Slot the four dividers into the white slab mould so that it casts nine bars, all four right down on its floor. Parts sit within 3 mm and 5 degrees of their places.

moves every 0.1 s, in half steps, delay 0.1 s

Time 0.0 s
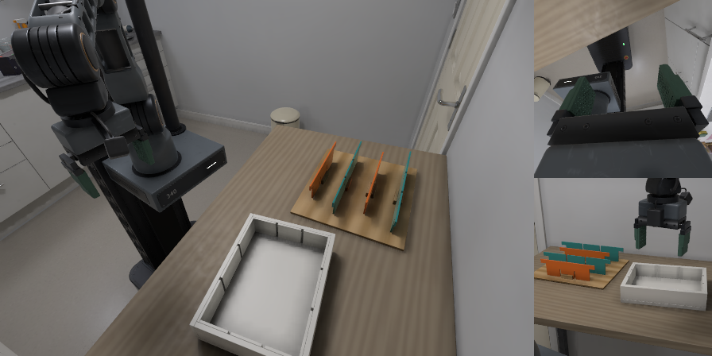C540 R430573342500600500440500420094e403511421

hold
B505500506
B518500519
B534501538
R508502497 B546502552
B551503557
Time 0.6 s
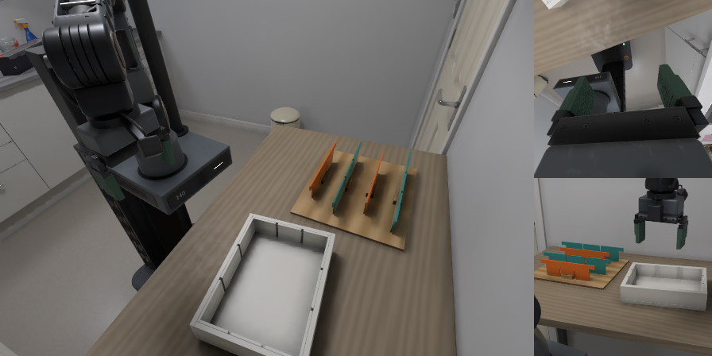C540 R450573339500600500448500415094e415511416

B548502553
B539502542
B523501525
hold
R493498501
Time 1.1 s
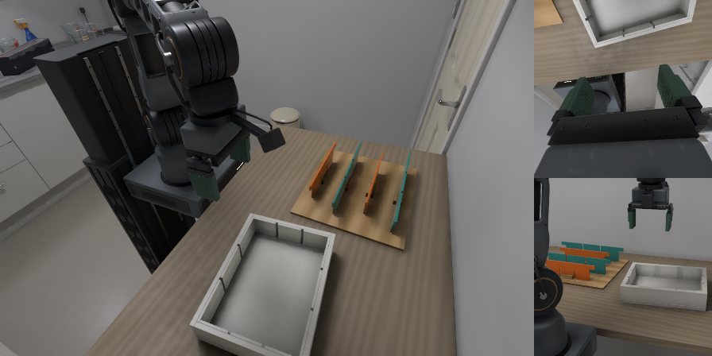C540 R476573339500600500459500409094e432511410

hold
hold
hold
hold
R514506512500498500460
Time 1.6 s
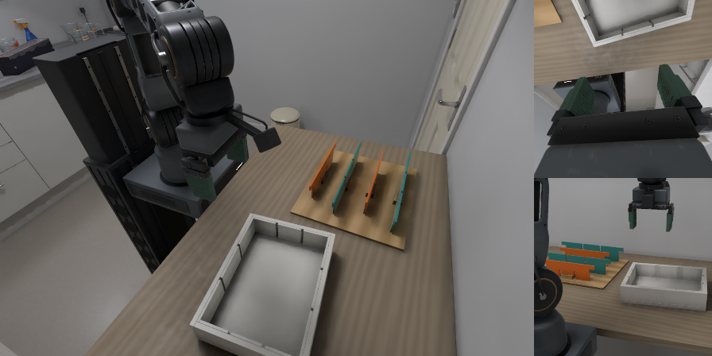C540 R476573339500600500459500409094e432511410

R534514526500494500460
R557524546500482500460
R577532561500468500460
R584536569500454500460
R584536569500446500460
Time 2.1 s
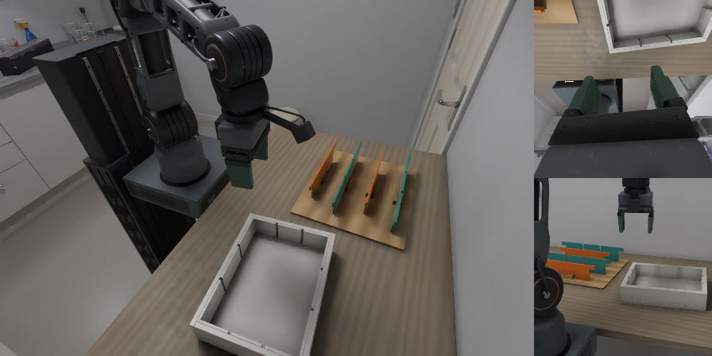C540 R491579352499600500480500402066e434511411

R582534568501442498464
R581534567501442498500
R580532564501442498500
R581530562500442500500
R582532563500442500500
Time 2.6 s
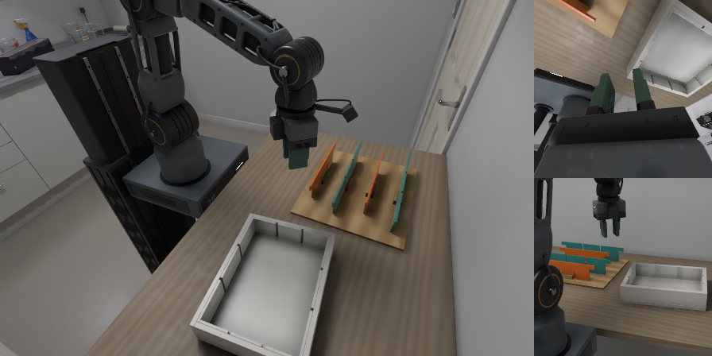C540 R513588369500600499533499405030e443512409

R582534565503442499500
R581536567503442499500
R579536566501442498500
R582538565501444498500
R582540563501446498500
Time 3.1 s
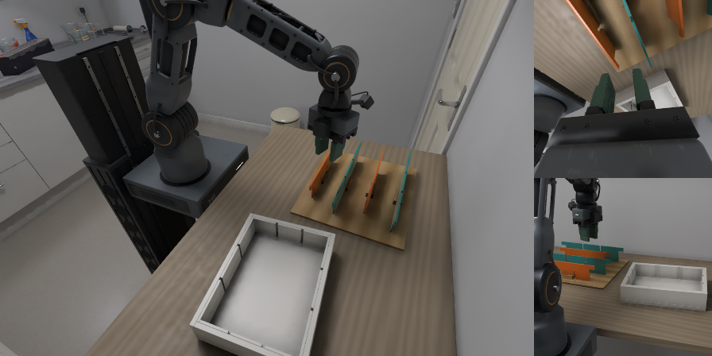C540 R534597387500600500576500435030e458517409

R576546558500456500500
R563550549500470500500
R540546531501486498500
R520536514501494498500
R506518505
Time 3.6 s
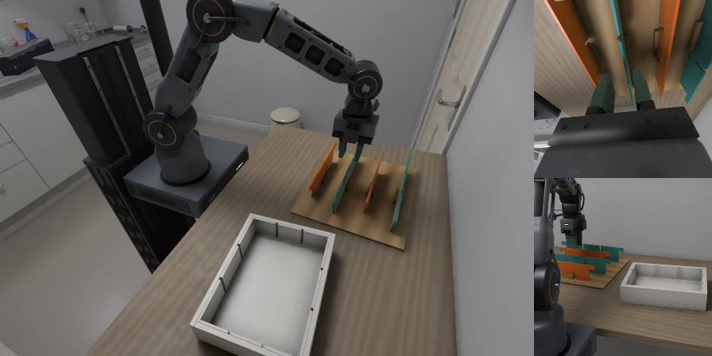C540 R547609398499600500589500454030e471524411

R502506501
hold
hold
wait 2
R501500498
hold
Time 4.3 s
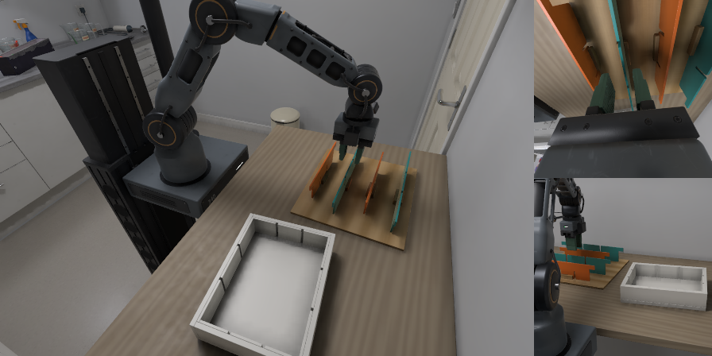C540 R548610398500600500589500455030e472524411

hold
hold
R500522500
R501544498
R501562498
R499566497500500500470
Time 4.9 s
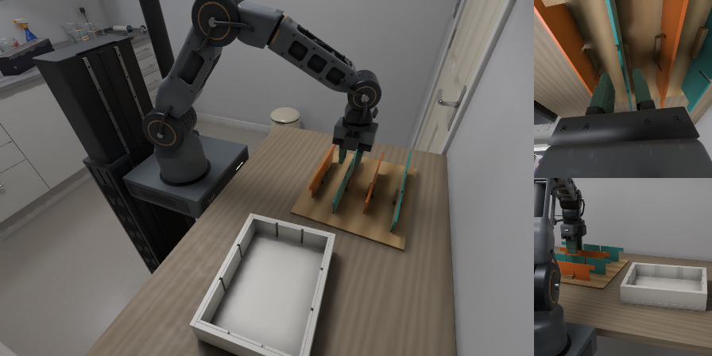C540 R548616398500600500589500455030e475527410

R499554497
R499536497
R501520498
R500510500
hold
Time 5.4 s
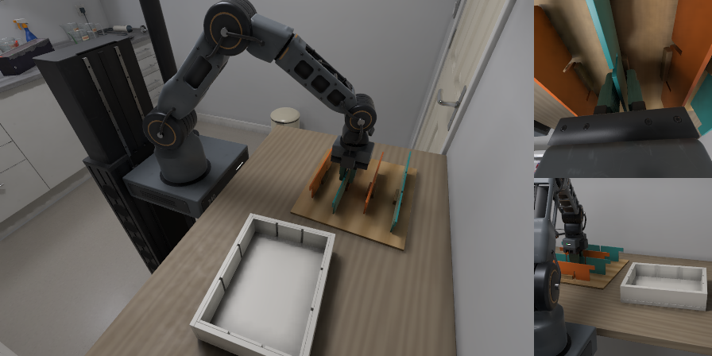C540 R548627397500600500589500455004e478530409

hold
R500484500
R500464500
R497436492
R487418480
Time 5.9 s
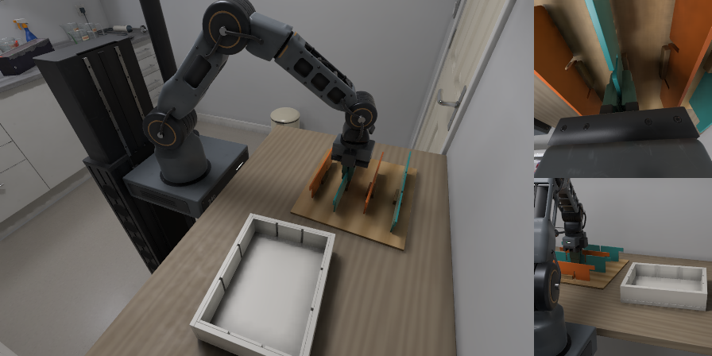C540 R548620397500600500589500455004e475527409

R474418458
R460434436
R452454421500498500500
R449470414500496500500
R446482411500496500500
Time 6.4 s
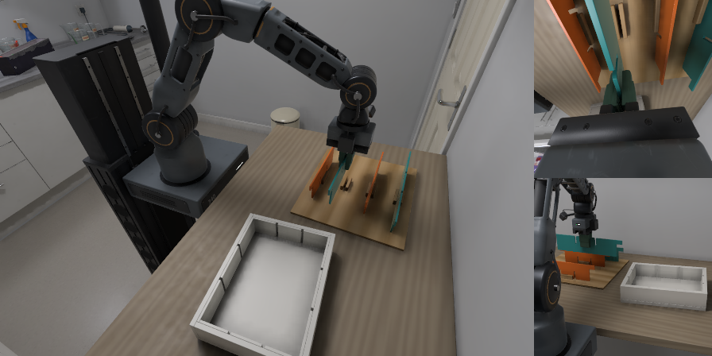C540 R539604382500600500590500456004e464520405

R443490409499496502500
R441494408499494502500
R443496409500494500500
R443498407500494500500
R443498407
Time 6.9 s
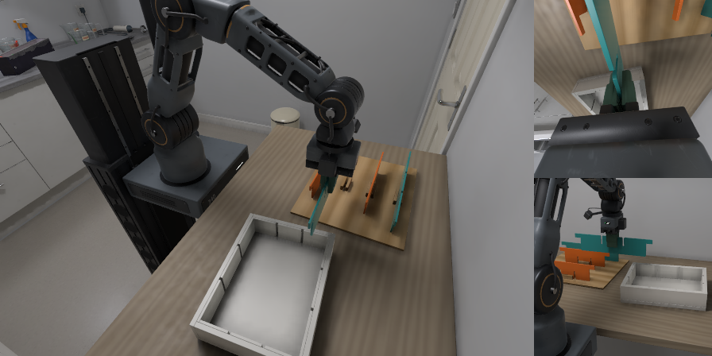C540 R524602358500600501592500460004e457519398

R445498408497496501500
R446500406497494501500
R446502406500494500500
R445504408500496500500
R447508418498496499500
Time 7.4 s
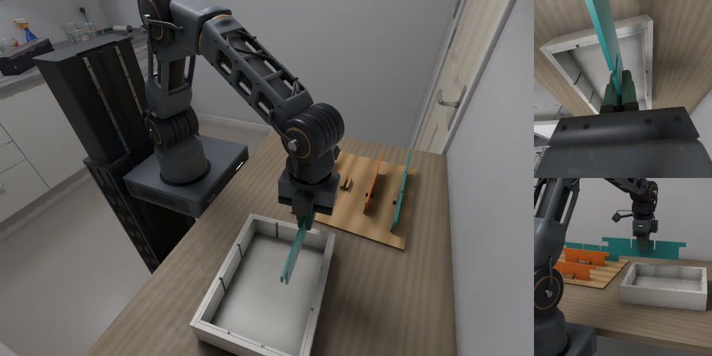C540 R509602333500600501593500464004e454521388

R454512430
R469514449
R484516470499500502500
R493510487
hold
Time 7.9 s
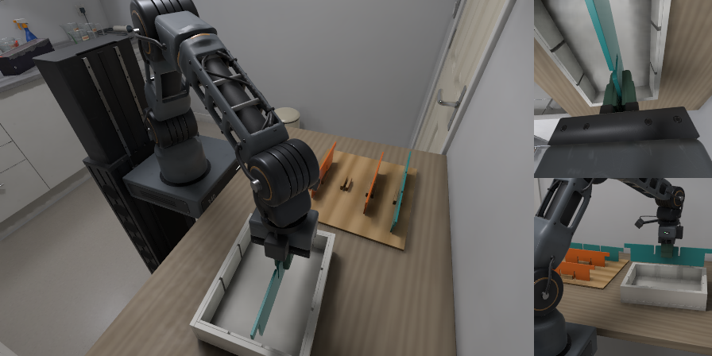C540 R500606319500600500594500466004e454524382

hold
hold
R504510500
R509522500
R507530499
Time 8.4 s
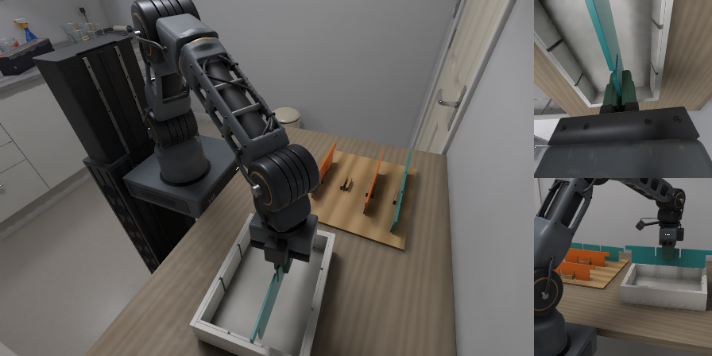C540 R501608318500600500594500466004e455525381

R505532498
R503526499
R502516501
R496508503
R494506504
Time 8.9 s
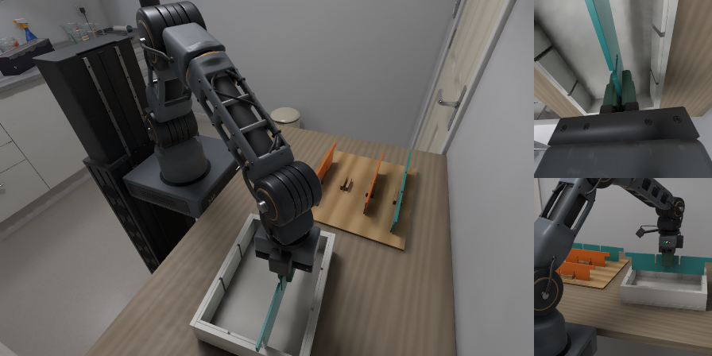C540 R502613318500600500594500466004e456527379

R491506504
hold
R499504502
R502508501
hold
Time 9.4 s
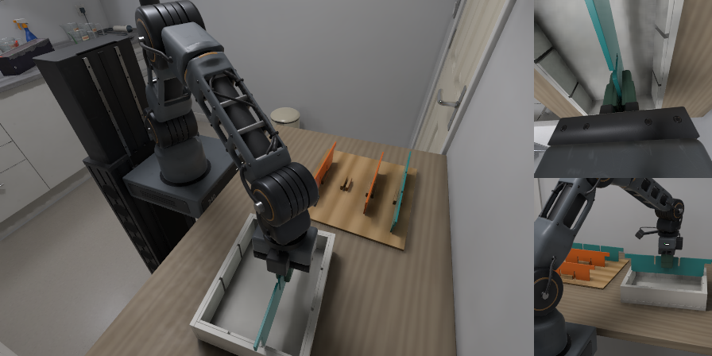C540 R501615319500600500594500466004e456527379

hold
R502498501
hold
R502502501
R500516500
R501530498
R501538498
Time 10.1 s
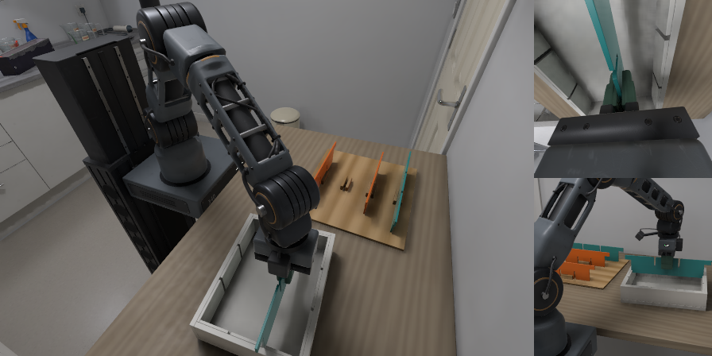C540 R501618319500600500594500466004e457528378

R503538499
R503530499
R503520499
R503512499
R502510501500500500526
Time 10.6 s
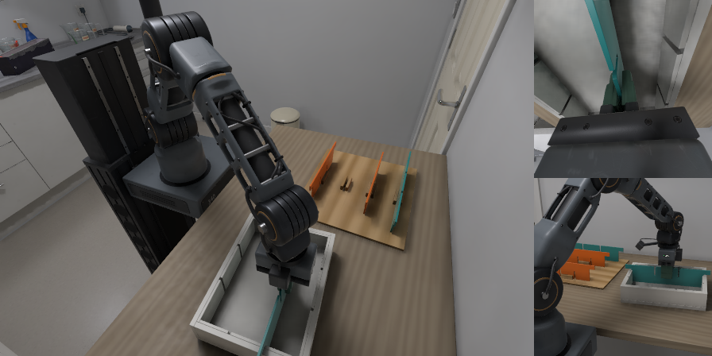C540 R501625319500600500594500466004e459530376

hold
hold
R501508498
hold
hold
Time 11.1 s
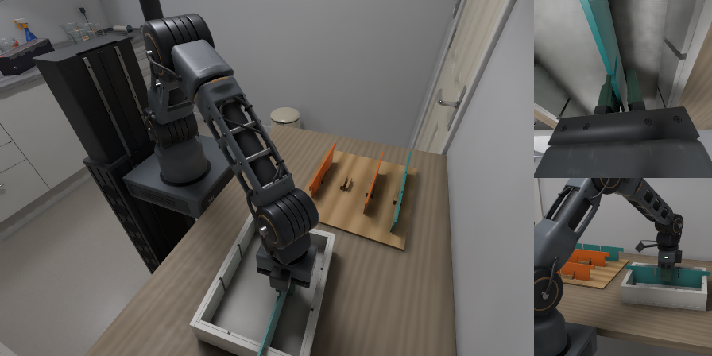C540 R501627318500600500594500466028e459531375

hold
hold
hold
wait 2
R502480501
R504456502
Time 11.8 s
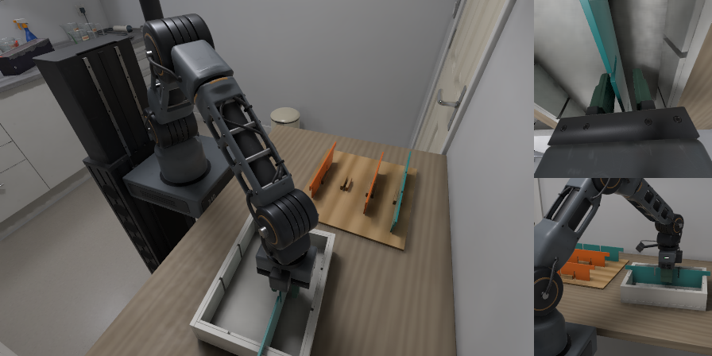C540 R501625318500600500594500466030e459530376

R512430508
R522420518
R548434537
R573458556500502500500
R587478568500504500500
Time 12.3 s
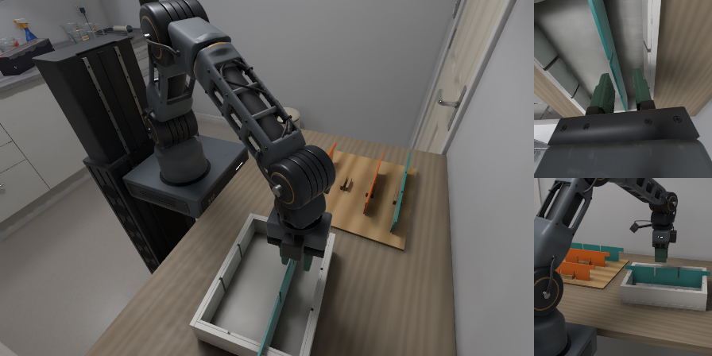C540 R511609326500600500594500465030e459526384

R589488573500504500500
R589496573500504500500
R590500571501506498500
R588502570
R586502570500504500500
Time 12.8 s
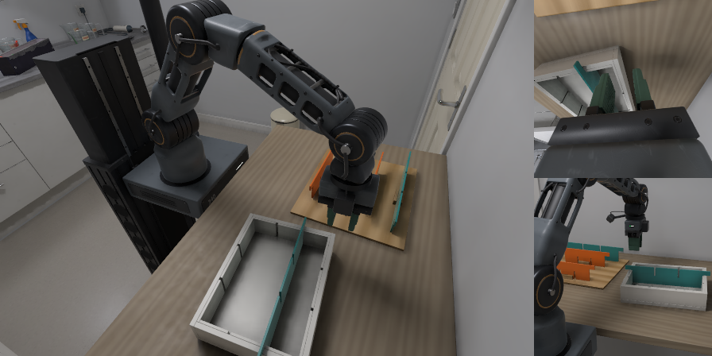C540 R535607345500600500592500461030e469528390

R586502570500506500500
R589502569
R589500569501504498500
R589500569501506498500
R589502569
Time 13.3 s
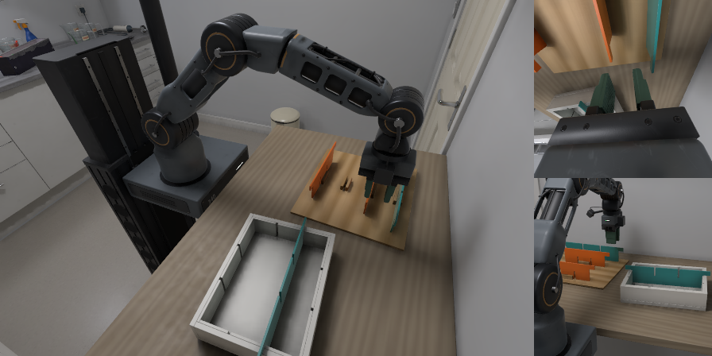C540 R558607364500600500590500457030e482538395

R587502568500504500500
R580506564
R570508557501502498500
R549512540
R530512524
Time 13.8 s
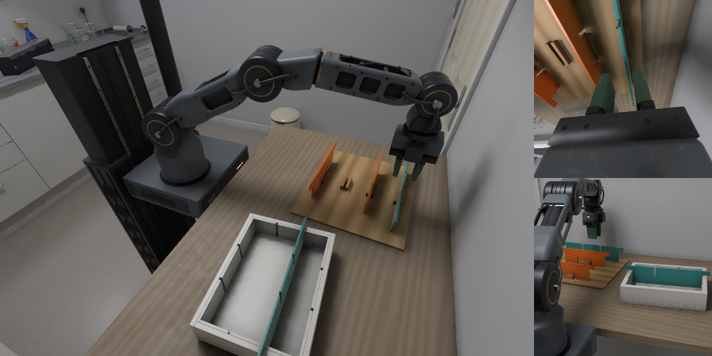C540 R578609380500600500589500455030e496555401

R514506512
R505502503
hold
hold
R497520501
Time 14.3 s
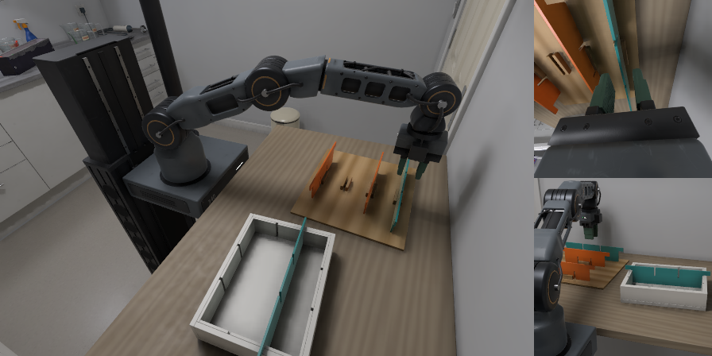C540 R580610381500600500589500455030e497558401

R494544504
R496562504
R498566504502500501470
R499554502
R500536500
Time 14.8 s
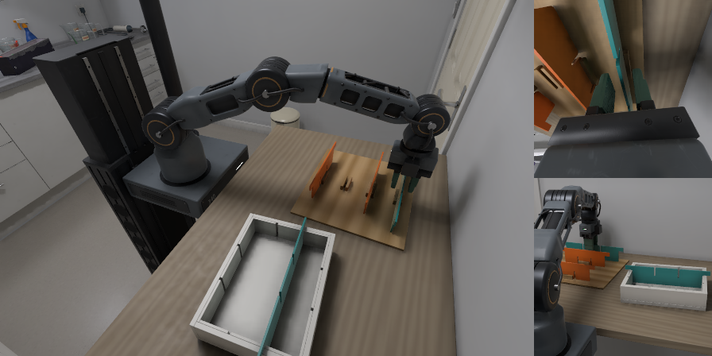C540 R579625382500600501589501455030e498559401

R501518498498500499500
R501510498
hold
hold
hold
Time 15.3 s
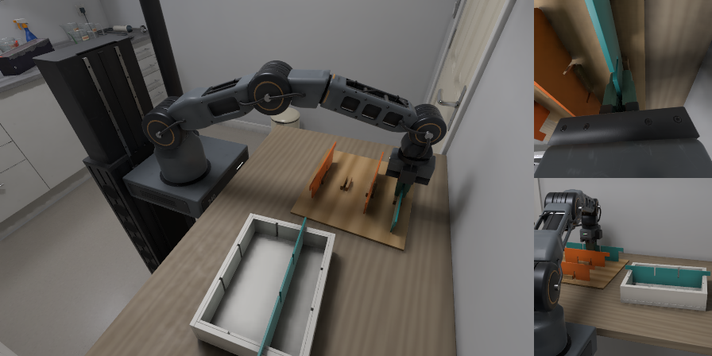C540 R579627382500600500589500455004e498560401

hold
hold
R498480499
R496458498
R487430494
R475414488
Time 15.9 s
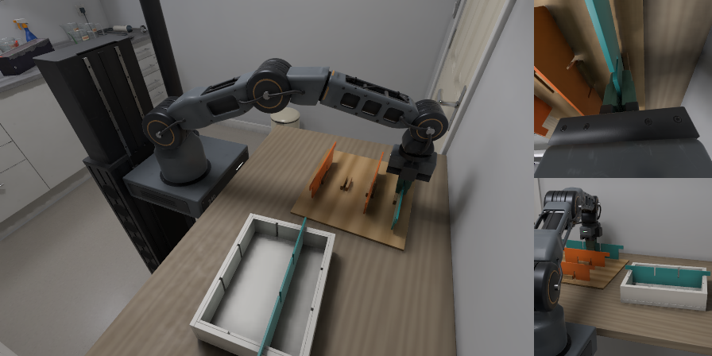C540 R578621381500600500589500455004e496556401

R450418471
R429434454
R416450445
R409464441501498503500
R406478442501496503500
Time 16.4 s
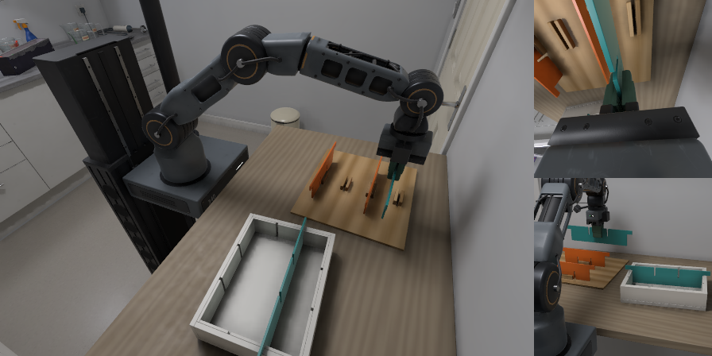C540 R562603371500600500589500455004e482536398

R408490443500494500500
R406496442
R402498440499496502500
R402498440499494502500
R404500441
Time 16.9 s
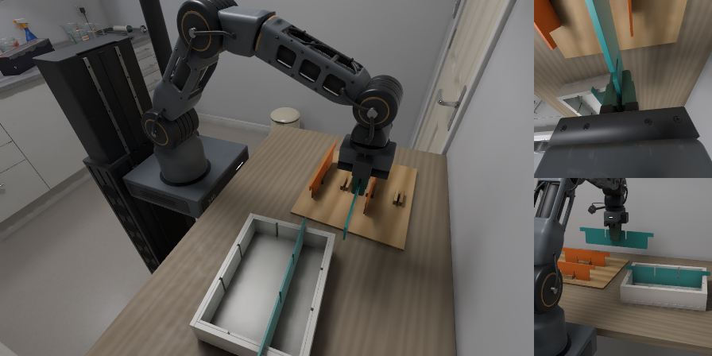C540 R537601355500600500591500459004e465524395

R407498440500496500500
R407498440500496500500
R407498440499494502500
R407500440499494502500
R408504439
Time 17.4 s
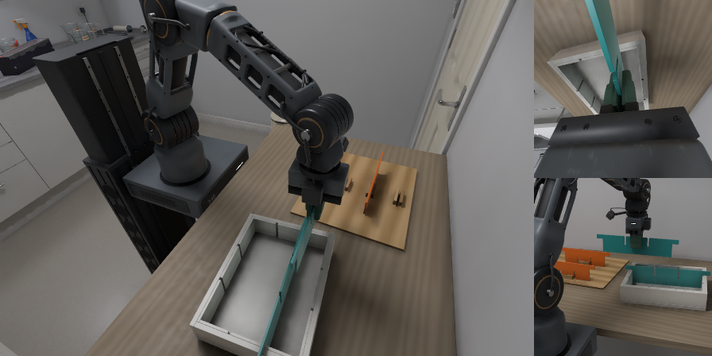C540 R509601338500600500593500464004e453519393

R410506439500496500500
R415512447
R425516454499498502500
R447520467
R469520482
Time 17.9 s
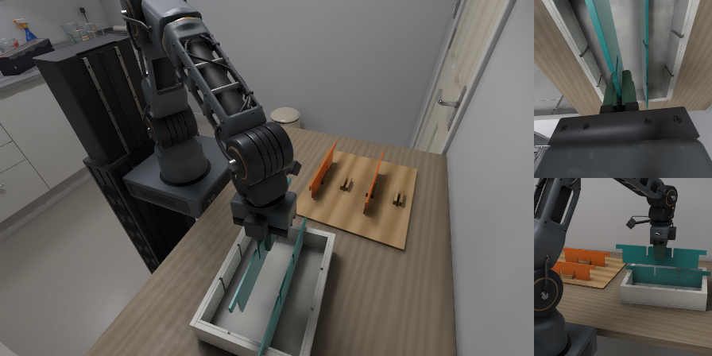C540 R490604325500600500594500466004e447518389

R487512494
hold
hold
hold
R501510498
R503522499
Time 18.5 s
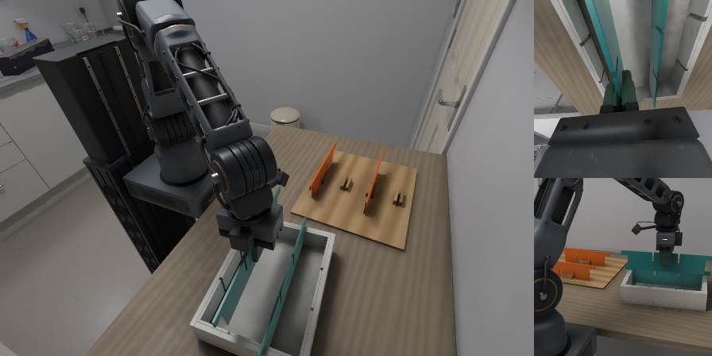C540 R487607324500600500594500466004e447519388

R503530499
R501530498
R501524498
R500516500
R497508501
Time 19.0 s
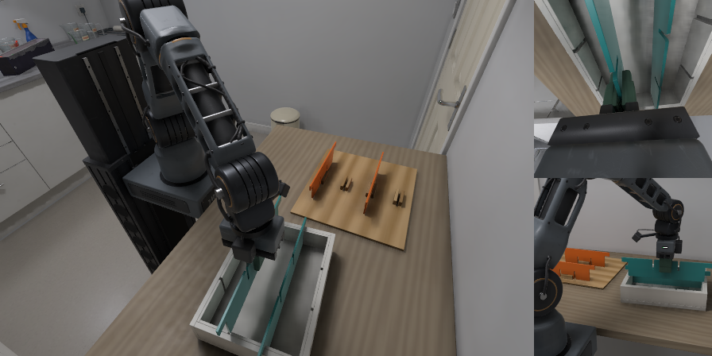C540 R488613323500600500594500466004e448521385

R494506504
R492506503500500500500
R492506503
R498504499
R503506499
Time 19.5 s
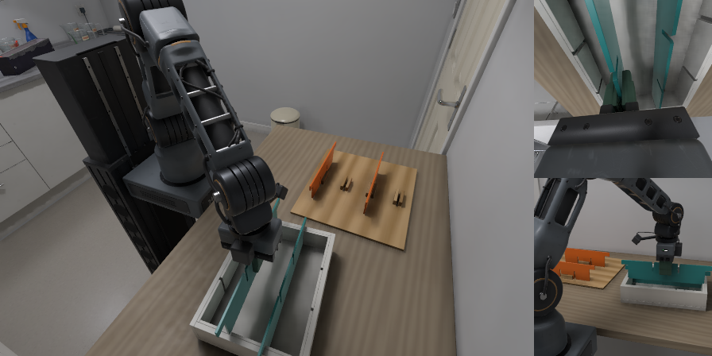C540 R487614324501600500594499466004e448521385

hold
hold
hold
R500514500
R498532499
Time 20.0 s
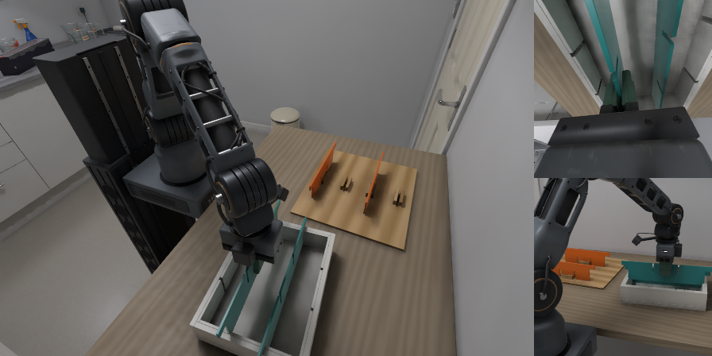C540 R487615324500600500594500466004e449521384

R498540499
R500538500
R500530500
R498522499
R500512500
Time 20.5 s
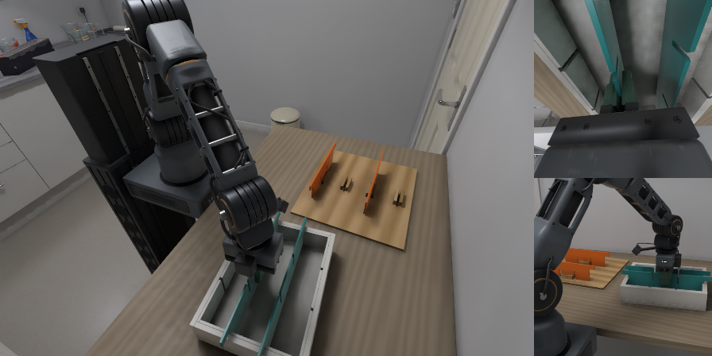C540 R487625324500600500594500466004e451524381

R500510500500500500526
hold
R500508500
hold
hold
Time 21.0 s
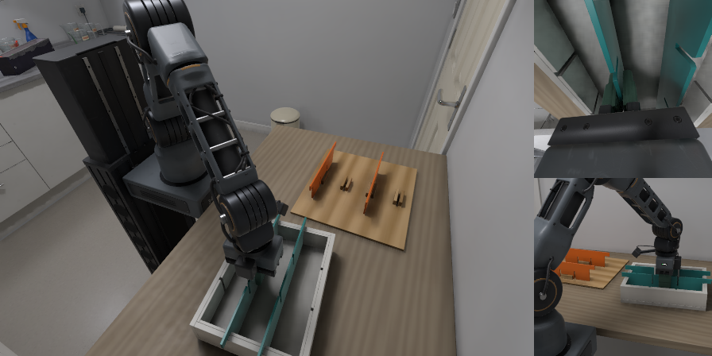C540 R487627324500600500594500466015e451524380

hold
hold
hold
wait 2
R500484500
R501464503
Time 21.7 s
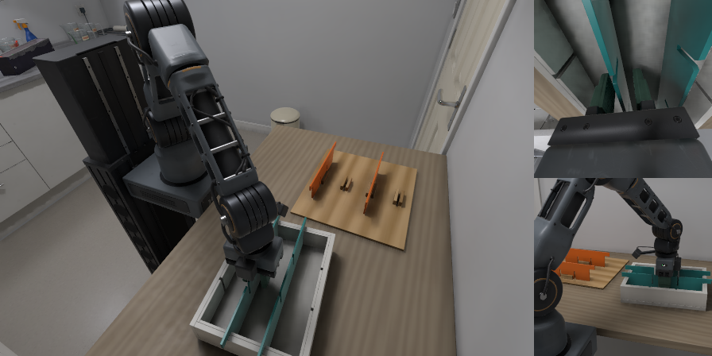C540 R487625324500600500594500466030e451524381

R504438509
R512422521
R526434546
R542458572500502500500
R550478588500504500500
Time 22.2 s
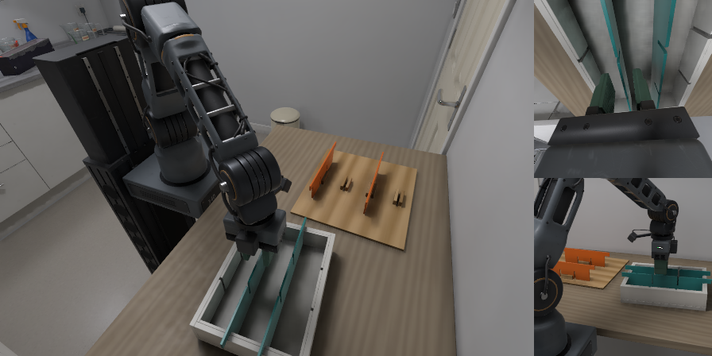C540 R491610331500600499594500466030e447518392

R551488595502504501500
R551492595502504501500
R552494593503506499500
R552496593501506498500
R551498590500506500500
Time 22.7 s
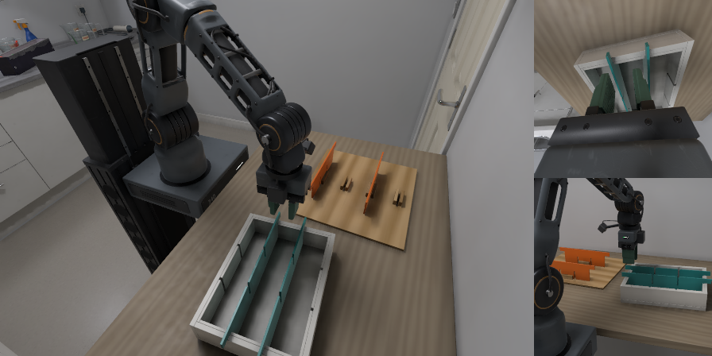C540 R504607355500600500592500461030e448514402

R553500591502504501500
R552500593503504499500
R551500595503504499500
R552500597500506500500
R555502596500506500500
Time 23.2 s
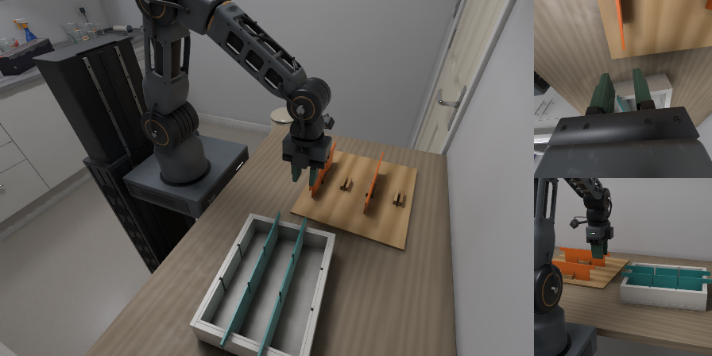C540 R519607383500600499590500457030e451514409

R553504596
R548506588503502499500
R542510577
R531512554
R520514532500502500500
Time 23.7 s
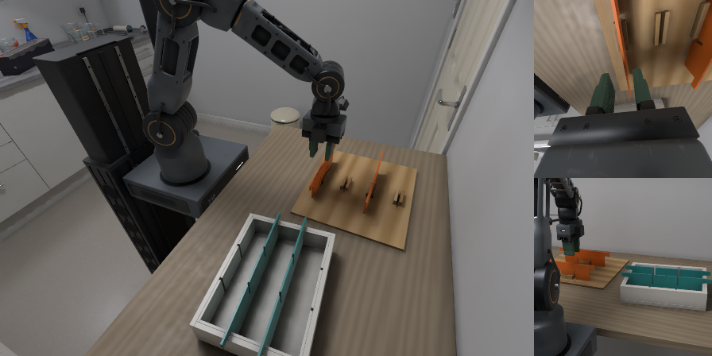C540 R530608403500600500589500455030e458516414

R511508514
hold
hold
hold
R500524500
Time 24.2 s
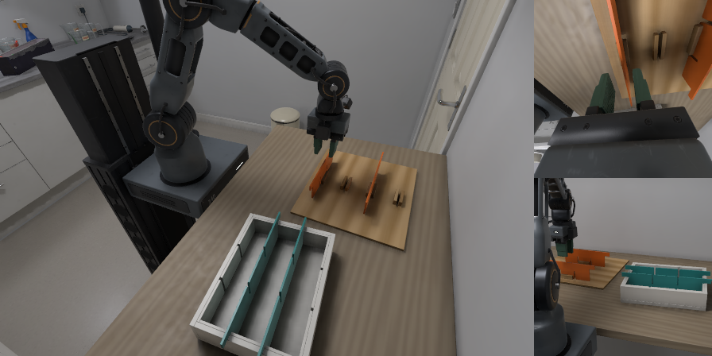C540 R532610406500600500589500454030e459517414

R501548498
R502566496
R502568496501500498470
R499556497
R500538500
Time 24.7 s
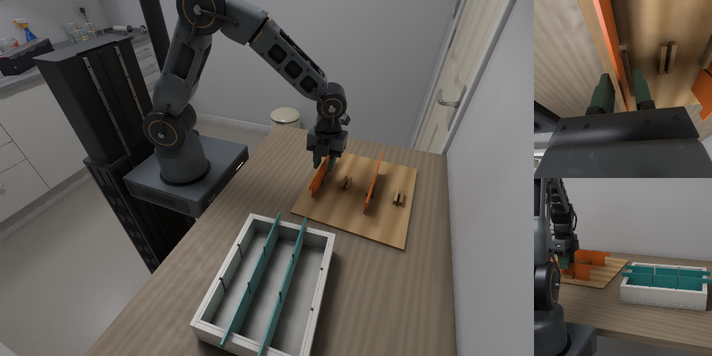C540 R532625405500600500589500455030e467521413

R500518500500500500500
R502508501
hold
hold
R500500500
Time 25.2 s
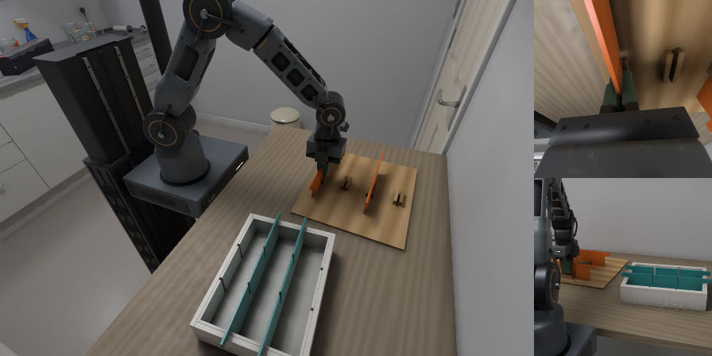C540 R532627405500600500589500454004e469522413

hold
R500496500
R500478500
R498456499
R492424485
R484404465
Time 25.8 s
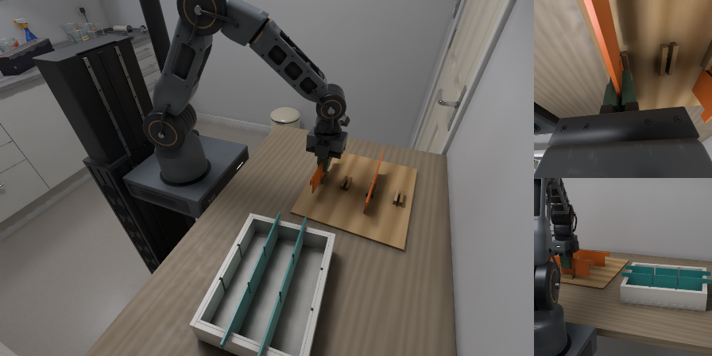C540 R531615403501600500589500454004e463519413

R470410434500506500500
R459432408499516502500
R453456396501532503500
R451472395499548502500
R452486398499556502500
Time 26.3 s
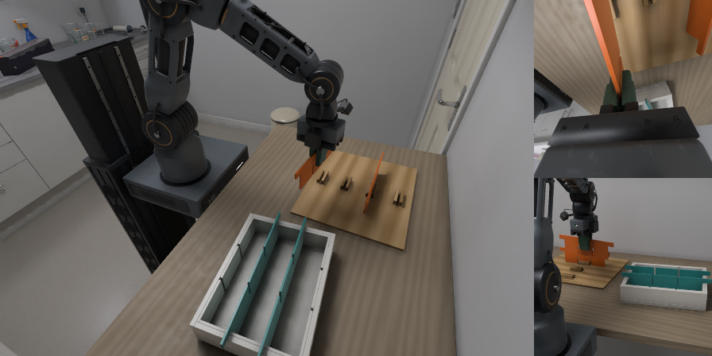C540 R520601379500600500573500432004e451514409

R454496399499558502500
R455502397500558500500
R455504397500560500500
R454502399499560502500
R455502397499560502500
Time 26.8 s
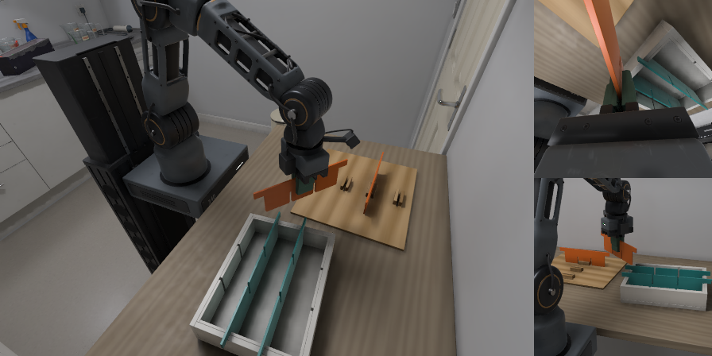C540 R510601355500600501533501406004e449515401

R455504397497558501500
R453504396497558501500
R453504396499560502500
R455506397500558500500
R457508398500546500500
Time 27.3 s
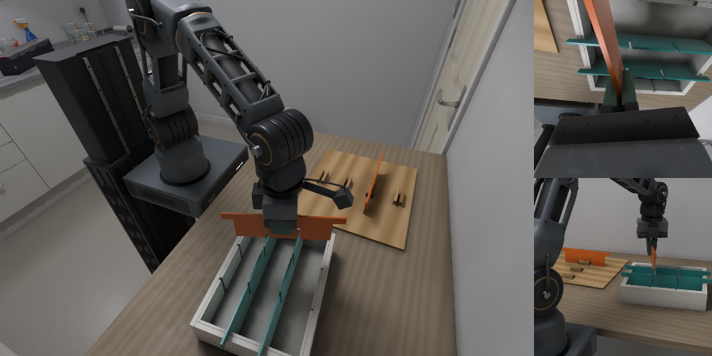C540 R497602325500600501476501403004e450519389

R460508404499532502500
R470510429499516502500
R481510457498506499500
R492504480498502499500
hold
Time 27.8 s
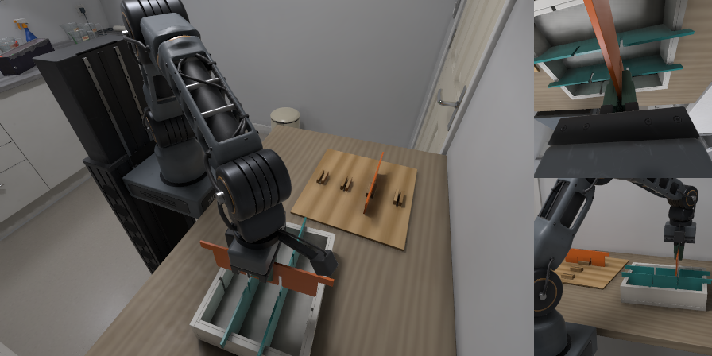C540 R491603311500600500466501406004e450524379

hold
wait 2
R500500500
R498506499
R496518500
R494530499
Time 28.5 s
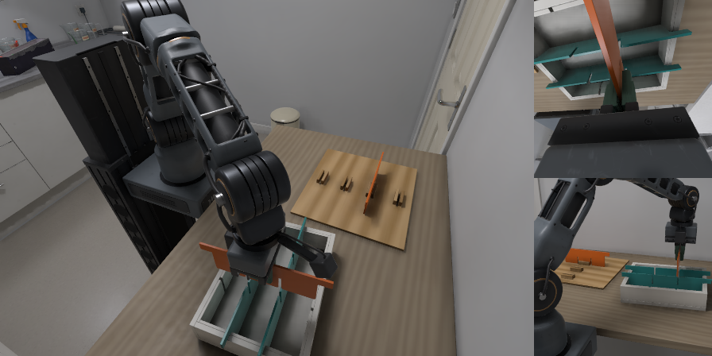C540 R491605311500600500466500406004e450525379

R495534497
R496534498
R497530501
R499522502
R499514502
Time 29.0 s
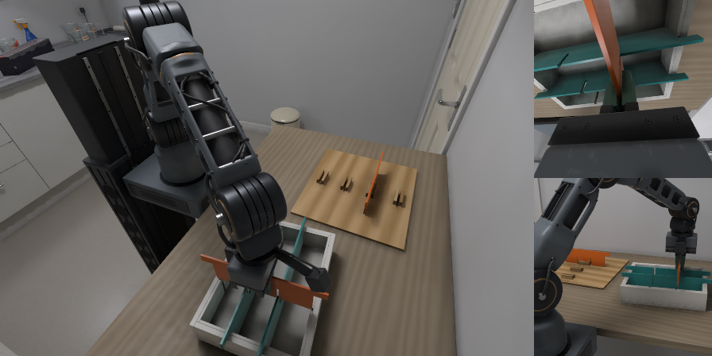C540 R490613311500600500466500406004e451526377

R498510504
R501506507
R502504510500500500500
R501506512
R500504504
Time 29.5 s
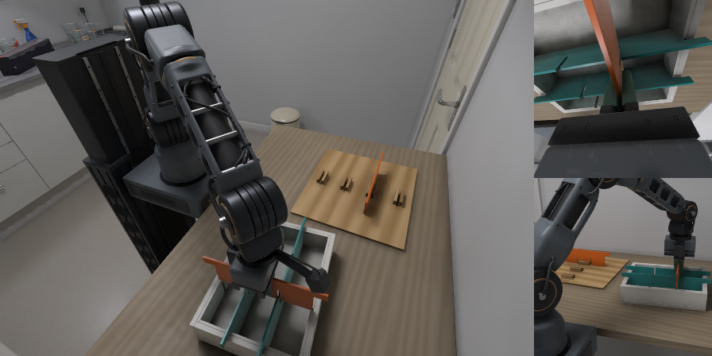C540 R490615312500600499466499406004e451526377

R497506501
R498508499
hold
hold
R497500501
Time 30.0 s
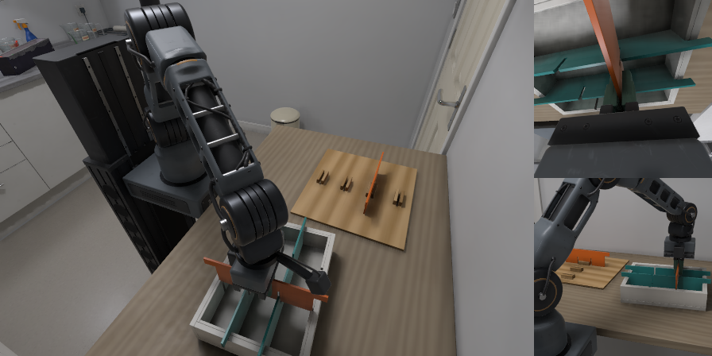C540 R490616312501600500466500406004e452527377

hold
R497508501
R500524500
R500536500
R498540499
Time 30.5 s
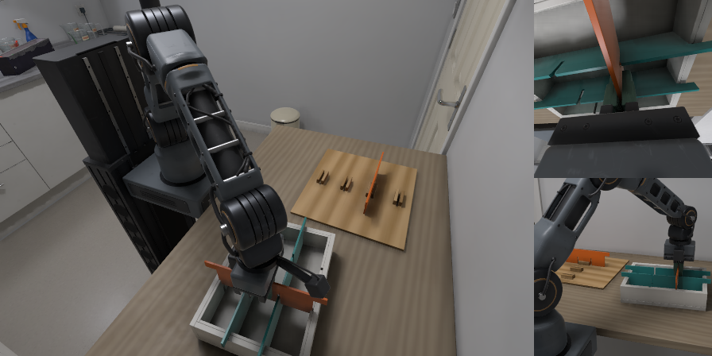C540 R490621312500600500466500406004e453528375

R498534499
R500524500
R500514500
R500510500
R500508500500500500526
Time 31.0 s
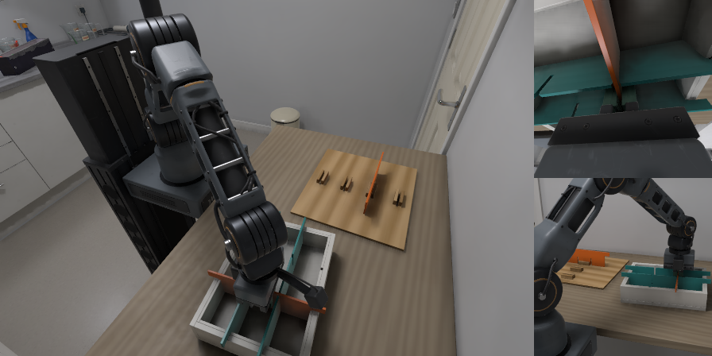C540 R490626312500600500466500406004e454530373

hold
hold
hold
hold
hold
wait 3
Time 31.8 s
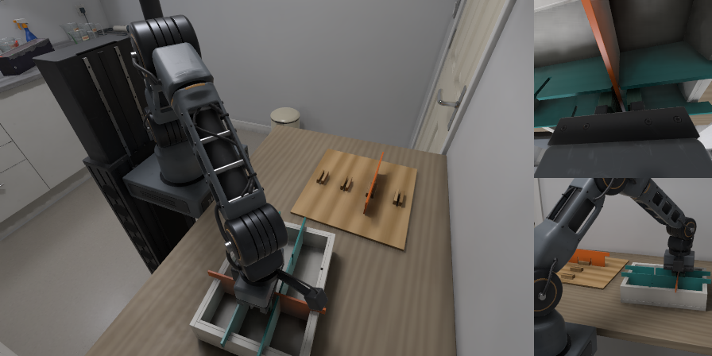C540 R490627312500600500466500406027e454531373

hold
hold
hold
R498480499
R498456499
R501422503500498500500
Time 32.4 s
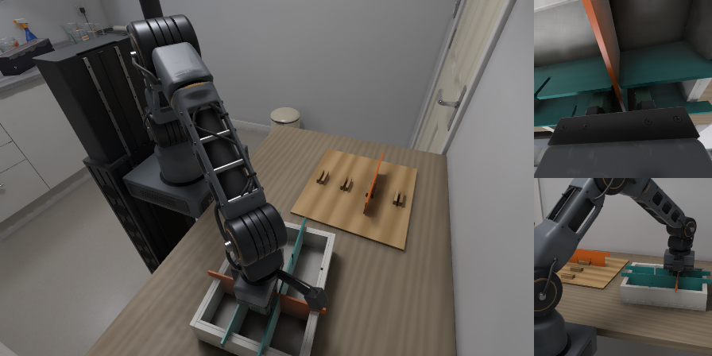C540 R490622312500600500466500406030e453529374

R509402509500496500500
R537422538500484500500
R566460569500472500500
R585486585502458501500
R589496587502448501500
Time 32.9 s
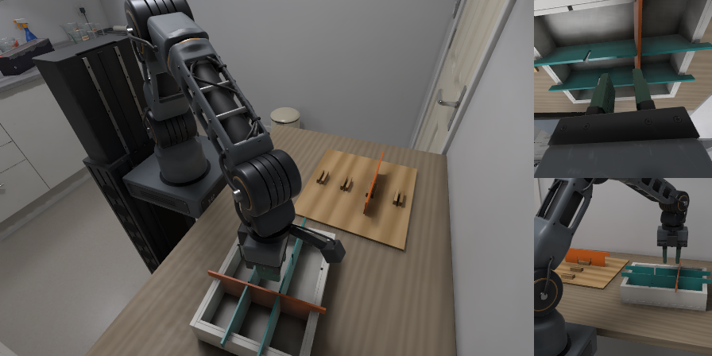C540 R502606324500600500485500401030e454523385

R587500586500444500500
R586504587500442500500
R586502592500442500500
R588502593501442498500
R588504593501444498500
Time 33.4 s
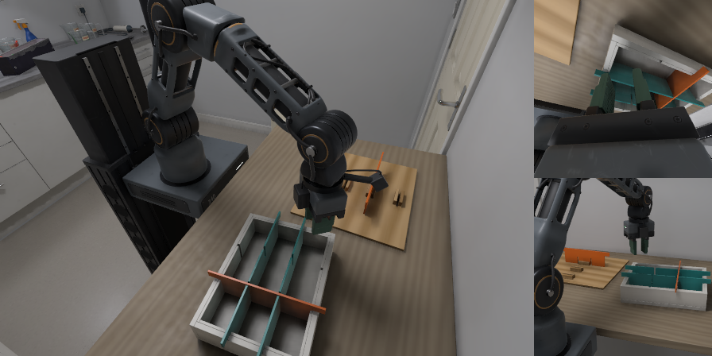C540 R523606345500600499532500405030e462523393

R588504593502444501500
R587502595502444501500
R587500595501444498500
R586500592501446498500
R585502589500450500500
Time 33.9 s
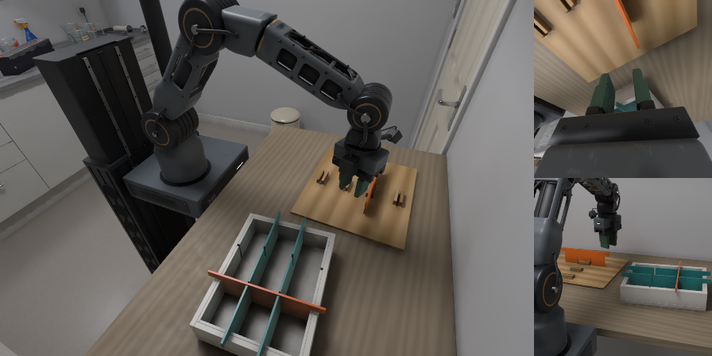C540 R548607373500600500578500437030e474528401

R579506579500462500500
R566508569501476498500
R546512547
R530514529501498498500
R514508512
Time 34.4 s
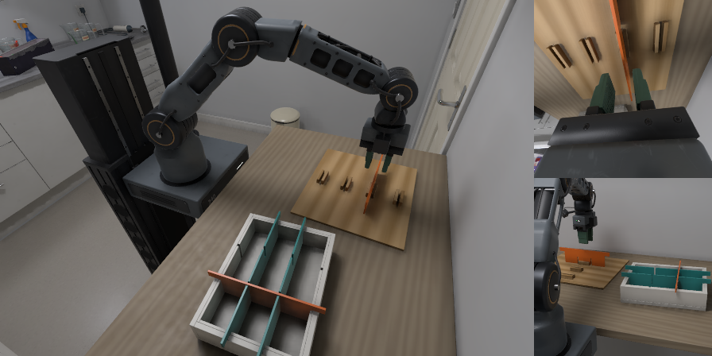C540 R563609389500600500589500454030e484536406

hold
R500500500500500500500
hold
R500500500
R498502499
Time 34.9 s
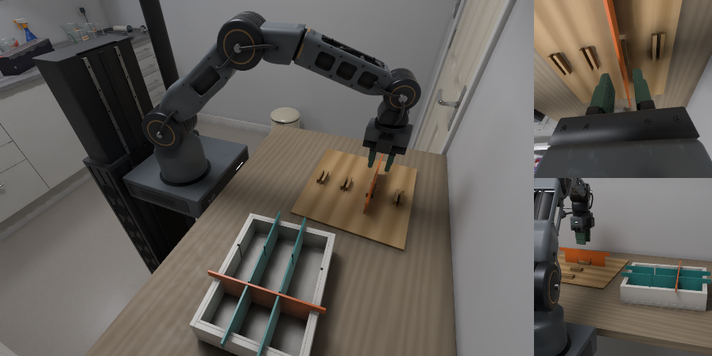C540 R564610389500600500589500454030e484536406

R497522501
R497546501
R500562500
R500566500500498500470
R500554500
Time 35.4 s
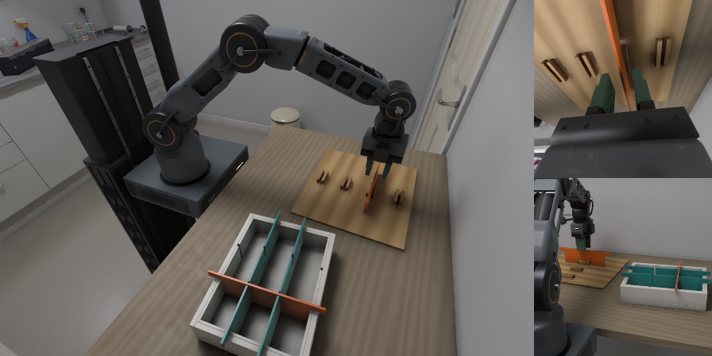C540 R564620389500600500589500454030e487540405

R498536499
R498520499
hold
R500502500
hold
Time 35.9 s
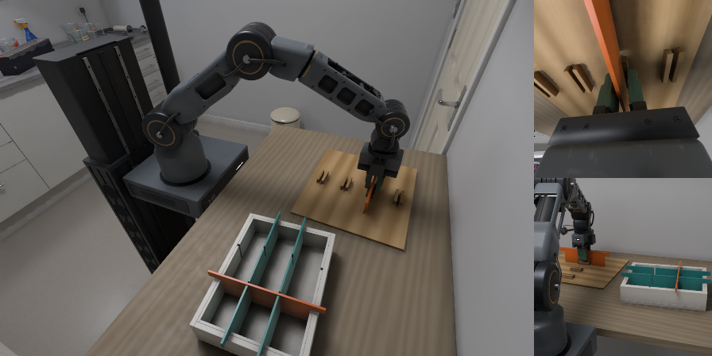C540 R564627389500600500589500455008e488541405

hold
hold
hold
R498480499
R496456496
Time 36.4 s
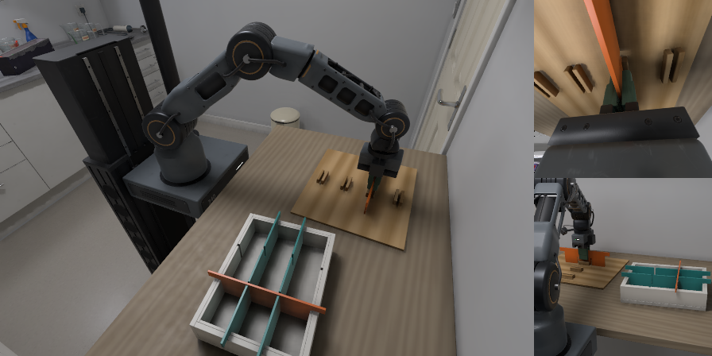C540 R563624389500600500589500455004e488541405

R487426487
R474406476500502500500
R452410456500508500500
R434430440500516500500
R423456435502532501500
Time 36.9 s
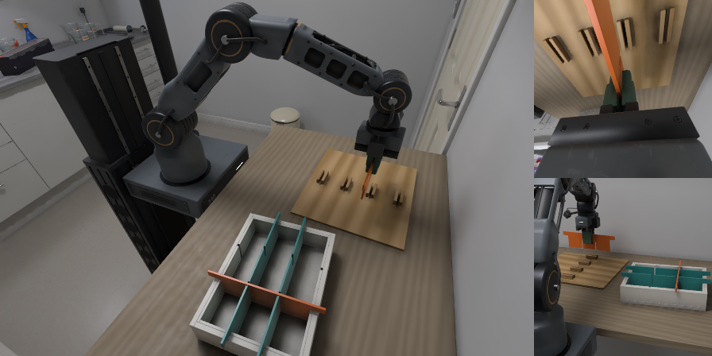C540 R552604379501600500585499448004e476529403

R422474437502548501500
R426488438499556502500
R429492440499556502500
R431496441499556502500
R432498439500558500500
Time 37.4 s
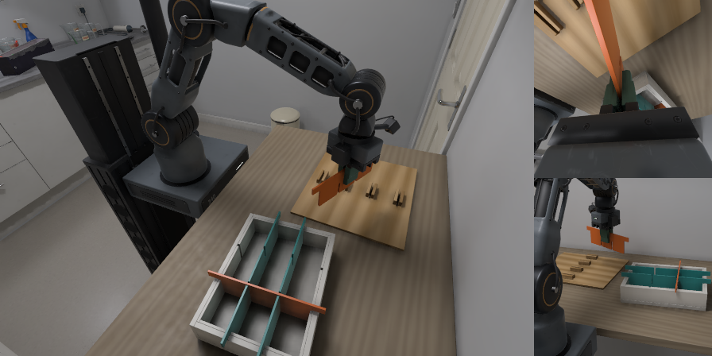C540 R533601363500600500549500413004e463521400

R432500439500558500500
R432502439499556502500
R432502439499556502500
R434500440500556500500
R431500441500556500500
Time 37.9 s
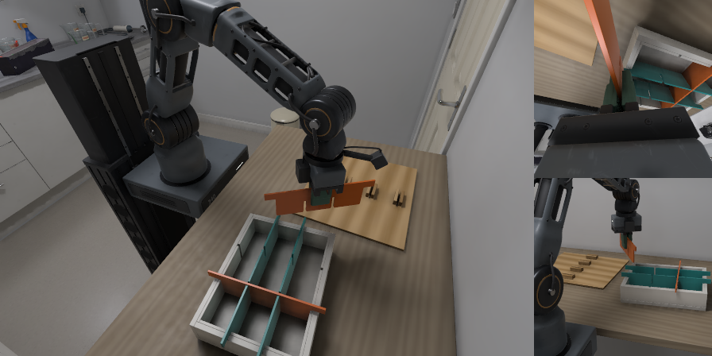C540 R516601348500600500503500400004e455518396

R431502441499556502500
R432504439499546502500
R435506441500534500500
R450506453500520500500
R468506471
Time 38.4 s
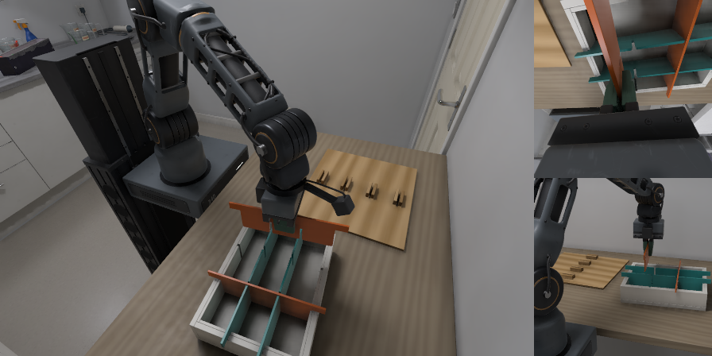C540 R499603333500600501466501406004e449518392

R487504487
R496502496
hold
hold
R500512500
R498524499
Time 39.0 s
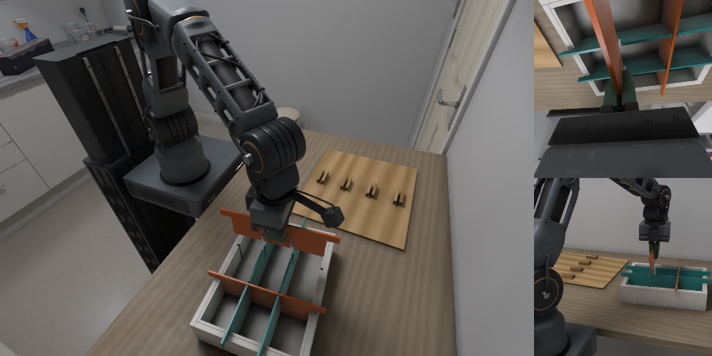C540 R498603331500600500466500406004e449518391

R496532498
R496532498
R498530499
R502526501
R499522502
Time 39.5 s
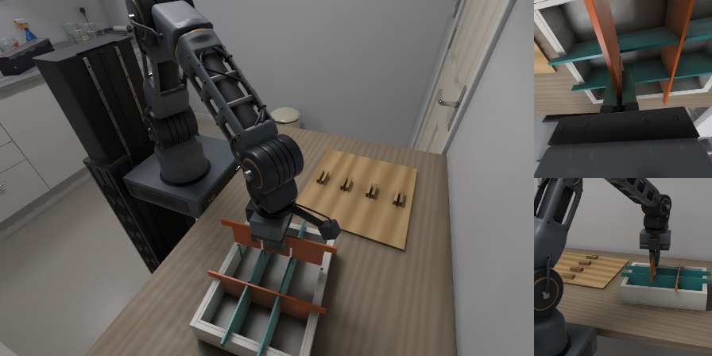C540 R497612330500600500466500406004e451520388

R499514502
R498508504
R501504507
R502504510500502500500
R500504509
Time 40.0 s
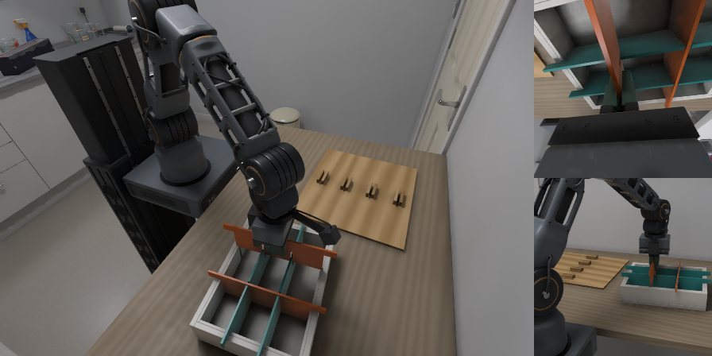C540 R497614331500600500466499406004e452520388

R501504503
R499508497
hold
hold
hold
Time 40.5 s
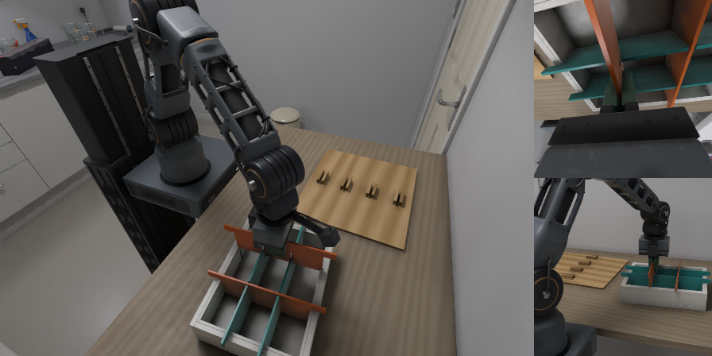C540 R497615331500600500466500406004e452521387

R499514502
R499530502
R500540500
R498540499
R498532499
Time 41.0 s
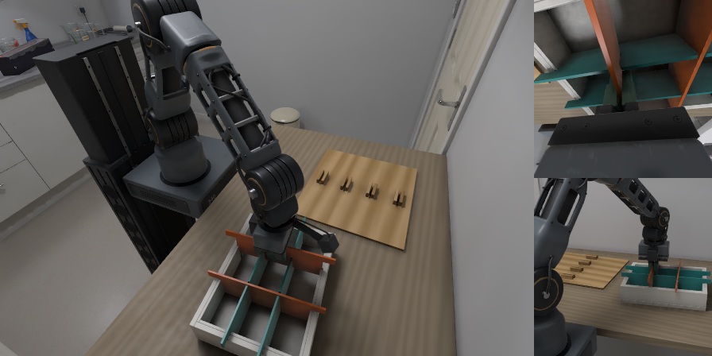C540 R497623331500600500466500406004e454523384

R497520501
R497512501
R497510501500500500526
hold
hold
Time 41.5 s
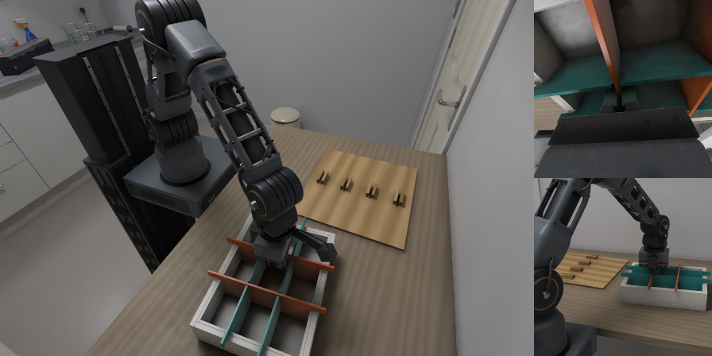C540 R497626331500600500466500406004e455524383

R500504500
R503500499500500500500
hold
hold
hold
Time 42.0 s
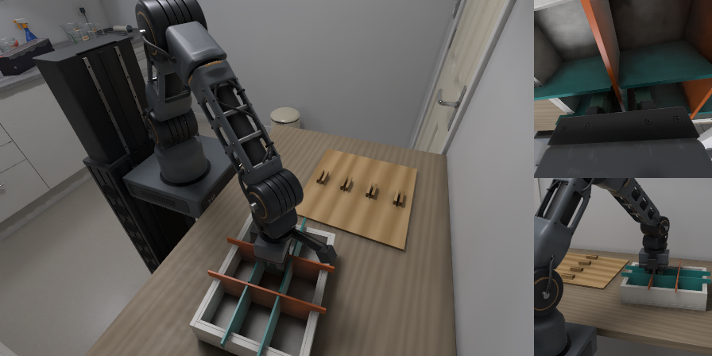C540 R497627331500600500466500406030e455524383

R499484502
R499466502
R501440503
R500422500
R491412504
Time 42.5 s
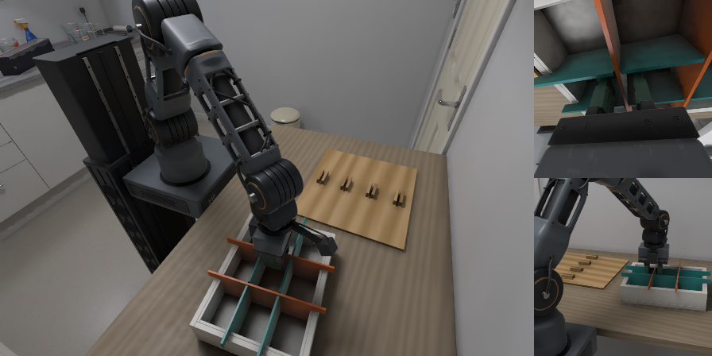C540 R497615331500600500466500406030e452521388

R479414507500500500530
R471426510
R465442512
R471460510
R481474506
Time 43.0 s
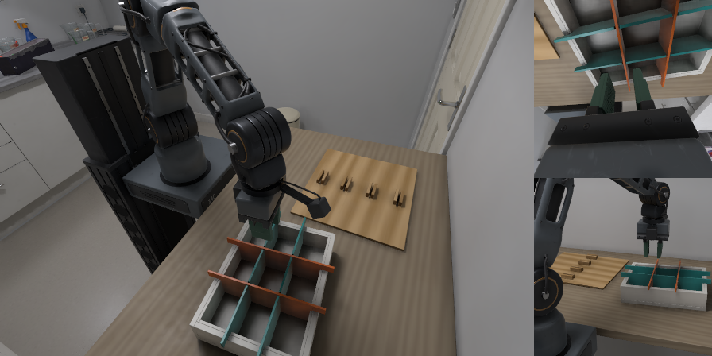C540 R490597334500600499466500406042e443515397

hold
hold
R500500500
hold
hold
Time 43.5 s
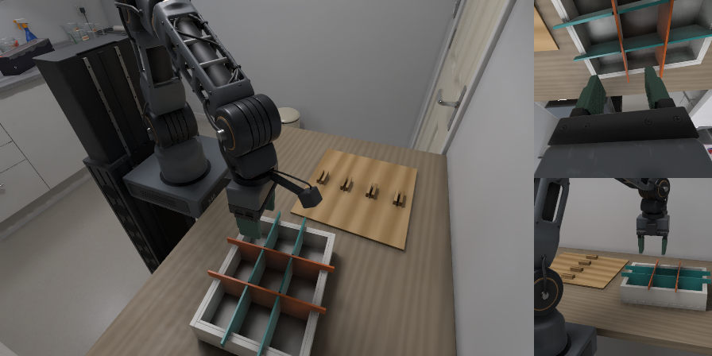C540 R489596334500600500466500406060e442514398

hold
hold
hold
hold
hold
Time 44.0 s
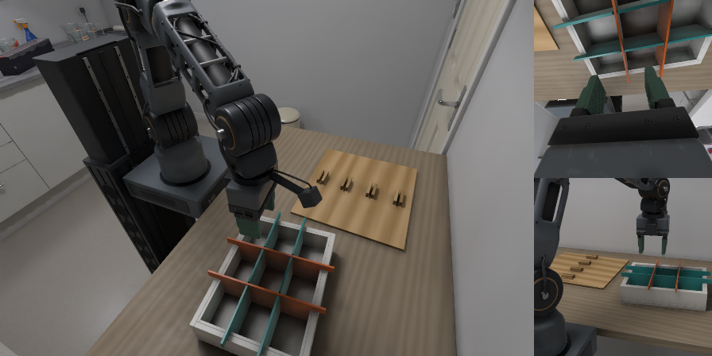C540 R489596334500600500466500406060e442514398

done
